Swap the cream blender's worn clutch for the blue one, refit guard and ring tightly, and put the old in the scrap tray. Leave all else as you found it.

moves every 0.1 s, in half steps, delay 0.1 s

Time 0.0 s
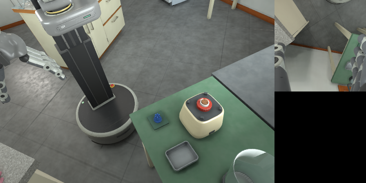C549 R402588343500600500583500555152t500408676i530590678m500590678r470590678e404463425

hold
B505500500
B517500500
B531500500
B544500500
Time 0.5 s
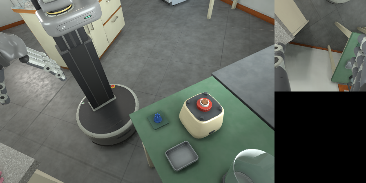C549 R405587340500600499583500555152t500408676i530590678m500590678r470590678e406463423

B552500500
B554500500
B550500500
B541500500
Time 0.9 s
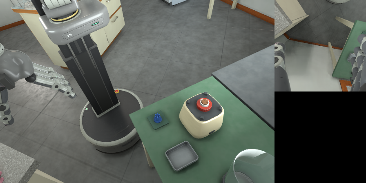C549 R418588320500600500583500555152t500408676i530590678m500590678r470590678e418463405

B528500500
B513500500
hold
hold
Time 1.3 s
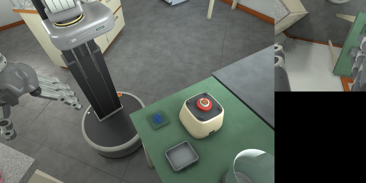C549 R424588312500600500583500555152t500408676i530590678m500590678r470590678e425463394

hold
hold
hold
hold
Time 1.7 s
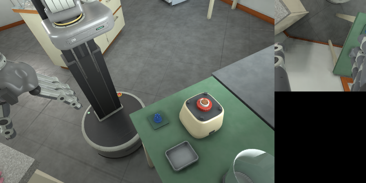C549 R423588312500600500583500555152t500408676i530590678m500590678r470590678e425463394

hold
Ri500505498r500505498
Ri500516492r500516492
Ri500522488r500522488
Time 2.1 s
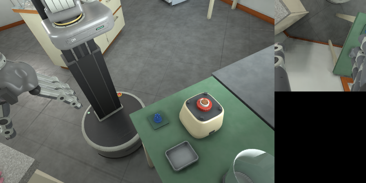C549 R423588312500600500583500555152t500408676i530593677m500590678r470593677e425463394

Ri500523486r500523486
Ri500516489r500516489
Ri500513490r500513490
hold
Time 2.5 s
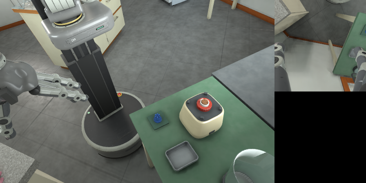C549 R423588312500600500583500555152t500407676i530618662m500590678r470618662e425463394

hold
R516494503500504500500t500503500m500497500
R537488510500512500500t500512500i500501499m500489500r500501499
R559488519500526500500m500489500
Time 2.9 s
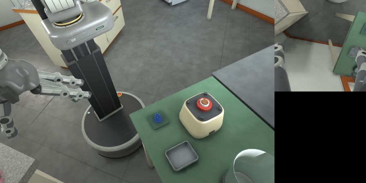C549 R426587313500600500585500553152t500409676i530624658m500588679r470624658e425463395

R577492523500540500500t500510499m500490499
R583496523500554500500t500508499m500490499
R579498522500568500500t500507500m500489500
R577498523500574500500t500507500m500488500
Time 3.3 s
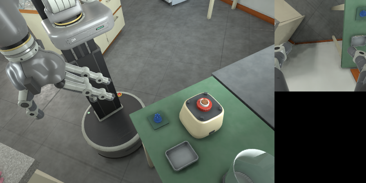C549 R442585318499600500598501520127t500423676i530625657m500572678r470625657e429462399

R575498523500576498500t500507500m500488500
R575500523500578498500t500507500m500488500
R575502521500580498500t500508500m500488500
R575502523500580500500t500508499m500488500
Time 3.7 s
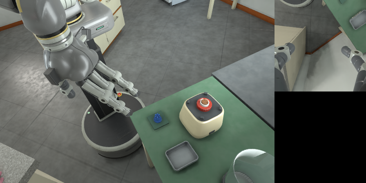C549 R459585322500600500592500461104t500430676i530625657m500558678r470625657e435462402

R575502523500580500500t500509500m500488500
R577504523500580498500t500509500m500495500e540508513
R577506521500580498500t500510500m500495500e546510514
R579506522500582500500t500510500
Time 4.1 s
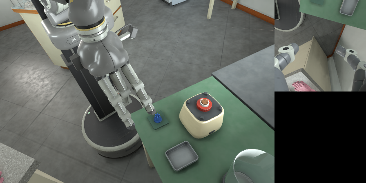C549 R476586327500600500551500414084t500440676i530625657m500547678r470625657e443463404

R579506524500584500500t500510500m500497500
R581508524498586498500t500510500
R583512524498588498500t500504500i500498502m500490499r500498502
R585514525500590500500t500504500i500501500m500499500r500501500
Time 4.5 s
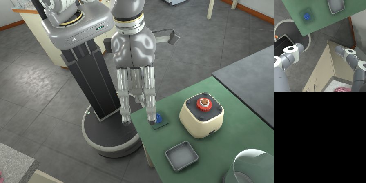C549 R494588332500600500488500401070t500451676i530625657m500544678r470625657e454467407

R587518525500592500500t500506499i500498501m500492499r500498501
R585522525500592498500t500503500i500500499m500504501r500500499
R582524526498592498500i500501499m500504500r500501499e570544534
R583530524498592500500
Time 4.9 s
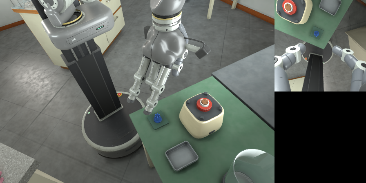C549 R513592338500600500425500433062t500455676i530620661m500540678r470620661e468474412

R582536526500592500500
R579540524500592498500m500501500
R573546520498592498500
R567554519498592500500
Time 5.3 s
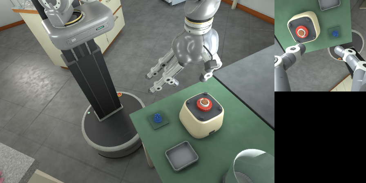C549 R531600343500600500400500499066t500455676i530623659m500543678r470623659e484487419

R562564518498590500500
R554576514498584498500
R543584511498570498500
R525584506500546498500
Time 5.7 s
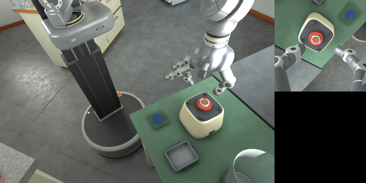C549 R544616347499600500421500561066t500455676i530623658m500543678r470623658e498505425

R514572503500526498500
R504552499498514498500
R498530498498506498500
R498512500
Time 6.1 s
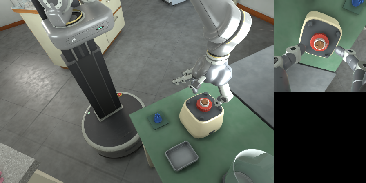C549 R547630348500600500435500576066t500455676i530623658m500543678r470623658e504517426

hold
hold
hold
R505514503500528500500
R511530507500556500500
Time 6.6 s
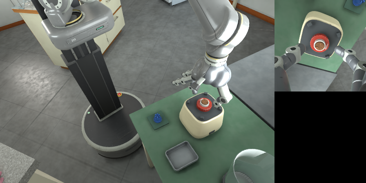C549 R547631348500600500435500576066t500455676i530623658m500543678r470623658e504518425

R512538509500568500500
R509536506500568500500e516554520
R502534500500546500500e514556520
R498532500500520500500e511550515
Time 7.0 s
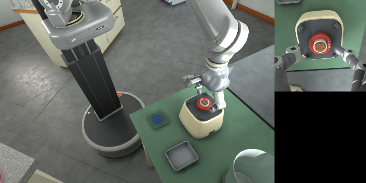C549 R549638349500600500477500597066t500455676i530623658m500543678r470623658e508528429

R500520500e504526509
Re501508504
hold
hold
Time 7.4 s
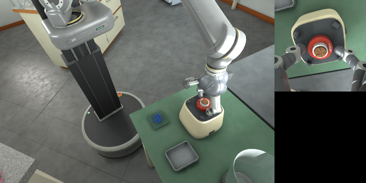C549 R550642349499600500486500599066t500455676i530623658m500543678r470623658e509535431

R500502500t500504500i500502498m500496500
R500504500t500512500m500488500
Rt500512500m500488500
Rt500503499i500501498m500496499r500501499
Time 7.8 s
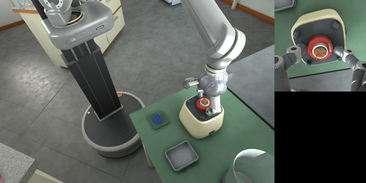C549 R549643349500600500486500599058t500458676i530623659m500539678r470623658e509536431

Rt500508498i500499501m500486497r500499501
Rt500516495i500496503m500474492r500495504
Rt500521494i500494505m500468490r500492506
R498500498i500492506r500492507
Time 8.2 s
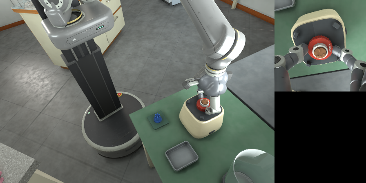C549 R549643349500600500486500599051t500462676i530620661m500536678r470621660e509536431

Rt500522494i500492506m500467489r500492506
Ri500493505r500492505
Ri500493504r500492505
R500498500498496500500i500495503r500492505
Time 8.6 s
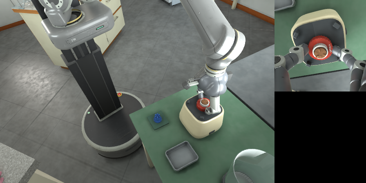C549 R549643349500600500486500599050t500463675i530611668m500536678r470611668e509536431

R500498500498478500500i500495503r500492505
R498500500500456500500i500494503r500493504
R498500500500428500500
R498498498500404500500
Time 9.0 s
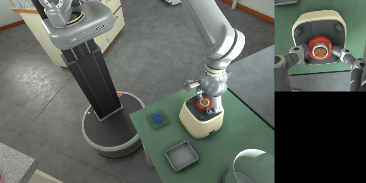C549 R550643349500600500470500595050t500463675i530604672m500536678r470601674e509534430

R498498498500394500500i500495502r500498501
R498500498500394500500
R498500500500396500500i500495502
R498500500500396500500
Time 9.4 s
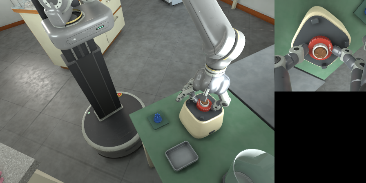C549 R549643349500600500412500547050t500463675i530597675m500536678r470598675e507526424

R498500498500396500500e487472475
R498498498500398500500
R498498498500398500500
R498500498500396498500
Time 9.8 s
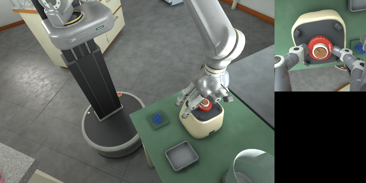C549 R549643349500600500405500469050t500463675i530595676m500535678r470598675e504519418

R498498498500396498500
R498498498500398500500
R500500498500398500500
R500500498500396500500
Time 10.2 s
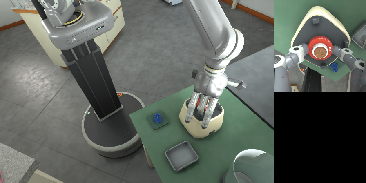C549 R549643349500600500456500410050t500463675i530595676m500535678r470598675e500513410

R500500498500396500500
R500500498502396500500
R500498498502398500500
R500498500500398500500e484490470
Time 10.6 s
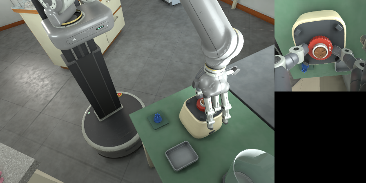C549 R549643349500600500535500406050t500463675i530595676m500535678r470598675e495509401

R500500500500396500500
R500500500500396500500
R500500498500398500500
R500500498500398502500
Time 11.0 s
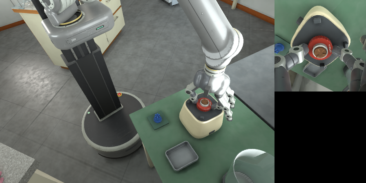C549 R549643349500600500592500460050t500463676i530595676m500535678r470598675e491506393

R500500500500398502500
R498500500500396500500
R498500500502396500500
R500500500500398500500
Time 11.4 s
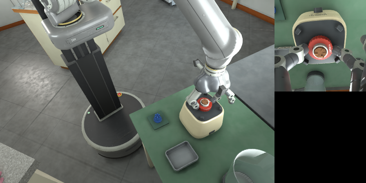C549 R549643349500600499592500538050t500463676i530595676m500535678r470598675e486506386

R500500500500398500500
R498500500500396502500e485506474
R500500500500396502500
R500500500500402500500
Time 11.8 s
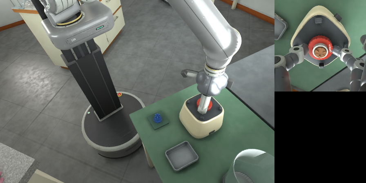C549 R549643349500600500536500593050t500463676i530595676m500535678r470598675e482507379

R498500500500420500500
R498500500500442500500
R500500500500470500500
hold
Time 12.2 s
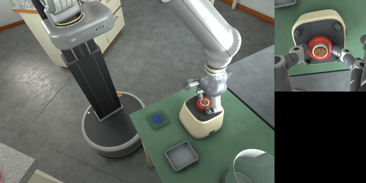C549 R549643349500600500475500597050t500463676i530595676m500535678r470598675e479508373

hold
Rt500516496m500475493
R498498498t500506499m500491498
Rt500499500m500501500
Rt500498500m500502500
R500498500t500496500m500502500
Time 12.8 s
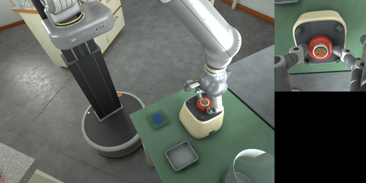C549 R549642349500600500472500596053t500461676i530595676m500538678r470598675e479508373

R500498500500504500500t500496500m500503500
R500498500500524500500t500494500i500514493m500505500r500513492
R500500500500548500500t500496500i500520489m500504500r500519488
R500500502500578500500t500497500i500522486r500520487
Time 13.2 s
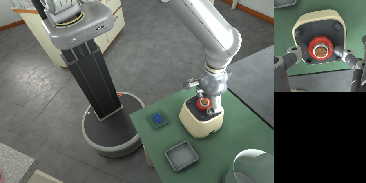C549 R549642349500600500485500599062t500457676i530602673m500542678r470604672e479508374

R500498502500602500500i500515489r500514489
R500498500500610500500i500511492r500508493e524492540
R500500500500612500500r500504496
R500498500500612500500i500504497r500503497
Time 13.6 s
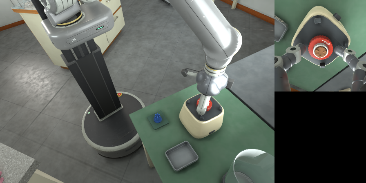C549 R549642349500600500558500581065t500455676i530622659m500543678r470619662e483506380

R498498500500610500500r500503497
R498500500500610500500r500506495
R500500500500612500500
R500500500500612500500r500508493
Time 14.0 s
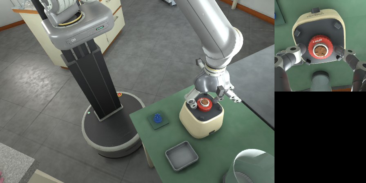C549 R549642349500600500600500508065t500455676i530625657m500543678r470620661e487506388

R500500500500610500500r500503497
R500500502500610500500
R500500500500612500500
R498500500500612500500
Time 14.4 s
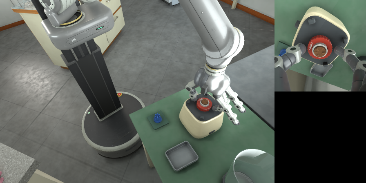C549 R549642349500600500570500429065t500455676i530625657m500543678r470624657e492507396

R498500500500610500500e525514544
R500500502500610500500
R502498502500612500500
R500500500500612500500
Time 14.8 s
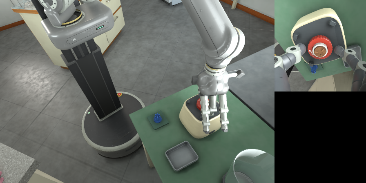C549 R549642349500600500491500400065t500455676i530625657m500543678r470624657e497510405

R500500500500610500500
R498500500500610500500
R500500500500610500500
R500500500500610500500
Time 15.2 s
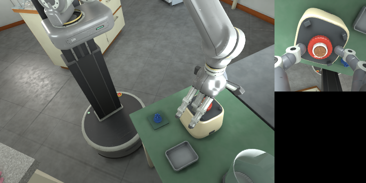C549 R549642349501600500418501443065t500455676i530625657m500543678r470624657e501514413

R500500500498610500500
R498500500500612502500e518540541
R500500500500612500500
R500502498500608500500
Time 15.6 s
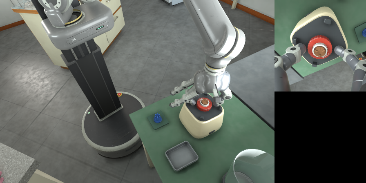C549 R549642349500600500403500526065t500455676i530625657m500543678r470624657e505522422

R500500500500606500500
R500502500500606500500
R498502500500604500500
R498502500500584500500
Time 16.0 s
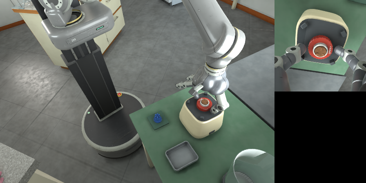C549 R549642349500600500454500589065t500455676i530625657m500543678r470624657e508530428

R498502500500560500500e508538520
R500500500500540500500e507546526
R500500500500518500500
hold
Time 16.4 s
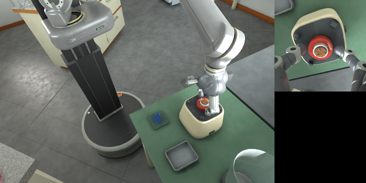C549 R549642349500600500496500600065t500455676i530625657m500543678r470624657e510538433

hold
hold
hold
R500504500t500503500m500497500
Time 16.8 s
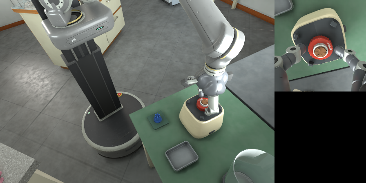C549 R549642349500600500496500600065t500455676i530625657m500543678r470624657e510539433

Rt500512500m500488500
R500504500
Rt500502500m500496500
Rt500507498i500497502m500486496r500495504
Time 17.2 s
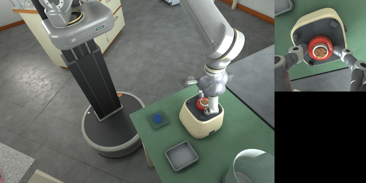C549 R549643349500600500495500600054t500461676i530625657m500538678r470624657e510540433

R500500500500496500500t500516496i500494505m500473492r500493506
R500500498500478500500t500520494i500493506m500469490r500492506
R500500498500454500500i500492506r500492506
R500498500500426500500t500522494i500492506m500467489r500492506
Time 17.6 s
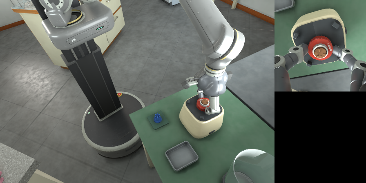C549 R549643349500600500483500599052t500462675i530619662m500537678r470617663e510539433

R500498500498404500500i500492506r500492505e497472487
R500498500500396500500i500492505r500492505
R498498500500396500500i500492505r500492505
R498498500500396500500i500493504r500492505
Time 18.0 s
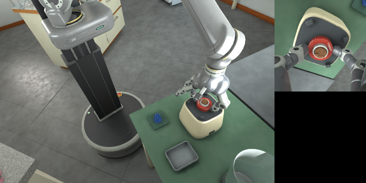C549 R549643349500600500422500562051t500462675i530608670m500537678r470607669e509532429

R498498500500396500500i500493504r500492505
R498498500500394500500i500494503r500492504
R498498500500394500500
R498498498500396500500i500496502
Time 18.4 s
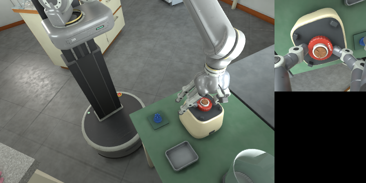C549 R549643349500600500401500485051t500462675i530600674m500536677r470598675e506524423

R500498498500396500500i500496502r500498501e486472470
R500498498500396500500
R500498498500396498500
R500498498500396498500
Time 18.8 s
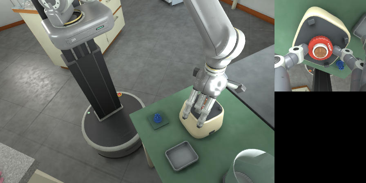C549 R549643349500600500443500418051t500462675i530596676m500536677r470595676e503517416

R500498498500394500500
R500498498500394500500e485482468
R500498498500396500500
R500498500500396500500
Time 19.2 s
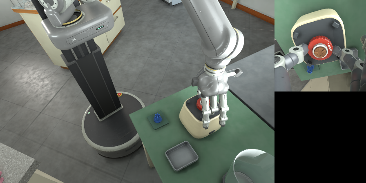C549 R549643349500600500521500402051t500462675i530596676m500536677r470595676e499511408

R500498498500396500500
R500498500500396500500
R500498500500396502500
R500500500500396502500
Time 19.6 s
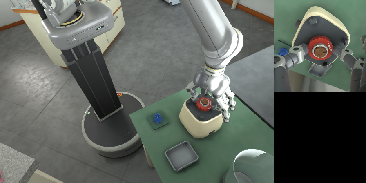C549 R549642349500600500585500448051t500462675i530596676m500536677r470595676e494508400

R500500500502396500500
R500498500502396500500
R500500500500396500500
R500500500500396500500e484498472
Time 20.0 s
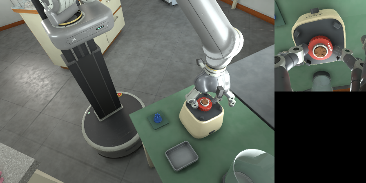C549 R549642349500600500596500526051t500462675i530596676m500536677r470595676e490506391

R500498500500396500500
R500500500500394500500
R500500500500394500500
R500498500500396502500
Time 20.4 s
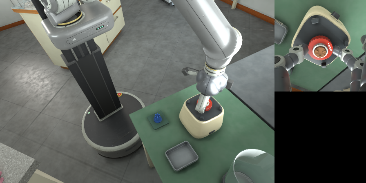C549 R550642349500600500546500589051t500462675i530596676m500536677r470595676e485506384

R500500500500400502500
R500500500500418500500
R498498500500442500500
R498500500500470500500
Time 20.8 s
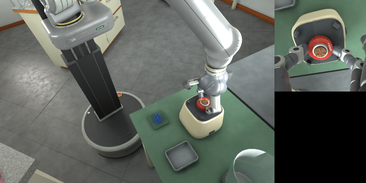C549 R550642349500600500479500598051t500462675i530596676m500536677r470595676e481507377

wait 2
R500498500t500516496i500499500m500475493
Rt500506499m500491499
Rt500499500i500501500m500501500
Rt500498500i500501500m500502500
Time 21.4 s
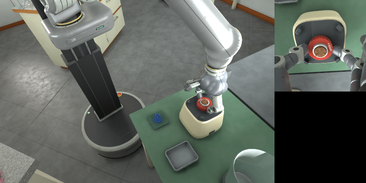C549 R550642349500600500472500596052t500462676i530595676m500537678r470595676e481507376

Rt500497500m500502500
R498498500500504500500t500496500m500503500
R498498500500524500500t500495500i500514492m500504500r500514492
R500500500500548500500i500521487m500503500r500517491e512496519
R500500500500578500500i500520487r500519488
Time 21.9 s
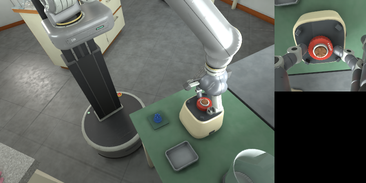C549 R549642349500600500480500598061t500457676i530599675m500541678r470598675e481507377

R500500500500602500500i500515489r500516489
R500500500500610500500i500509492r500512490
R500498500500612500500i500506495r500508493
R500498500498612500500r500504496
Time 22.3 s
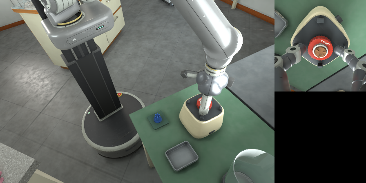C549 R549642349500600500549500587064t500455675i530621660m500542678r470620661e485506383

R500500500498612500500i500502498r500503498e523500542
R500500502500610500500
R500500502500610500500
R498498500500612500500
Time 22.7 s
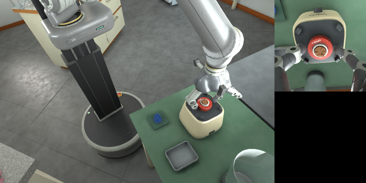C549 R550642349500600500598500518064t500455675i530624657m500542678r470625656e490506391

R498498500500612500500i500501500e522508542
R500500500500610500500
R502502502500610500500
R500500500500610500500
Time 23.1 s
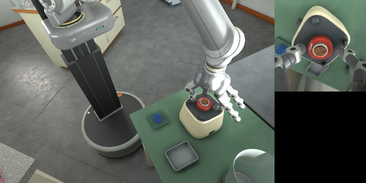C549 R549642349500600500577500437064t500455675i530626656m500542678r470625657e494508400

R498498500500610500500
R498500500500612500500e521520544
R500502500498612500500
R502500500498610500500
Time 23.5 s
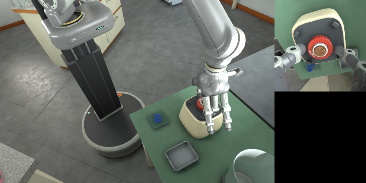C549 R549642349500600501501501400064t500455675i530625657m500542678r470625657e499512408

R500500500500610500500
R498500500500612500500
R500500500500612500500
R500500500500610500500
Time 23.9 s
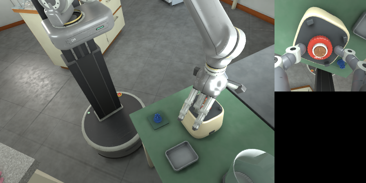C549 R549642349500600500424500435064t500455675i530625657m500542678r470625657e503517417

R500500500498610500500e516536538
R500500500498608500500
R500500500500606500500
R498500500500606500500
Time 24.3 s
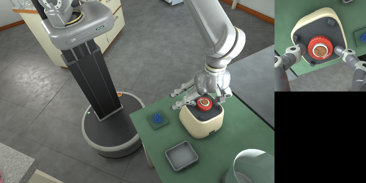C549 R549642349500600500401500515064t500455675i530625657m500542678r470625657e507525425

R498500498500606500500e510542529
R500500500500606500500
R500500500500604500500
R500500500500590500500
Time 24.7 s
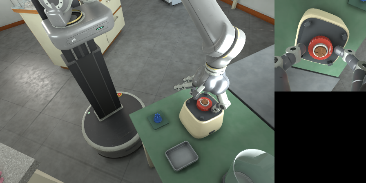C549 R549641349500600500444500583064t500455675i530625657m500542678r470625657e509534431

R498502500500570500500
R500500500500540500500
R500500500500514500500
hold
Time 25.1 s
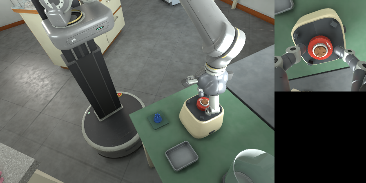C549 R549642349500600500495500600064t500455675i530625657m500542678r470625657e510539433

hold
R498502500t500501500m500499500
Rt500510500m500490500
R498502500t500512500m500488500
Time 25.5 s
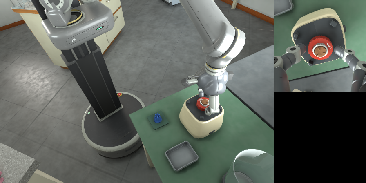C549 R549642349500600500495500600063t500456676i530625657m500542678r470625657e510539433

Rt500502500m500497500
Rt500507499i500497502m500488497r500497502
R498500500500496500500t500515496i500494505m500476493r500494505
R498500498500478500500t500521494i500493506m500468489r500493506
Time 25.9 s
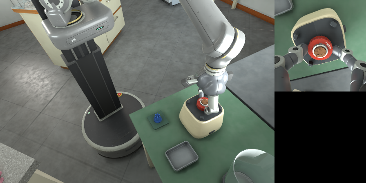C549 R549642349500600500495500600052t500461676i530623659m500536678r470622659e510539433

R500500498500454500500i500492506m500470490r500492506
R500498500500428500500t500522494i500492506m500467489r500492506e496476491
R500498500500406500500i500492506r500492506
R500498500500398500500i500492505r500492505
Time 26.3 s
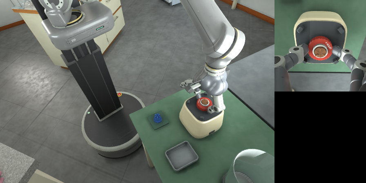C549 R549642349500600500454500589050t500462675i530614666m500536677r470613666e509536432

R500498500500396500500i500492505r500492505
R500500500500398500500i500492505r500492505e492468480
R500498500500398500500i500492505r500492504
R498498500500396500500
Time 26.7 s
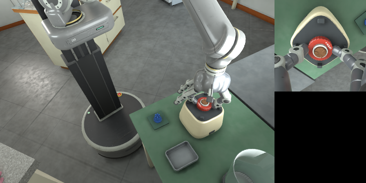C549 R549642349500600500404500528050t500462675i530604672m500536677r470604672e507528426

R498500500500398498500
R498498500500398500500r500495502
R498498500500398500500
R498500500500398500500
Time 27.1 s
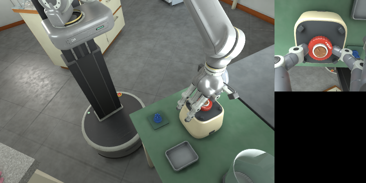C549 R549642349500600499413500451050t500462675i530599675m500535677r470597675e505520420

R498500500500396500500e487476468
R498500500502396500500
R498500500502398500500
R498498500500398500500
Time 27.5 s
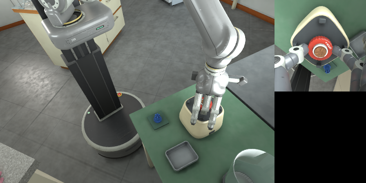C549 R549642349500600500475500403050t500462675i530599675m500535677r470595676e501514412

R498498500500398500500
R498498500500398500500
R498498500500398500500
R498496498500398500500e483488467
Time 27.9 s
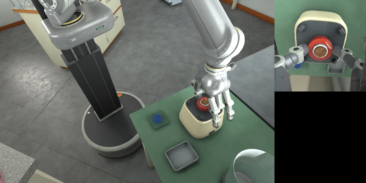C549 R549642349500600500552500415050t500462675i530599675m500535677r470595676e497509404

R498496498500398500500
R498496498500398500500
R498494498500398502500
R498494498500398502500
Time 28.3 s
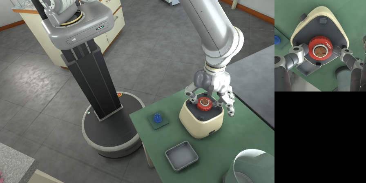C549 R549642349500600500597500478050t500463675i530599675m500536678r470595676e492506397

R498494498500398500500
R498494498500396500500
R498494498500396500500e482496469
R498494498500398500500
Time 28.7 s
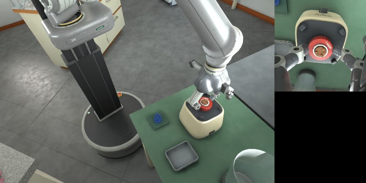C549 R549641349500600499584500555050t500463675i530599675m500536678r470595676e488505389

R500494498500398500500
R500494498500398500500
R500494500500400500500
R500494500500416500500
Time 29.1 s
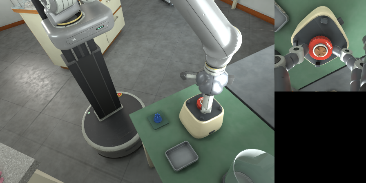C549 R549641349500600500519500598050t500463675i530599675m500536678r470595676e483505381

R500500500500436500500
R500502500500464500500
hold
hold
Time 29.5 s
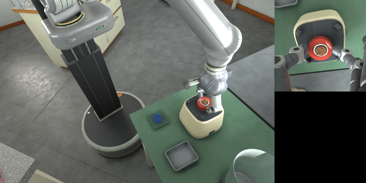C549 R549641349500600500479500598050t500463675i530599675m500536678r470595676e480506377

hold
R500478500
R500456502
R500440508
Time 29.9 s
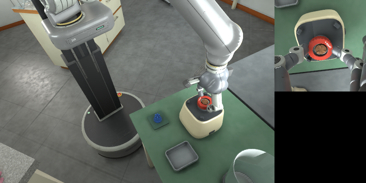C549 R550637349501600500479501598050t500463675i530599675m500536678r470595676e480504377

R506436518e490464526
R516450538
R523470562
R529494580
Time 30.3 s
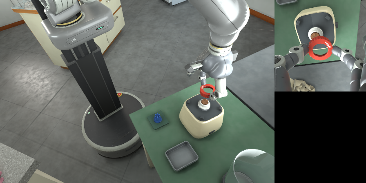C549 R552626355501600500479501598050t500463675i530599675m500536678r470595676e477497382

R535514592500500502500
R533538591
R531556583500498500500
R524576567
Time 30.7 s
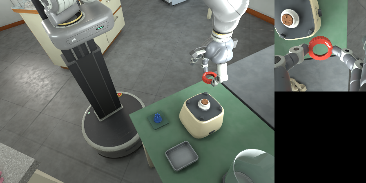C549 R559631375500600499479501598050t500463675i530599675m500536678r470595676e483498391

R519588551
R516598538
R512602529
R506602518
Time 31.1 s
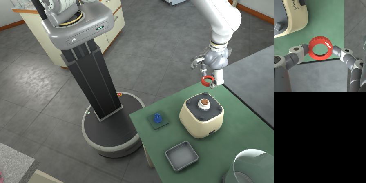C549 R563651386499600500479500598050t500463675i530599675m500536678r470595676e493510395

R504598509
R501582504
R500562502
R500538498e510528502
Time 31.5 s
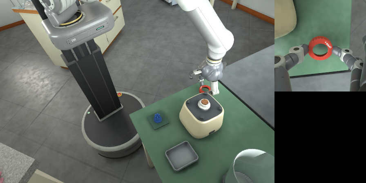C549 R564671388499600500479500598050t500463675i530599675m500536678r470595676e500525395

R498520498e505514503
R500508498e502506500
Re500502500
hold
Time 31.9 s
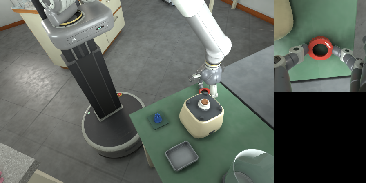C549 R564675388500600500479500598050t500463675i530599675m500535677r470595676e501529395

hold
R500502500t500516496m500475493
Rt500505499m500491499
R500504500t500499500m500501500
Rt500498500m500502500
Rt500497500m500503500
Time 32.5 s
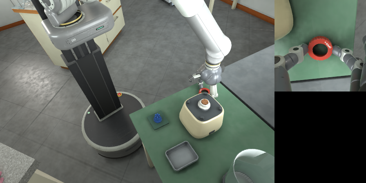C549 R564675388500600500479500598052t500461675i530599675m500536678r470595676e501530395

R500498500t500496500m500504500
R498482500t500494500i500512492m500506500r500514493
R500462500i500515491r500520489
R500438498500502500500i500516490m500503501r500522486
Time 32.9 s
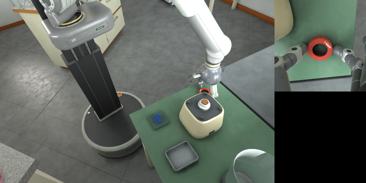C549 R564674388500600500479500598060t500457675i530601674m500541677r470598675e501528395

R497422495500504500500i500514490r500515489
R496410491500508500500i500507494r500510492
R493404486502512502500i500505496r500506495
R491404477502514502500i500505496r500504497
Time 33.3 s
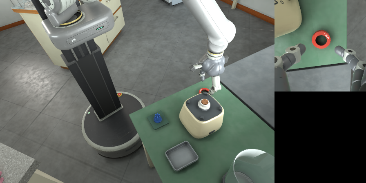C549 R564658387501600499482501598066t500455675i530619662m500544678r470620660e496515395

R488410469500514502500
R483416457500514502500i500504496r500501499
R479424446500512500500e465454490
R474438431502512500500
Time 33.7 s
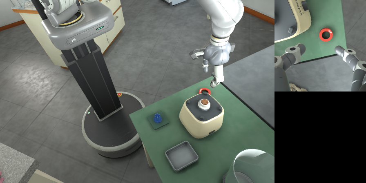C549 R561637380500600499492501600066t500454675i530623659m500544678r470625657e488502394

R468454421502514502500r500503497
R466474413500514502500
R468490413500512500500
R472502422500510500500
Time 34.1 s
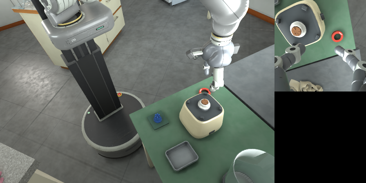C549 R555627363500600500502500600066t500454675i530624657m500544678r470622660e481496389

R477512438
R486522462500502500500
R493526484500502500500
R497516493
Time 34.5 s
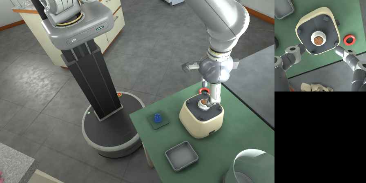C549 R550629350500600500507500600066t500454675i530624657m500544678r470622659e478499382

hold
hold
hold
R502520500t500505501m500495500r500503498
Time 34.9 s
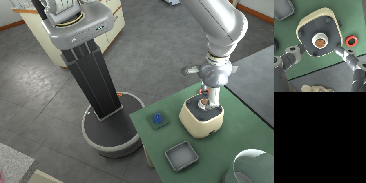C549 R549631349500600500508500600066t500454675i530624657m500544678r470622659e479500381

R502538500
R500542500m500495500
R500532500t500505500m500495500
R500516500t500506499i500499501m500491498r500499501
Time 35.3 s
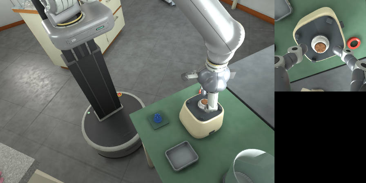C549 R549639349500600500508500600057t500459676i530624657m500539678r470624657e481504380

Rt500503500i500501500m500497500r500501500
Rt500506499i500498502m500491498r500498502
R498500502t500499500i500500499m500502501r500500499
Rt500504500m500497500
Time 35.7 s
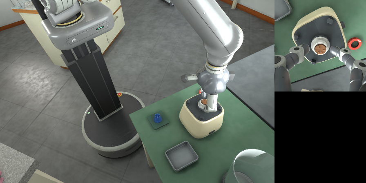C549 R550640349500600500508500600044t500464676i530623659m500531677r470623659e482505380

R498502500t500511500i500503497m500491501r500503497
R498504500
Rt500501500m500498500
Rt500503499i500503498m500494498r500502498
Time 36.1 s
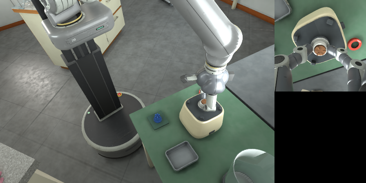C549 R549640349500600500508500600031t500472676i530620661m500525678r470621661e482505379

Rt500507498i500499501m500488496r500498501
Rt500510497i500494505m500486495r500494505
Ri500492507r500494505
R500498500t500510498i500491507m500486496r500495504
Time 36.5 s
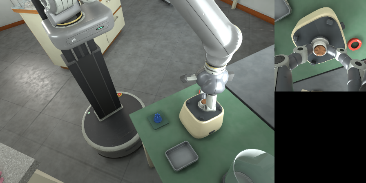C549 R549640349500600500508500600029t500472675i530618663m500524678r470614666e482505379

R500492500t500509498i500493505r500496503
R500482500i500494504r500496503
R498466500
R500452500i500497502m500485495
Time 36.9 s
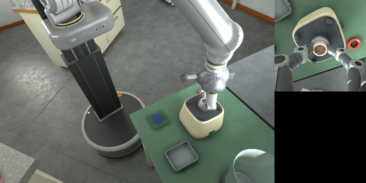C549 R549638349500600500508500600029t500473675i530608670m500525678r470609669e481504380

R512452509i500496502
R529462519
R550476534
R566490543500502502500i500496502r500499501e538522533
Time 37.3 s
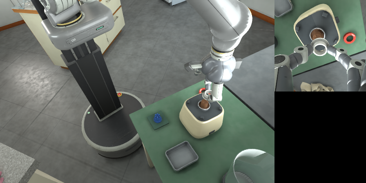C549 R554628352501600500508500600029t500473675i530604672m500525678r470609670e480499382

R575508551e549538536
R579524552i500495502
R573542549
R566556543500502498500i500496502
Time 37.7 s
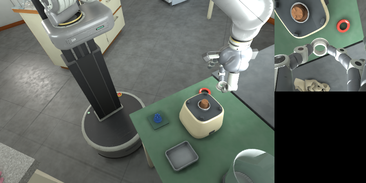C549 R570631363499600500509500600029t500473675i530599674m500525678r470606671e489508389

R556572535i500496502
R543584528
R533592519498502498500
R524596513
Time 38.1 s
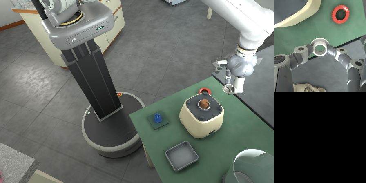C549 R582648370499600500510500600029t500473675i530595676m500525678r470606672e499525393

R515596507
R508590502
R504574501500502498500
R502554500
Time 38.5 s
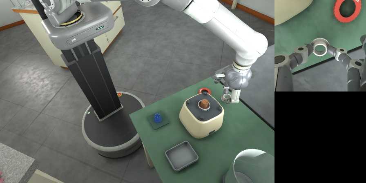C549 R585668372499600500511500599029t500473675i530595676m500525678r470606672e504545395

R500534500
R498518500
R498508500
hold
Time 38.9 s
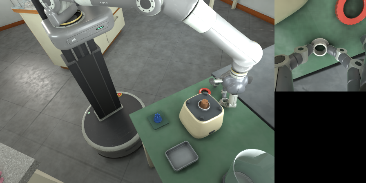C549 R585675372500600500511500599029t500473675i530595676m500525678r470606672e504553395

hold
Rt500504499m500492498r500501499
Rt500501500m500499500r500501500
Rt500498500m500502500r500501500
Rt500497500m500503500
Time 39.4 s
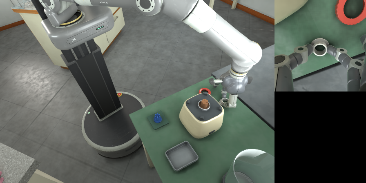C549 R585675372500600500511500599030t500472676i530595676m500525678r470605672e504552395

R500502500t500496500m500504500
R500498500t500493500i500508496m500507500r500505497
R500482498t500495500i500517491m500508500r500512491
R500460498i500520488m500505500r500509493
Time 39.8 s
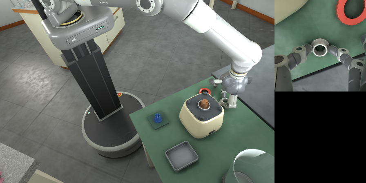C549 R585675372500600500511500599039t500468676i530596676m500529678r470606671e504552395

R496438499500506500500i500519487m500501500r500509493
R495420497500514500500r500510492
R491410494500522500500i500509493
R485406493500528502500i500505496r500505495
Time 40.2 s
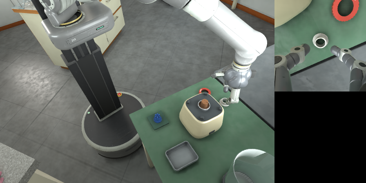C549 R584660372501600500518500598046t500465676i530620661m500534678r470621660e502535394

R478404487500530502500r500502498
R471408481502530502500r500502498
R459416471502530502500i500501499r500505496
R449424464502532500500
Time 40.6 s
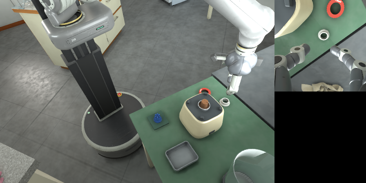C549 R580641369501600499537500593046t500465676i530624658m500534678r470621660e498521394

R438440458500532500500r500502498e462428496
R429456451500530502500
R425474449502530502500
R424488446502528502500
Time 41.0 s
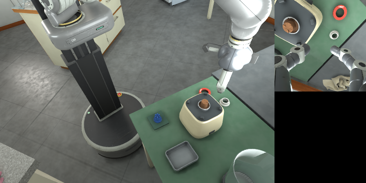C549 R567628360501600499558500581046t500465676i530625657m500533678r470625657e489505393

R431502452502520502500
R447510464500514502500
R468520479500508502500
R486524491
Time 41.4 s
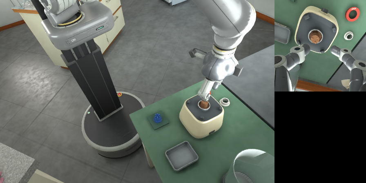C549 R552628350500600500571500570046t500465676i530625657m500533678r470625657e482498388

R493516496500500500500
hold
R500500500
hold
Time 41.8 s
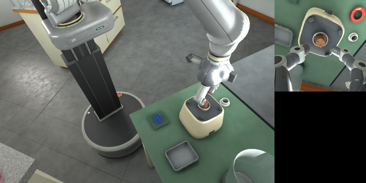C549 R550631349500600500572500569046t500465676i530625657m500533678r470625657e482499387

hold
hold
R498520502
R498540502
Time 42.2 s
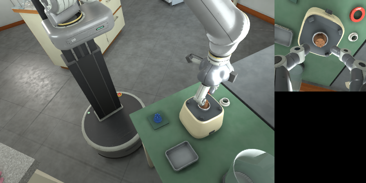C549 R550631349500600500572500569046t500465676i530625657m500533678r470625657e483499387

R498544502
R500532500
R498516500
R498504500
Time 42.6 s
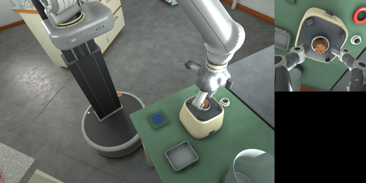C549 R549639349500600500572500569046t500465676i530625657m500533678r470625657e485504385

hold
hold
R502502500t500504500m500496500
R502504500t500512500m500488500
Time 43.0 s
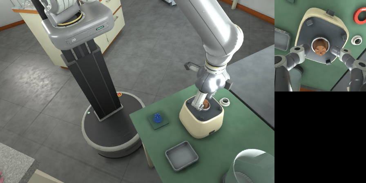C549 R549640349500600500572500569045t500465676i530625657m500533678r470625657e485504385

R500504500t500512500m500488500
Rt500512500m500488500
Rt500502499m500496499r500499501
Rt500506498i500497503m500490497r500495504
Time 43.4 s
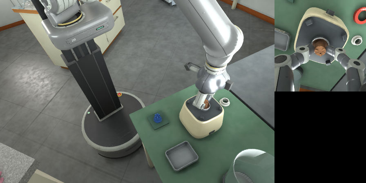C549 R549641349500600500572500569023t500476676i530625657m500522679r470625657e485505385

Rt500510496i500493506m500483493r500493506
R500498500t500513495i500493506m500480492r500493506
R500490500i500492506r500492506
R500480500t500513495i500492506m500480492r500492506
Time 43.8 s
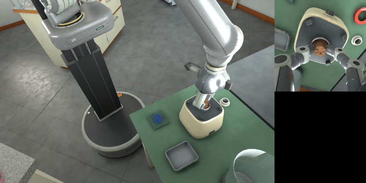C549 R549640349500600500572500569020t500477675i530618663m500520678r470618663e485505385

R498460500500502500500t500513496i500492506r500492506
R497440497500504500500i500492505r500492505
R490424488500510500500i500492505r500492505
R481422473500518500500
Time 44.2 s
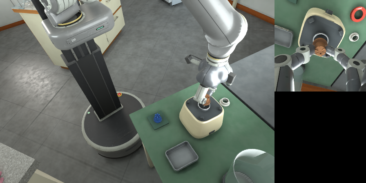C549 R549630348500600499574500568020t500477675i530608670m500520678r470607670e482500387

R471440457502522500500i500493504r500493504e477470501
R460466440502522502500
R451492424500524502500
R442510411500528500500i500496502r500497501
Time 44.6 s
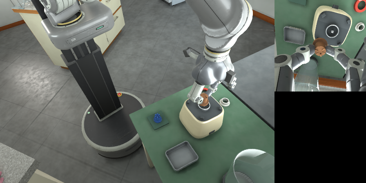C549 R542619338500600500584500555020t500477675i530601674m500520678r470600674e477493387

R438526410500528500500
R441540415500528500500r500497501
R450558428500530500500i500498501r500496501
R459574438500530500500
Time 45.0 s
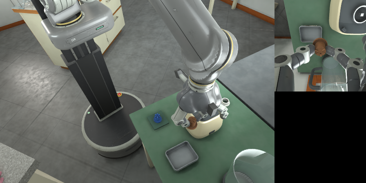C549 R528626319500600500594500535020t500477675i530598675m500520678r470597675e473497377

R468588452500528500500
R477596466498526500500
R486596480498522500500
R494588489498516500500
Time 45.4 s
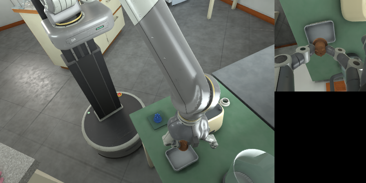C549 R522646309499600501599501514020t500477675i530597676m500520678r470594676e475510368

R497568495498508498500
R500546500498504498500
R502520500
hold
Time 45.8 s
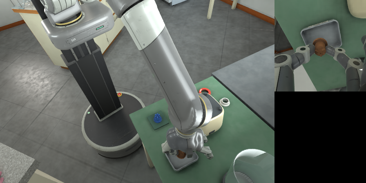C549 R521659308500600501600500507020t500477675i530597676m500520678r470594676e477521364

R500500502
hold
R500502502
R503514505
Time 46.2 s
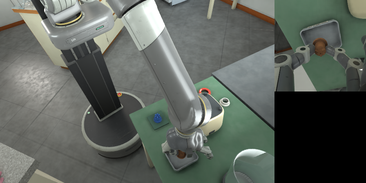C549 R521660308500600500600500508020t500477675i530597676m500520678r470594676e478521364

R504532509
R504542509
R503542507
R499534504
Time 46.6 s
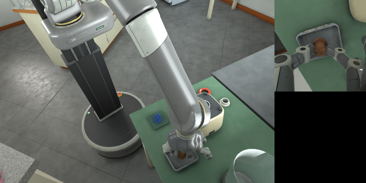C549 R522667310500600500600500508020t500477675i530597676m500520678r470594676e479525363

R500522500
R500510498
hold
hold
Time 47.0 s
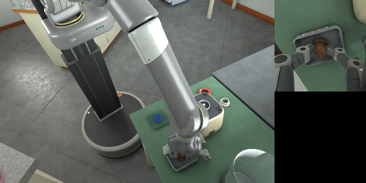C549 R522671310500600500600500508020t500477675i530597676m500520678r470594676e480529363

R500502502t500509497m500485495
Rt500503499m500495498e507502506
R500502500t500499500m500501500
Rt500498500m500502500
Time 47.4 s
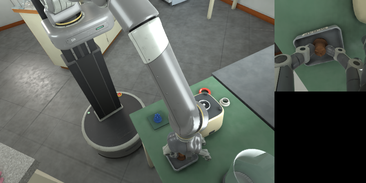C549 R522671310500600500600500508021t500477675i530597676m500521678r470594676e480529363

Rt500497500m500503500
R500498500t500496500m500504500
R500480500t500492500i500513492m500508500r500514493
R500460500t500494500i500520488m500506500r500517491
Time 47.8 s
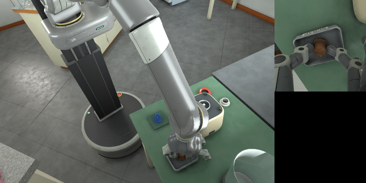C549 R522671310500600500600500508029t500473676i530597676m500525678r470594676e480529363

R500436502i500520487r500521488
R497418505i500514489r500515490
R493406513i500506495r500512491
R487406522r500508493
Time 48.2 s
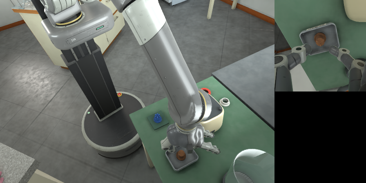C549 R522655311500600500600500508039t500468676i530617664m500530678r470617663e478519366

R482414537i500505496
R474426552502498502500i500505496r500503497
R469444565502488502500i500504496
R466464570502476502500
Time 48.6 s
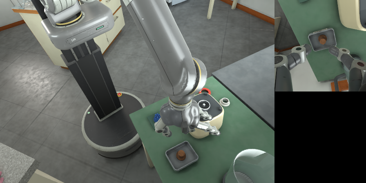C549 R517638320500600499600500510039t500468676i530622660m500530678r470624657e473500374

R466482570502468502500i500504496
R468496571502466500500i500503497
R468508569502466500500
R469518567500466502500
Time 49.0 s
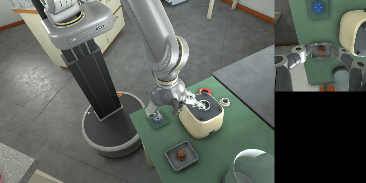C549 R510634336501600500594500533039t500468676i530621661m500530678r470624657e467488380

R470530561500466502500i500503497e501494513
R475542556502466500500e505504503
R478554544502466500500i500503497e511518488
R482562533500466500500i500503497
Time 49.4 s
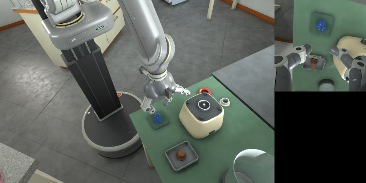C549 R504642349500600500582500557039t500468676i530619662m500530678r470624657e466486382

R489568522500470500500i500503497
R495566513500476500500i500507494
R497554505500486500500
R500538500500494500500i500508493
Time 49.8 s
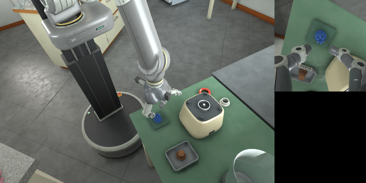C549 R502657353500600500568500573039t500468676i530620661m500530678r470624657e471495377

R500518500i500503497
R500506500
hold
hold
R498520502
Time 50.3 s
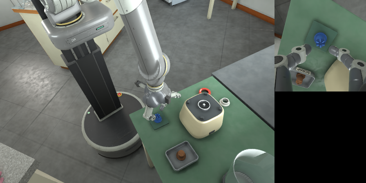C549 R502661353500600500567500574039t500468676i530624657m500530678r470624657e473499375

R495540503
R497542503
R500532500
R498516500
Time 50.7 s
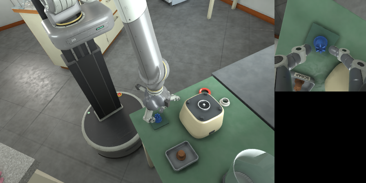C549 R501667354499600500567500574039t500468676i530625657m500530678r470624657e476504373

hold
R500500500
hold
Rt500504500m500496500
R500502500t500511500m500488500
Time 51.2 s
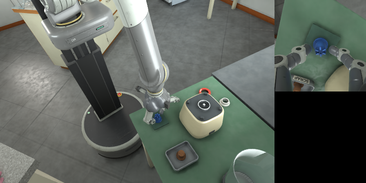C549 R501669354500600500567500574039t500468676i530625657m500530678r470624657e477506373

R502504500t500511500
Rt500501500m500499500
Rt500503499i500498502m500495498r500499502
Rt500507497i500493506m500487495r500496503
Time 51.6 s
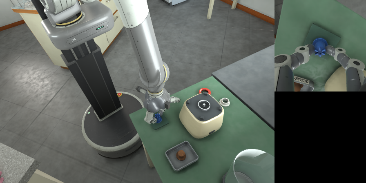C549 R502670354500600500567500574023t500475676i530625657m500522678r470624657e477506373

Rt500512495i500493506m500481492r500493506
Rt500512496i500492506m500483493r500492506
R500498500t500513496i500492506m500482493r500492506
R500492500i500492506r500492506
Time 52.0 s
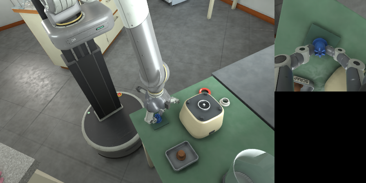C549 R502670354500600500567500574020t500476675i530618663m500520677r470618662e477506373

R500484500i500492505r500492505
R498470500i500492505r500492505
R500456500i500492505r500492505
R504436499i500492505r500492505
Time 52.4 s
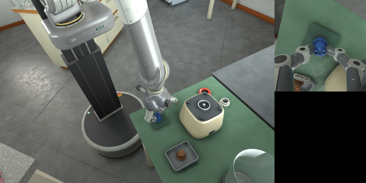C549 R502666354500600500567500574020t500477675i530607670m500520677r470608669e476503374

R506418499i500492504r500492504
R515408499i500495502r500492504
R523406497i500497501r500493503
R535410498i500496501
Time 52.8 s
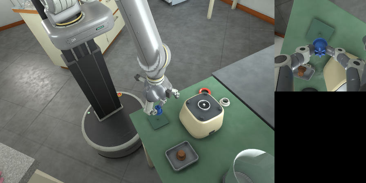C549 R503649353500600499567500574020t500477675i530598675m500520677r470599674e469491379

R548414496e484462537
R561424495e497478532
R573436494e509492523
R586452490e522508513
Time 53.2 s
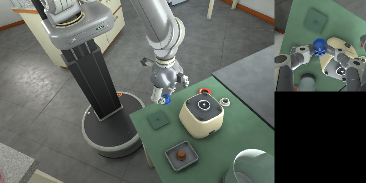C549 R513630353500600499567500574020t500477675i530594676m500520677r470595676e464482387

R594466492e534522505
R596480491500498500500e541534501
R596492491
R586504492
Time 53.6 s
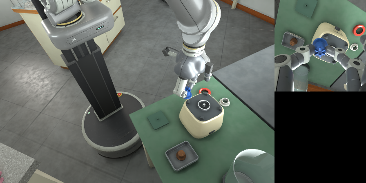C549 R534622350499600500567501574020t500477675i530594676m500520677r470595676e471486389

R569514495
R542522497
R519524498
R504516499
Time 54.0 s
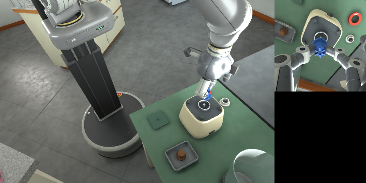C549 R549624349499600500567501575020t500477675i530594676m500520677r470595676e480496387

hold
hold
R500498500
hold
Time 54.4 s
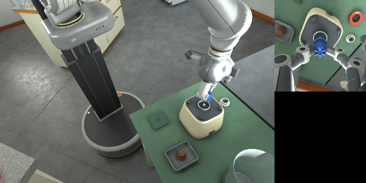C549 R549627349500600500567500575020t500477675i530594676m500520677r470595676e481497387

hold
R500522500
R500544500
R500548500
R502536498
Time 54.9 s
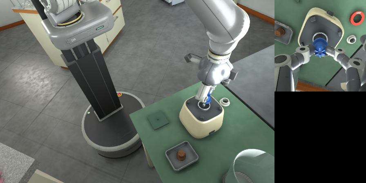C549 R549631349500600500567500575020t500477675i530594676m500520677r470595676e482500386

R500518500
hold
hold
hold
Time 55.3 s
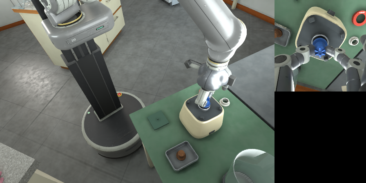C549 R550636349500600500567500575020t500477675i530594676m500520677r470595676e484503385

R498502502
hold
R498502502
R500504500
R500504500
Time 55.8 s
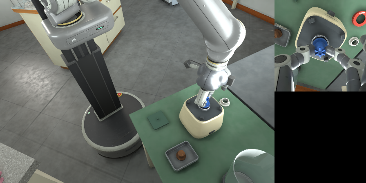C549 R549637349500600500567500575020t500477675i530594676m500520677r470595676e483502385

R500504500
R500504500
R500504500
R500506500
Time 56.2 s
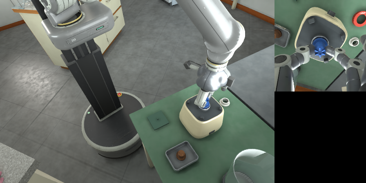C549 R550638349500600500567500575020t500477675i530594676m500520677r470595676e484503385

R500508500
R500510500
R498510500
R498508500
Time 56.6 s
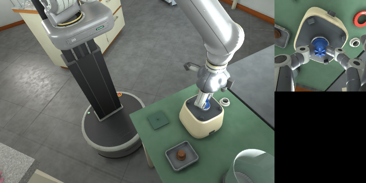C549 R550640349500600500567500575020t500477675i530594676m500520677r470595676e484504384

R500508500
hold
R500500500
R500500500
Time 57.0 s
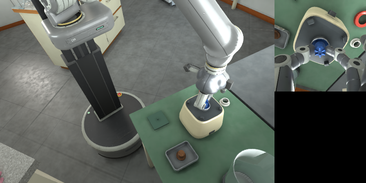C549 R550641349500600500567500575020t500477675i530594676m500520677r470595676e485505384

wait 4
Rt500511496m500484494
R500502502t500505499m500492498
Rt500499500m500501500
Rt500498500m500502500
Rt500497500m500503500
R500498500t500496500m500504500
R500482500t500490500i500511495m500511500r500511495
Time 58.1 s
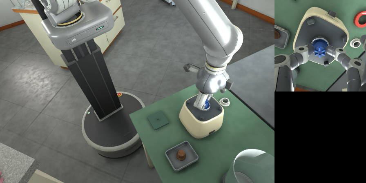C549 R550641349500600500567500575025t500474675i530594676m500522677r470595676e485505384

R502464500i500520489m500511500r500516491
R507454504r500521488
R516454510i500515490r500519488
R536466522500496500500i500511492m500501501r500513490
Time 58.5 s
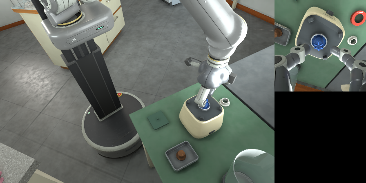C549 R551633350500600500567500575045t500465676i530612666m500533677r470614666e483501385

R555480537500494500500i500509493r500507494
R570498546500492502500i500507495r500504496
R581510551500492500500r500503497
R579528550500490500500r500505496
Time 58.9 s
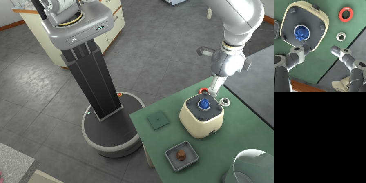C549 R564630358500600500563500578046t500464675i530624658m500534678r470621661e487504390

R574542547500490500500r500503497
R563558541500490500500
R552572534500490498500r500505496
R537586527500490498500r500503497
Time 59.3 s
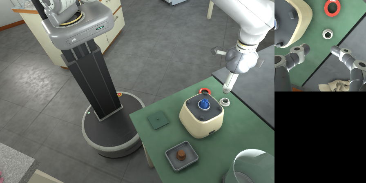C549 R579641368499600500557501582046t500464675i530624657m500534678r470620661e497519394

R525592518498492498500
R516588510498492498500r500505496
R509580504r500503497
R504562501501496496500
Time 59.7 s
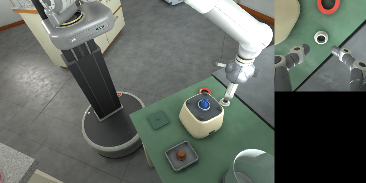C549 R585660372499600500552501586046t500464675i530624657m500534678r470621661e503538396

R500540500r500505496
R498518498r500503497
hold
Rr500505496
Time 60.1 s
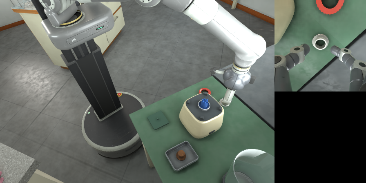C549 R585668372500600500550500586046t500464675i530624657m500534678r470620661e504546395

Rr500503497
R500502500
R500514500r500505496
R500528500r500505496
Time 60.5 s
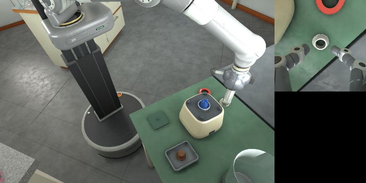C549 R585668372500600500550500586046t500464675i530624657m500534678r470619662e504546395

R500530500
R500524500r500503497
R500512500
R500504500
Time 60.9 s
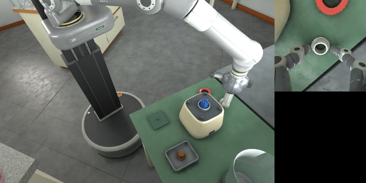C549 R585674372500600500550500586046t500464675i530624657m500534678r470624658e504551396

hold
hold
R500500500t500503501m500495500
R500502502t500511501m500488500
Rt500511500
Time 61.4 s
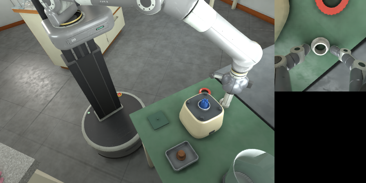C549 R585674372500600500550500586043t500466676i530624657m500531678r470625657e504552396

R500502500t500504499m500495499r500499501
Rt500506498i500497503m500490497r500494505
Rt500509497i500493506m500484495r500493506
Ri500492506m500485495r500492506
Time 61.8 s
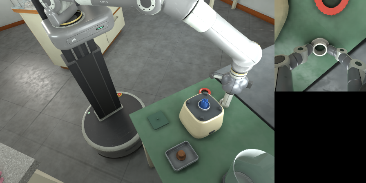C549 R585675372500600500550500586029t500472676i530623659m500524678r470621660e505552396

R500498500t500510497i500492506r500492506
R498492500i500492506r500492506
R498482500i500492505r500492505
R498462500i500492505r500492505
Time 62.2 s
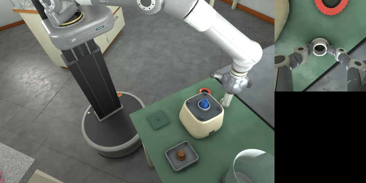C549 R585674372500600500550500586028t500473676i530613667m500524678r470612667e504551396

R498444500i500492505r500492505
R497420497i500492505m500485495r500492505
R491404494500500502500i500492505r500492505
R486394491
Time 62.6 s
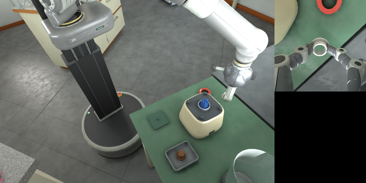C549 R584659372501600500550500586028t500473676i530603673m500524678r470602673e503540395

R476394487
R468396479e469410499
R456402470
R443416461
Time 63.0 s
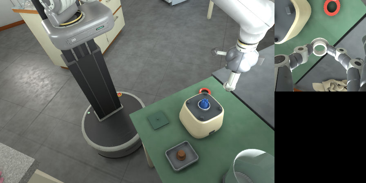C549 R579636368501600499550500586028t500473676i530599675m500524678r470598675e498519395

R430432454
R419456447
R414474444
R419494447
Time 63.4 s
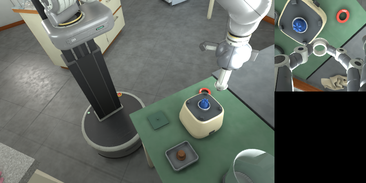C549 R562624357501600499550500586028t500473676i530599675m500524678r470598675e487502391

R432510454
R457522472
R480526487
R493518496
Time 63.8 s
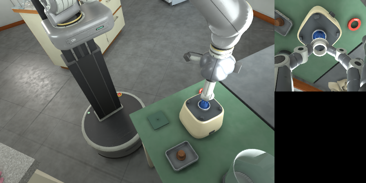C549 R550626349500600500550500586028t500473676i530599675m500524678r470598676e479497385

hold
hold
R500500500
R502502500
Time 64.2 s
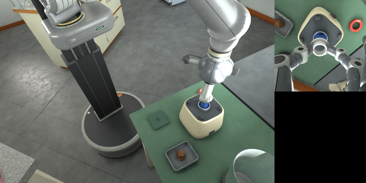C549 R549628349500600500550500586028t500473676i530599675m500524678r470598676e480498384

R502514500
R500524502
R500526502
R500522500
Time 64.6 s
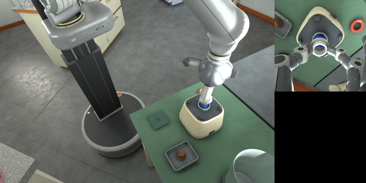C549 R550631349500600500550500586028t500473676i530599675m500524678r470598676e481499384

R500512500
hold
hold
hold
hold
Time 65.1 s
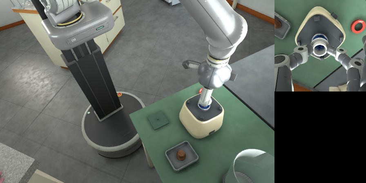C549 R550634349500600500550500586028t500473676i530599675m500524678r470598676e481501383

hold
R498502500
hold
R500504500
R500504500
R500506500
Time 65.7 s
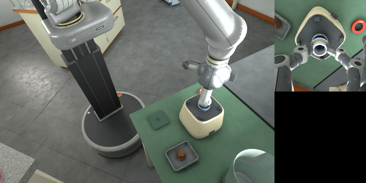C549 R550634349500600500550500586028t500473676i530599675m500524678r470598676e482501383

R500506500
R500504500
R500506500
R498508500
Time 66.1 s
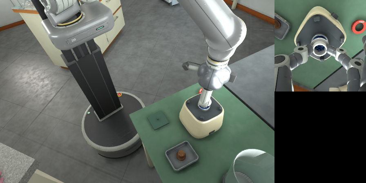C549 R550635349500600500551500586028t500473676i530599675m500524678r470598676e482502383

R498510500
R500510500
R500508500
R500508500
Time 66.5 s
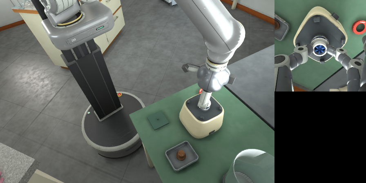C549 R550638349500600500551500586028t500473676i530599675m500524678r470598676e483503383

R500508500
R500508500
R500508500
R498510500
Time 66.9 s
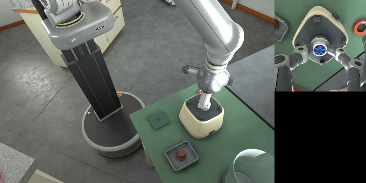C549 R550640349500600500550500586028t500473676i530599675m500524678r470598676e483504382

R498508500
hold
R500500500
hold
hold
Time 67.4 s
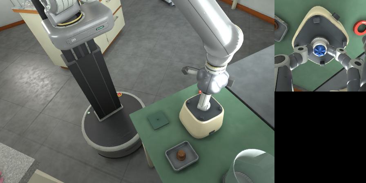C549 R550640349500600500550500586028t500473676i530599675m500524678r470598676e483505382

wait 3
Rt500505499m500492498
R500502500t500501500m500499500
Rt500499500m500501500
Rt500497500m500503500
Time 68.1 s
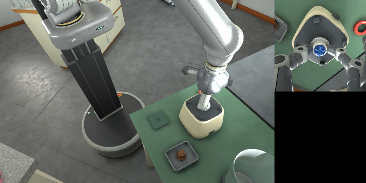C549 R550640349500600500550500586029t500472676i530599675m500524678r470598676e483505382

Rt500496500m500504500
Rt500493500i500506497m500508500r500506497
Ri500514491m500509500r500515491
Rt500497500i500519488m500505500r500519487
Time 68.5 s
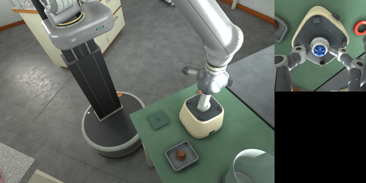C549 R550641349500600500550500586041t500467676i530602674m500530678r470601674e484505382

Rt500497500i500517488m500503500r500517488
R500496500t500490500i500512490m500510500r500513490
R500488502i500507494
R498474502i500504496r500504497
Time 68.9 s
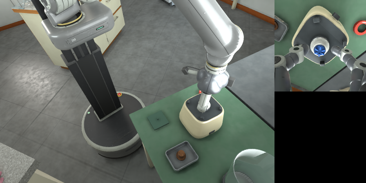C549 R550640349500600500550500586055t500460676i530620661m500538678r470622660e483505382

R500460502i500503497
R504456511500498500500t500498500i500505496
R511460525500492500500r500502498
R520472547500484500500
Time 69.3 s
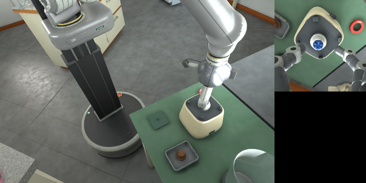C549 R550632351500600500549500587065t500455676i530621661m500543678r470623659e481500384

R526488567500476500500
R529502580500470500500i500503497
R532514585500468500500
R531530583500466502500
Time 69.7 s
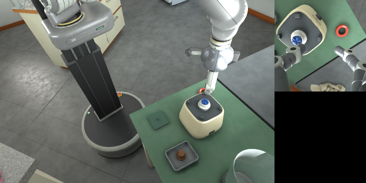C549 R556630366500600500531500595065t500455676i530623659m500543678r470623659e482497389

R530546578500466502500i500503497
R527560565500466500500
R519572551500466498500
R513582536500466498500
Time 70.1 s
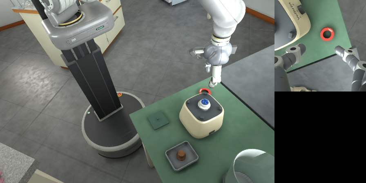C549 R562641382499600499505501600065t500455676i530622659m500543678r470623659e490504394

R511588525500466498500
R508586518500472498500
R504578511500480498500
R499558504500488498500
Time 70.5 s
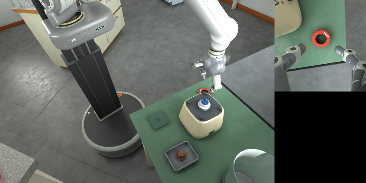C549 R565660388500600499482500598065t500455676i530622659m500543678r470623659e496517394

R500538500
R500518498
R498504500500500500500
hold
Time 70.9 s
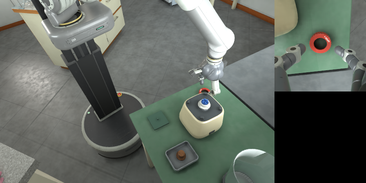C549 R565668388500600500478500598065t500455676i530622659m500543678r470623659e499524393

hold
R500516498
R500530498
R500532500
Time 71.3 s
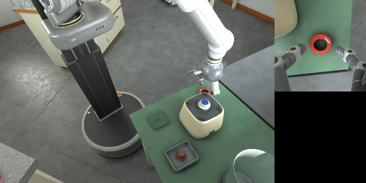C549 R564670388500600500478500598065t500455676i530622659m500543678r470623659e499525393

R500522500
R498512500
hold
R500500500
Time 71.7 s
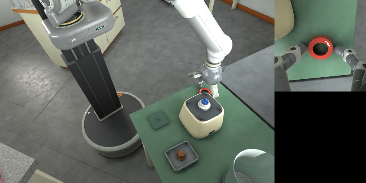C549 R565674388500600500478500598065t500455676i530622659m500543678r470623659e500530392

hold
Rt500504500i500502498m500496500r500502498
R500502502t500512500m500488500
R500504502t500512500m500488500
Rt500504499m500495499r500502498
Rt500510497i500500499m500484496r500499500
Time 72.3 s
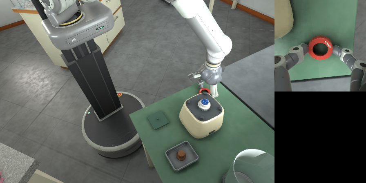C549 R565675388500600500478500598052t500462676i530621660m500537679r470622660e500530393

Rt500517495i500497503m500472491r500496503
Rt500521494i500494505m500468489r500494505
Rt500522494i500493505m500467489r500494504
Ri500493505r500496503
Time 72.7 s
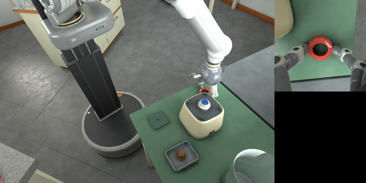C549 R565675388500600500478500598050t500462675i530616664m500535677r470614666e500530393

Ri500494504r500496503
R498498500i500494504r500494504
R498492500i500494504r500497502
R500482500
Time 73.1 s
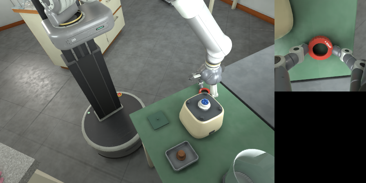C549 R564675388500600500478500598050t500463675i530608670m500535677r470608670e500530393

R500464500i500497502r500499500e494470507
R500444498
R498422498500498500500r500497501
R495406493500496500500r500495503
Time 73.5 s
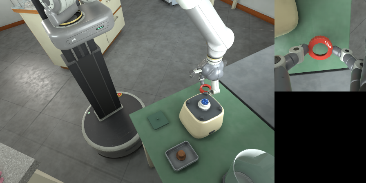C549 R565665388500600500478501598050t500463675i530604673m500535677r470606671e499524393

R491396484i500500499r500494503
R489394475502498502500r500494503
R485398466502496502500i500499500
R481404455i500495503r500496502
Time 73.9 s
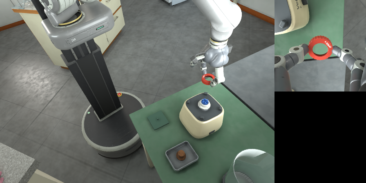C549 R563642384501600500476501597050t500463675i530603672m500535677r470599675e491507392

R477418439500496502500i500493503
R472432424
R467454409502498500500
R464472402502496500500i500498501r500499500
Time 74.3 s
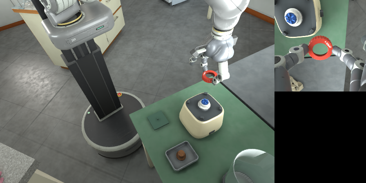C549 R557625369500600499473501596050t500463675i530596675m500535677r470596676e481496388

R465492410
R471508426
R484522453
R493526476
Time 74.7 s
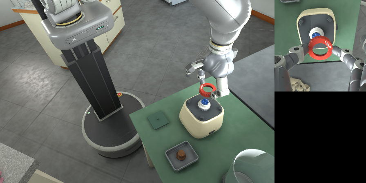C549 R550624351500600500472500596050t500463675i530595676m500535677r470595676e474497379

R496518491
R498504498498500500500
hold
hold
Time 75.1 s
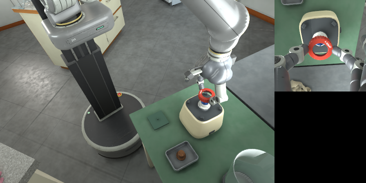C549 R549627349500600500471500596050t500463675i530595676m500535677r470595676e475499377

R502516500
R502532498
R502542498e517524498
R502540498e516522500
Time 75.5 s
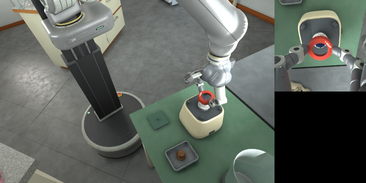C549 R549632349500600500471500596050t500463675i530595676m500535677r470595676e476501376

R500534500
R500524500
R498514500
hold
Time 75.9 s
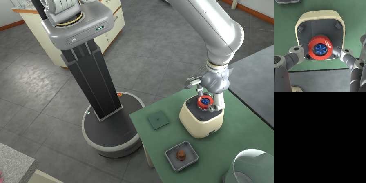C549 R550639349500600500471500596050t500463675i530595676m500535677r470595676e479505376

R500498500
hold
hold
hold
hold
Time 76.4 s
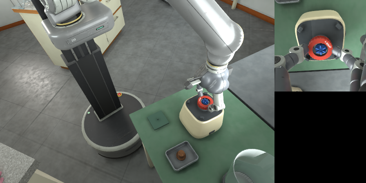C549 R550639349500600500471500596050t500463675i530595676m500535677r470595676e479506375

R498502500
hold
R498504502
R500504502
R500504500
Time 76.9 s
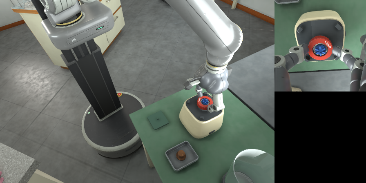C549 R549640349500600500472500596050t500463675i530595676m500535677r470595676e479506375

R500502500
hold
R500500502
hold
hold
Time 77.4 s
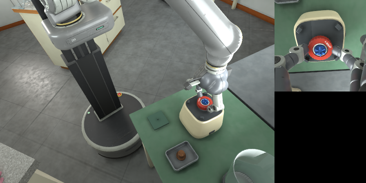C549 R549640349500600500471500596050t500463675i530595676m500535677r470595676e479506375

hold
hold
R498500500
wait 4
R500498500
R500500500
R500502500
R500506500
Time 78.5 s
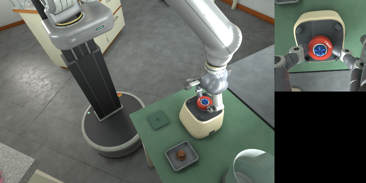C549 R549640349500600500471500596050t500463675i530595676m500535677r470595676e479506375

R500508500
R500508500
hold
R500500500
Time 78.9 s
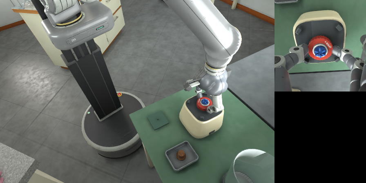C549 R549642349500600500471500596050t500463675i530595676m500535677r470595676e480507375

hold
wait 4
R500500500500522500500
R500500500500548500500
R500500500500574500500
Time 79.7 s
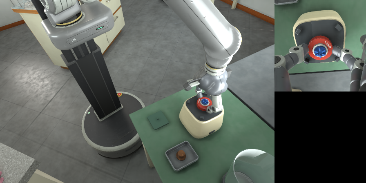C549 R549642349500600500478500598050t500463675i530595676m500535677r470595676e480507375

R500500500500594500500
R500500500500602500500
R500500500500604500500
R500500500500604500500
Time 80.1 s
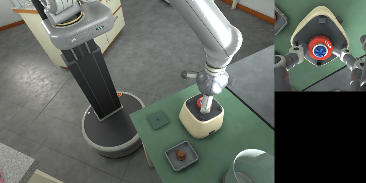C549 R549642349500600500543500590050t500463675i530595676m500535677r470595676e483506380

R500500500500602500500
R500500500500602500500e524500540
R500500502500602500500
R500500502500602502500
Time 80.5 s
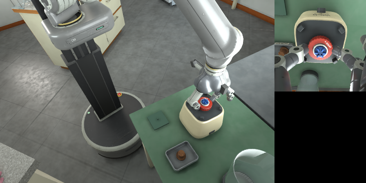C549 R549642349500600500595500531050t500463675i530595676m500535677r470595676e487506388

R500500500500604500500
R500500500500604500500
R500500500500602500500
R500500500500602500500
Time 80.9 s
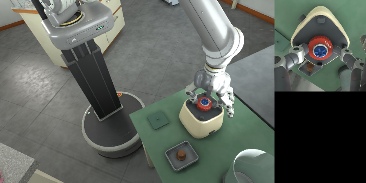C549 R549642349500600500588500453050t500463675i530595676m500535677r470595676e492507396

R500500500500604500500
R500500500500604500500
R500500500500602500500
R500500500500602500500
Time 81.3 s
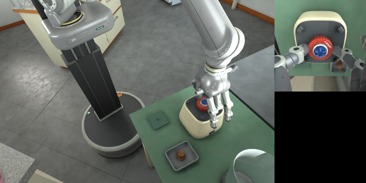C549 R549642349500600500527500404050t500463675i530595676m500535677r470595676e496509403

R500500500500604500500e523524544
R500500500500604500500
R500500500500602500500
R500500500500602500500
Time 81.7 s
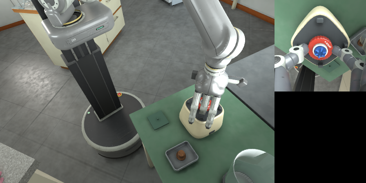C549 R549642349500600500450500414050t500463675i530595676m500535677r470595676e501514412

R500500500500604500500
R500500500500604500500
R500500500500602500500
R500500500500602500500
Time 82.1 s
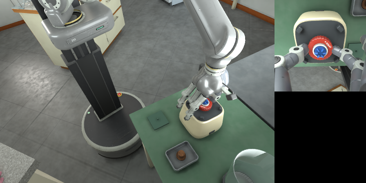C549 R549642349500600500403500476050t500463675i530595676m500535678r470595676e504519419

R500500500500604500500
R500500500500604500500
R500500500500602500500e511540533
R498500500500602500500
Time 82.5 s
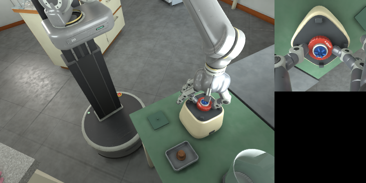C549 R549642349500600500415500553050t500463675i530595676m500535677r470595676e507527426

R500500500500600500500
R500500500500582500500
R500500502500558500500
R500500502500530500500
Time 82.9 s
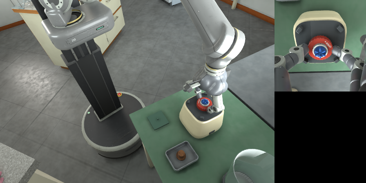C549 R549642349500600500473500596050t500463675i530595676m500535678r470595676e509535431

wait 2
R500498500500500500500t500517496m500475493r500499500
Rt500506499m500491498r500499500
Rt500499500m500501500r500501500
Rt500498500m500502500r500501500
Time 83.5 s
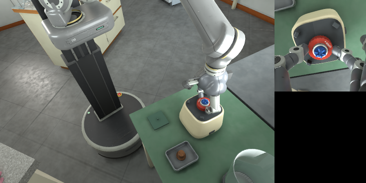C549 R549642349500600500486500599052t500461676i530595676m500537678r470595676e509536432

Rt500497500m500503500
R500498500500496500500t500496500m500503500
R500500500500476500500t500494500i500515492m500505500r500514492
R498500500500452500500t500496500i500519489r500519489
R498500498500424500500i500519488r500520488
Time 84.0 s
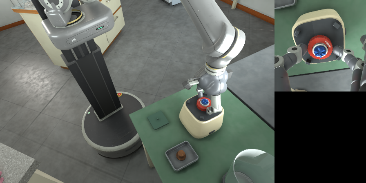C549 R550642349500600500478500598060t500457676i530598675m500540678r470598675e509535431

R498500500500404500500i500516489r500516489
R500498500500394500500i500511491r500510492e492468480
R500498500500392500500i500507494r500506495
R500500500500392500500i500502498r500503497
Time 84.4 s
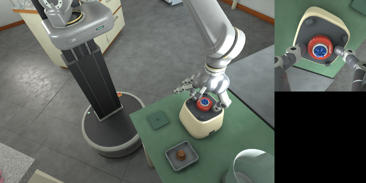C549 R549642349500600500421500561064t500455676i530622660m500543678r470622660e508528427

R500498500500390500500i500503497r500504496
R500498500500390500500i500503497r500503497
R500498500500390500500i500503497r500504496
R498498500500388500500i500503497
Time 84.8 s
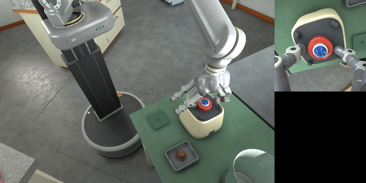C549 R549642349500600500402500480064t500455676i530619662m500543678r470622660e505520420

R498498500500388500500i500506494
R498500500500390500500r500503497
R500500500500390500500e483478466
R500498502502390500500
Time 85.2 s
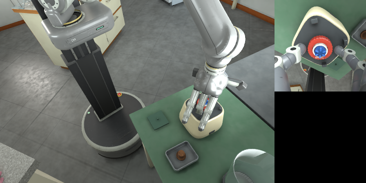C549 R549642349500600499452500412064t500455676i530618662m500543678r470622660e500513411

R500498502502390500500
R498498498500388500500r500503497
R498500500500388500500
R500500500500390500500
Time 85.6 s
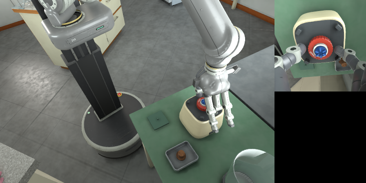C549 R549642349500600500536500407064t500455676i530619662m500543678r470621661e496508403

R500500500500390500500r500503497
R500500500500388500500e483494466
R500498498500388500500r500503497
R500498500500390502500r500503497
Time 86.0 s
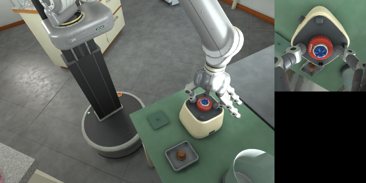C549 R549642349500600500595500468064t500455676i530619662m500543678r470619662e491506394

R498500500500390502500r500503497
R498500500502390500500r500503497
R500500500502390500500
R500500500500388500500
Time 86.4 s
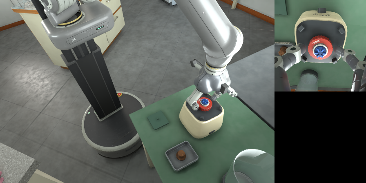C549 R549641349500600500586500551064t500455676i530619662m500543678r470616664e486505386

R500500500500388500500
R500500500500390500500r500506495e482504471
R500500500500390500500
R500500500500408500500
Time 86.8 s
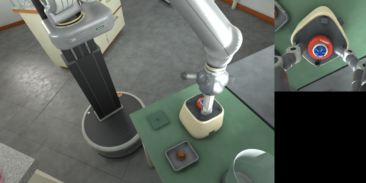C549 R549641349500600500516500599064t500455676i530619662m500543678r470616665e482506379

R500498500500434500500r500505496
R500500500500462500500r500505496
Rr500505496
R500500500r500504496
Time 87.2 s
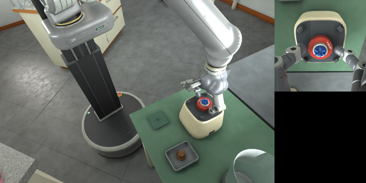C549 R549641349500600499463501593064t500455676i530619662m500543678r470621661e479507374

hold
Rt500502500m500498500
R498502500t500511500m500489500
R498506500t500512500m500488500
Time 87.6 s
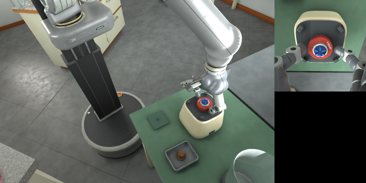C549 R549641349500600499463501593064t500455676i530619662m500543678r470624657e479507374

Rt500502500m500497500
Rt500507498i500503497m500488497r500496504
Rt500515496i500499500m500475493r500493506
Rt500521494i500496503m500468490r500493506
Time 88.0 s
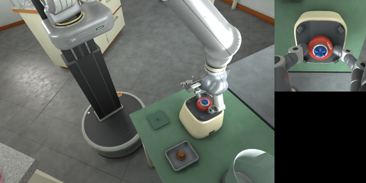C549 R549642349500600499463501593054t500460676i530619662m500538678r470624657e479507374

R498502500500518500500i500495504r500492506
R498502500500542500500t500522494i500497502m500467490r500492506
R500502500500568500500i500498501r500492506
R500502500500592500500i500498501r500492505
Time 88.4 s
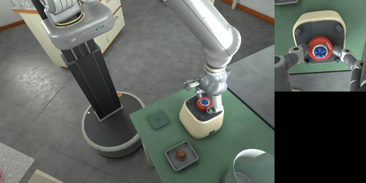C549 R549642349500600499478501598051t500462675i530611668m500536677r470614665e480507375

R498502500500604500500i500495503r500492505
R498500500500606500500i500494504r500492505e521494535
R498500500500606500500i500494503r500492504
R500502500500606500500
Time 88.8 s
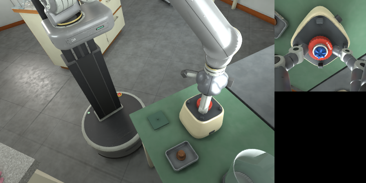C549 R549642349500600500551500586051t500462675i530606671m500536677r470605672e484506381

R500502500500606500500
R498500500500604500500i500495502r500495502
R498502500500604500500
R498502500500606500500i500494503e525506543
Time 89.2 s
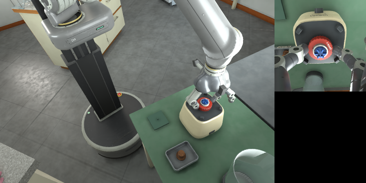C549 R549642349500600500598500522051t500462675i530601673m500536678r470598675e488506388

R498500500500604500500
R500502500500604502500
R498502500500604500500
R498502500500604500500
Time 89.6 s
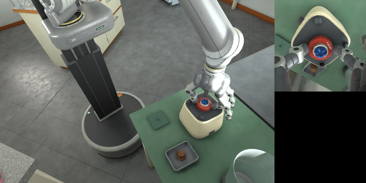C549 R549642349500600500583500444051t500462675i530595676m500536678r470595676e493507397

R498502500500606500500
R498502500500606500500
R498502500500604500500
R498502500500604502500
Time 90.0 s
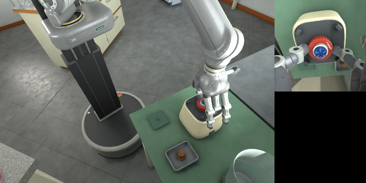C549 R549642349501600500515500401051t500462675i530595676m500536678r470595676e497510405

R498502500500604502500
R498502500500604500500
R498502500500604500500e520530539
R498502500500604500500
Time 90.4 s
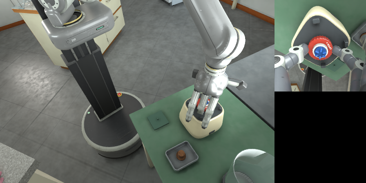C549 R549642349500600500439500421051t500462675i530595676m500536678r470595676e501514413

R498500500500606500500
R498500500500606500500
R498502500500604500500
R498502502500604500500
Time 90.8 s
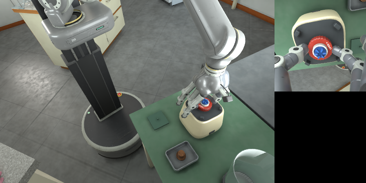C549 R549642349500600500400500491051t500462675i530595676m500536678r470595676e505521421

R498502502500604500500
R498502500500604500500
R498502500500604500500e512544531
R498502500500604500500
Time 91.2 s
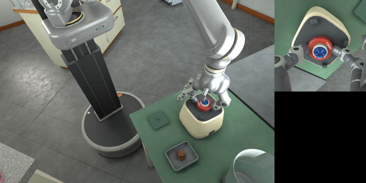C549 R549642349500600500425500566051t500462675i530595676m500536678r470595676e508529427

R498502500500586500500
R500500500500564500500
R500500500500536500500
R500502500500512500500
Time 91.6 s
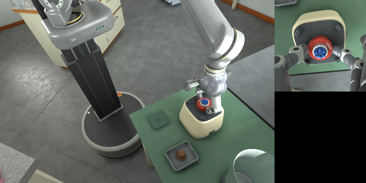C549 R549642349500600500481500598051t500462675i530595676m500536678r470595676e509536431

hold
hold
R500500500t500513497m500480495
R498498500t500502500m500496500
Rt500499500m500501500
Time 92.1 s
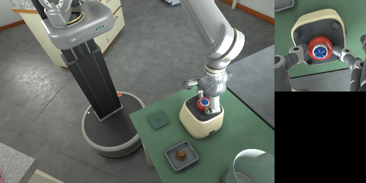C549 R549642349500600500487500599051t500462675i530595676m500536678r470595676e509537432

Rt500498500m500502500
Rt500497500m500503500
R500500500500496500500t500495500i500505497m500504500r500505497
R500500500500476500500t500495500i500517491m500504500r500516491
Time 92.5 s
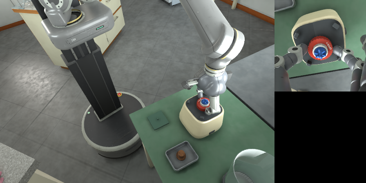C549 R549642349500600500486500599057t500459676i530595676m500540678r470595676e509536432

R500498500498450500500i500517490r500517491
R500496500498424500500t500498500i500516490r500521487
R500496500500404500500i500513490r500515489
R500498500500394500500i500511491r500510492
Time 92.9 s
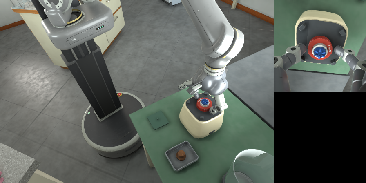C549 R549642349500600499444501583064t500455676i530615665m500543678r470617664e509532430

R500500500500392500500i500508494e489464475
R500498500500392500500r500503497
R500498500500390502500i500502498
R500498500500390500500
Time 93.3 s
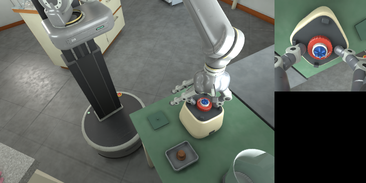C549 R549642349500600500401500513065t500455676i530624657m500543678r470624658e506524424

R498500500500390500500
R498498500500388500500
R500498502500388500500e485474468
R500500500500390500500
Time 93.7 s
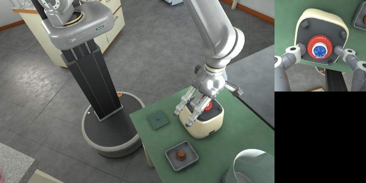C549 R549642349500600500427500432065t500455676i530624657m500543678r470624657e502516416

R500500500500390500500
R500498500500390500500
R498498500500388500500
R498498500500388500500
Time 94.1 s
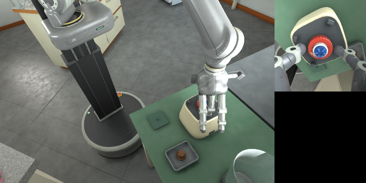C549 R549642349500600500504500400065t500455676i530624657m500543678r470624657e498510408

R500500500500390502500
R500500500500390502500
R500500500502390500500
R498500500502390500500e482494463
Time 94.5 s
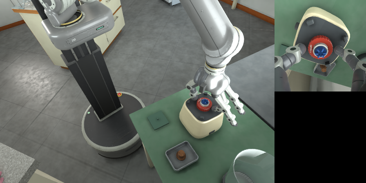C549 R549642349500600500579500439065t500455676i530624657m500543678r470624657e493507399

R498498498500388500500
R500498500500388500500
R500500500500390500500
R500500500500390500500
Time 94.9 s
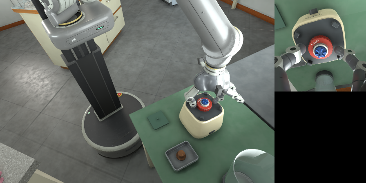C549 R549642349500600500598500521065t500455676i530624657m500543678r470624657e489505390

R500500500500390500500
R500500500500390500500
R498500500500388502500
R498500500500388502500e484506472
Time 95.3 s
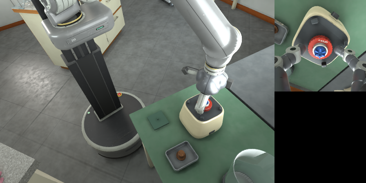C549 R549642349500600499547500588065t500455676i530624657m500543678r470624657e484505382

R500502500500392500500
R502502500500410500500
R500500498500432500500
R500500500502462500500
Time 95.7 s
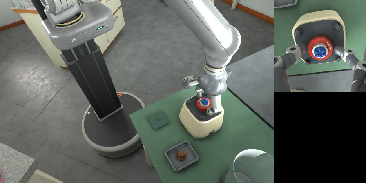C549 R549642349500600499473501596065t500455676i530624657m500543678r470624657e480507376

hold
R500500500500500500500
hold
Rt500502500m500498500
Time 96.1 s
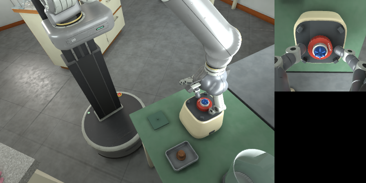C549 R549642349500600500463500593065t500455676i530624657m500543678r470624657e479508374

R500504500t500511500m500489500
R500506500t500512500m500488500
R500506500t500504500i500499501m500494499r500499501
Rt500510498i500496504m500484496r500496504
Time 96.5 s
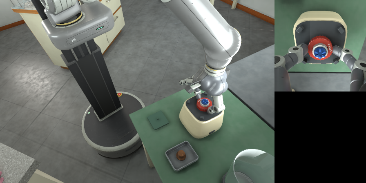C549 R549643349500600500463500593053t500461676i530624657m500537678r470624657e479508374

Rt500517495i500493506m500471491r500493506
Rt500521494i500492506m500468489r500492506
R500500500500518500500t500522494i500492506m500467489r500492506
R500500500500542500500i500492506r500492506
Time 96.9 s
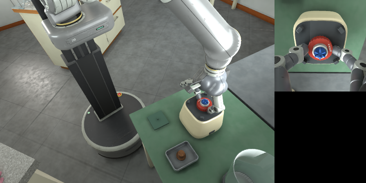C549 R549643349500600500465500594050t500462675i530617663m500535677r470617663e479508374

R500500500500570500500i500492505r500492505
R500500500500592500500i500492505r500492505
R500500500500602500500i500492505r500492505e521492535
R498500500500604500500i500492505r500492505
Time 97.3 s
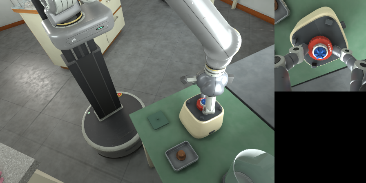C549 R549643349500600500523500597050t500462675i530607669m500536677r470607669e482507378

R498500500500604500500i500492505r500492505
R498500500500606500500i500492504r500492504
R500500500500606500500
R500500500500604500500
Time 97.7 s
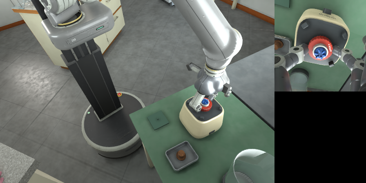C549 R549643349500600500587500550050t500462675i530598675m500536677r470598675e486506385

R498500500500604500500i500498501r500498501
R498500500500604500500
R500500500500604500500e523506542
R500500500500604500500
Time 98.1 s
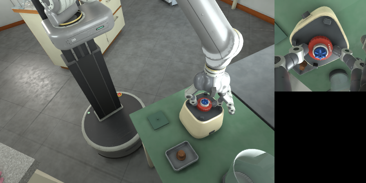C549 R549643349500600500596500471050t500462675i530595676m500536678r470595676e490507392

R498502500500604500500
R498502500500604500500
R500500500500604500500
R500500500500604500500
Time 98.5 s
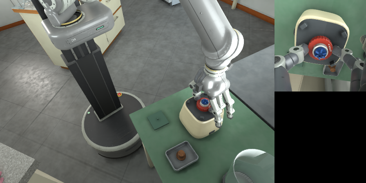C549 R549643349500600500545500411050t500462675i530595676m500535677r470595676e495509401

R500500500500604500500
R500500500500604500500
R500500500500604500500
R500500500500604500500e522528542
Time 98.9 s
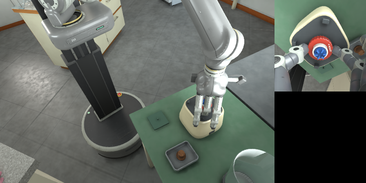C549 R549643349501600500466500406050t500462675i530595676m500535677r470595676e499512408

R500500500500604500500
R498500500500604500500
R498500500500604500500
R500500500500604500500
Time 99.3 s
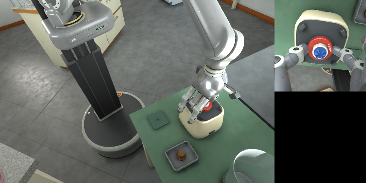C549 R549643349501600500408501460050t500462675i530595676m500535677r470595676e503518417

R500500500500598500500
R500500500500588500500
R500500500500574500500
R498500500500564500500
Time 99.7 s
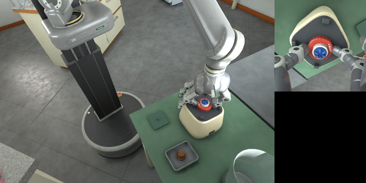C549 R549643349500600500405500531050t500462675i530595676m500536677r470595676e506524423

R500500500500554500500e508526520
R498500500500546500500
R498500500500540500500
R498500500500534500500
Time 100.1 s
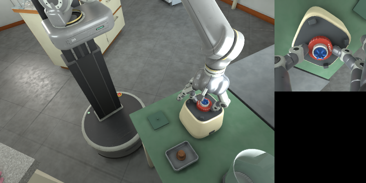C549 R549643349500600500424500565050t500462675i530595676m500536677r470595676e508530427

R500500500500530500500
R500500500500526500500
R498500500500514500500
hold
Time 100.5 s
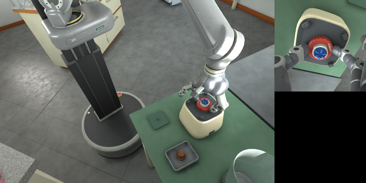C549 R549643349500600500439500579050t500462675i530595676m500536677r470595676e508532429

R500500500500502500500
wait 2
R500500500500504500500
R500500500500508500500
R500500500500508500500
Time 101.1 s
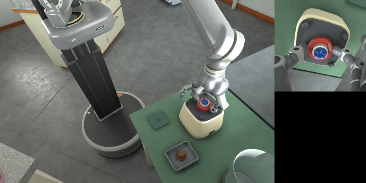C549 R549643349500600500440500580050t500462675i530595676m500536677r470595676e509532429

R500500500500508500500
hold
hold
R500498500500500500500t500513497m500480495
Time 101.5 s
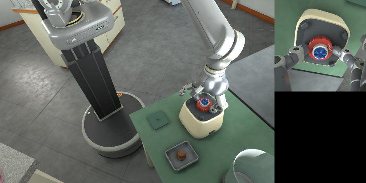C549 R549643349500600500442500581050t500462675i530595676m500536678r470595676e509532429

R500498500500494500500t500502500m500496500
Rt500499500m500501500
Rt500497500m500502500
Rt500497500m500503500
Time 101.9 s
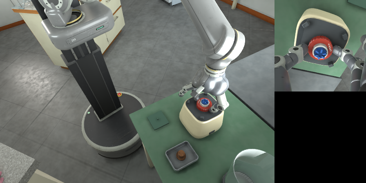C549 R549643349500600500439500579054t500461676i530595676m500538678r470595676e508532429

R498496500t500494500i500505497m500505500r500505497
R498480500t500494500i500517491m500506500r500517491
R500458502i500520489r500520489
R497434503i500518488r500518488
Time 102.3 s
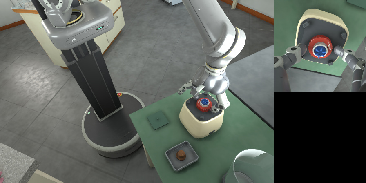C549 R549640349500600500439500579065t500455676i530606671m500543678r470606671e508531429

R493418505i500511491m500501500r500511491
R486412509i500505496r500509493
R475410513i500506495r500507494
R469416520i500504496
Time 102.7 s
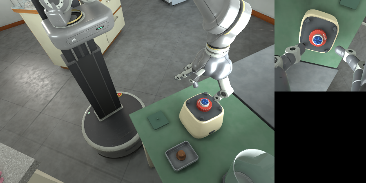C549 R547622351501600500439501579067t500454676i530617664m500544678r470622659e505520432

R467428521i500505496
R471446518r500501499
R481462512i500504497
R491482504i500505496
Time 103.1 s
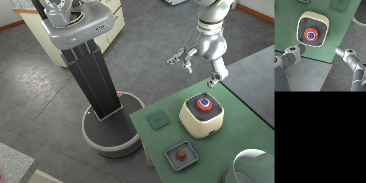C549 R540607355501600500439501579067t500454676i530620661m500544678r470624657e499507438

R498494502i500504496
R500500500
Ri500503497
Ri500503497
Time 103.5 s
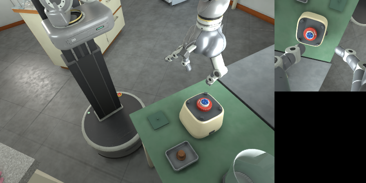C549 R540606355500600500439500580067t500454676i530621660m500544678r470624657e498505439

hold
hold
Ri500503497
hold
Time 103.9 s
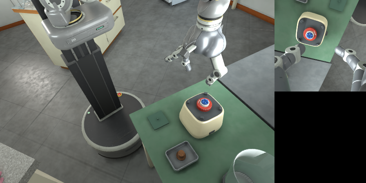C549 R540606355500600500439500580067t500454676i530620661m500544678r470624657e498505439

hold
Ri500503497
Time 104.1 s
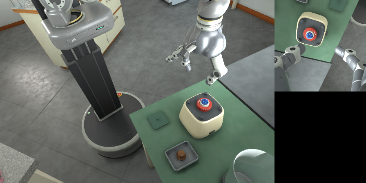C549 R540606355500600500439500580067t500454676i530620661m500544678r470624657e498505439

hold
Ri500503497
Ri500503497
Ri500503497
Ri500503497
Ri500504496
hold
Ri500506495
hold
hold
Ri500505496
Ri500505496
Ri500505496
Ri500504496
Ri500503497
done
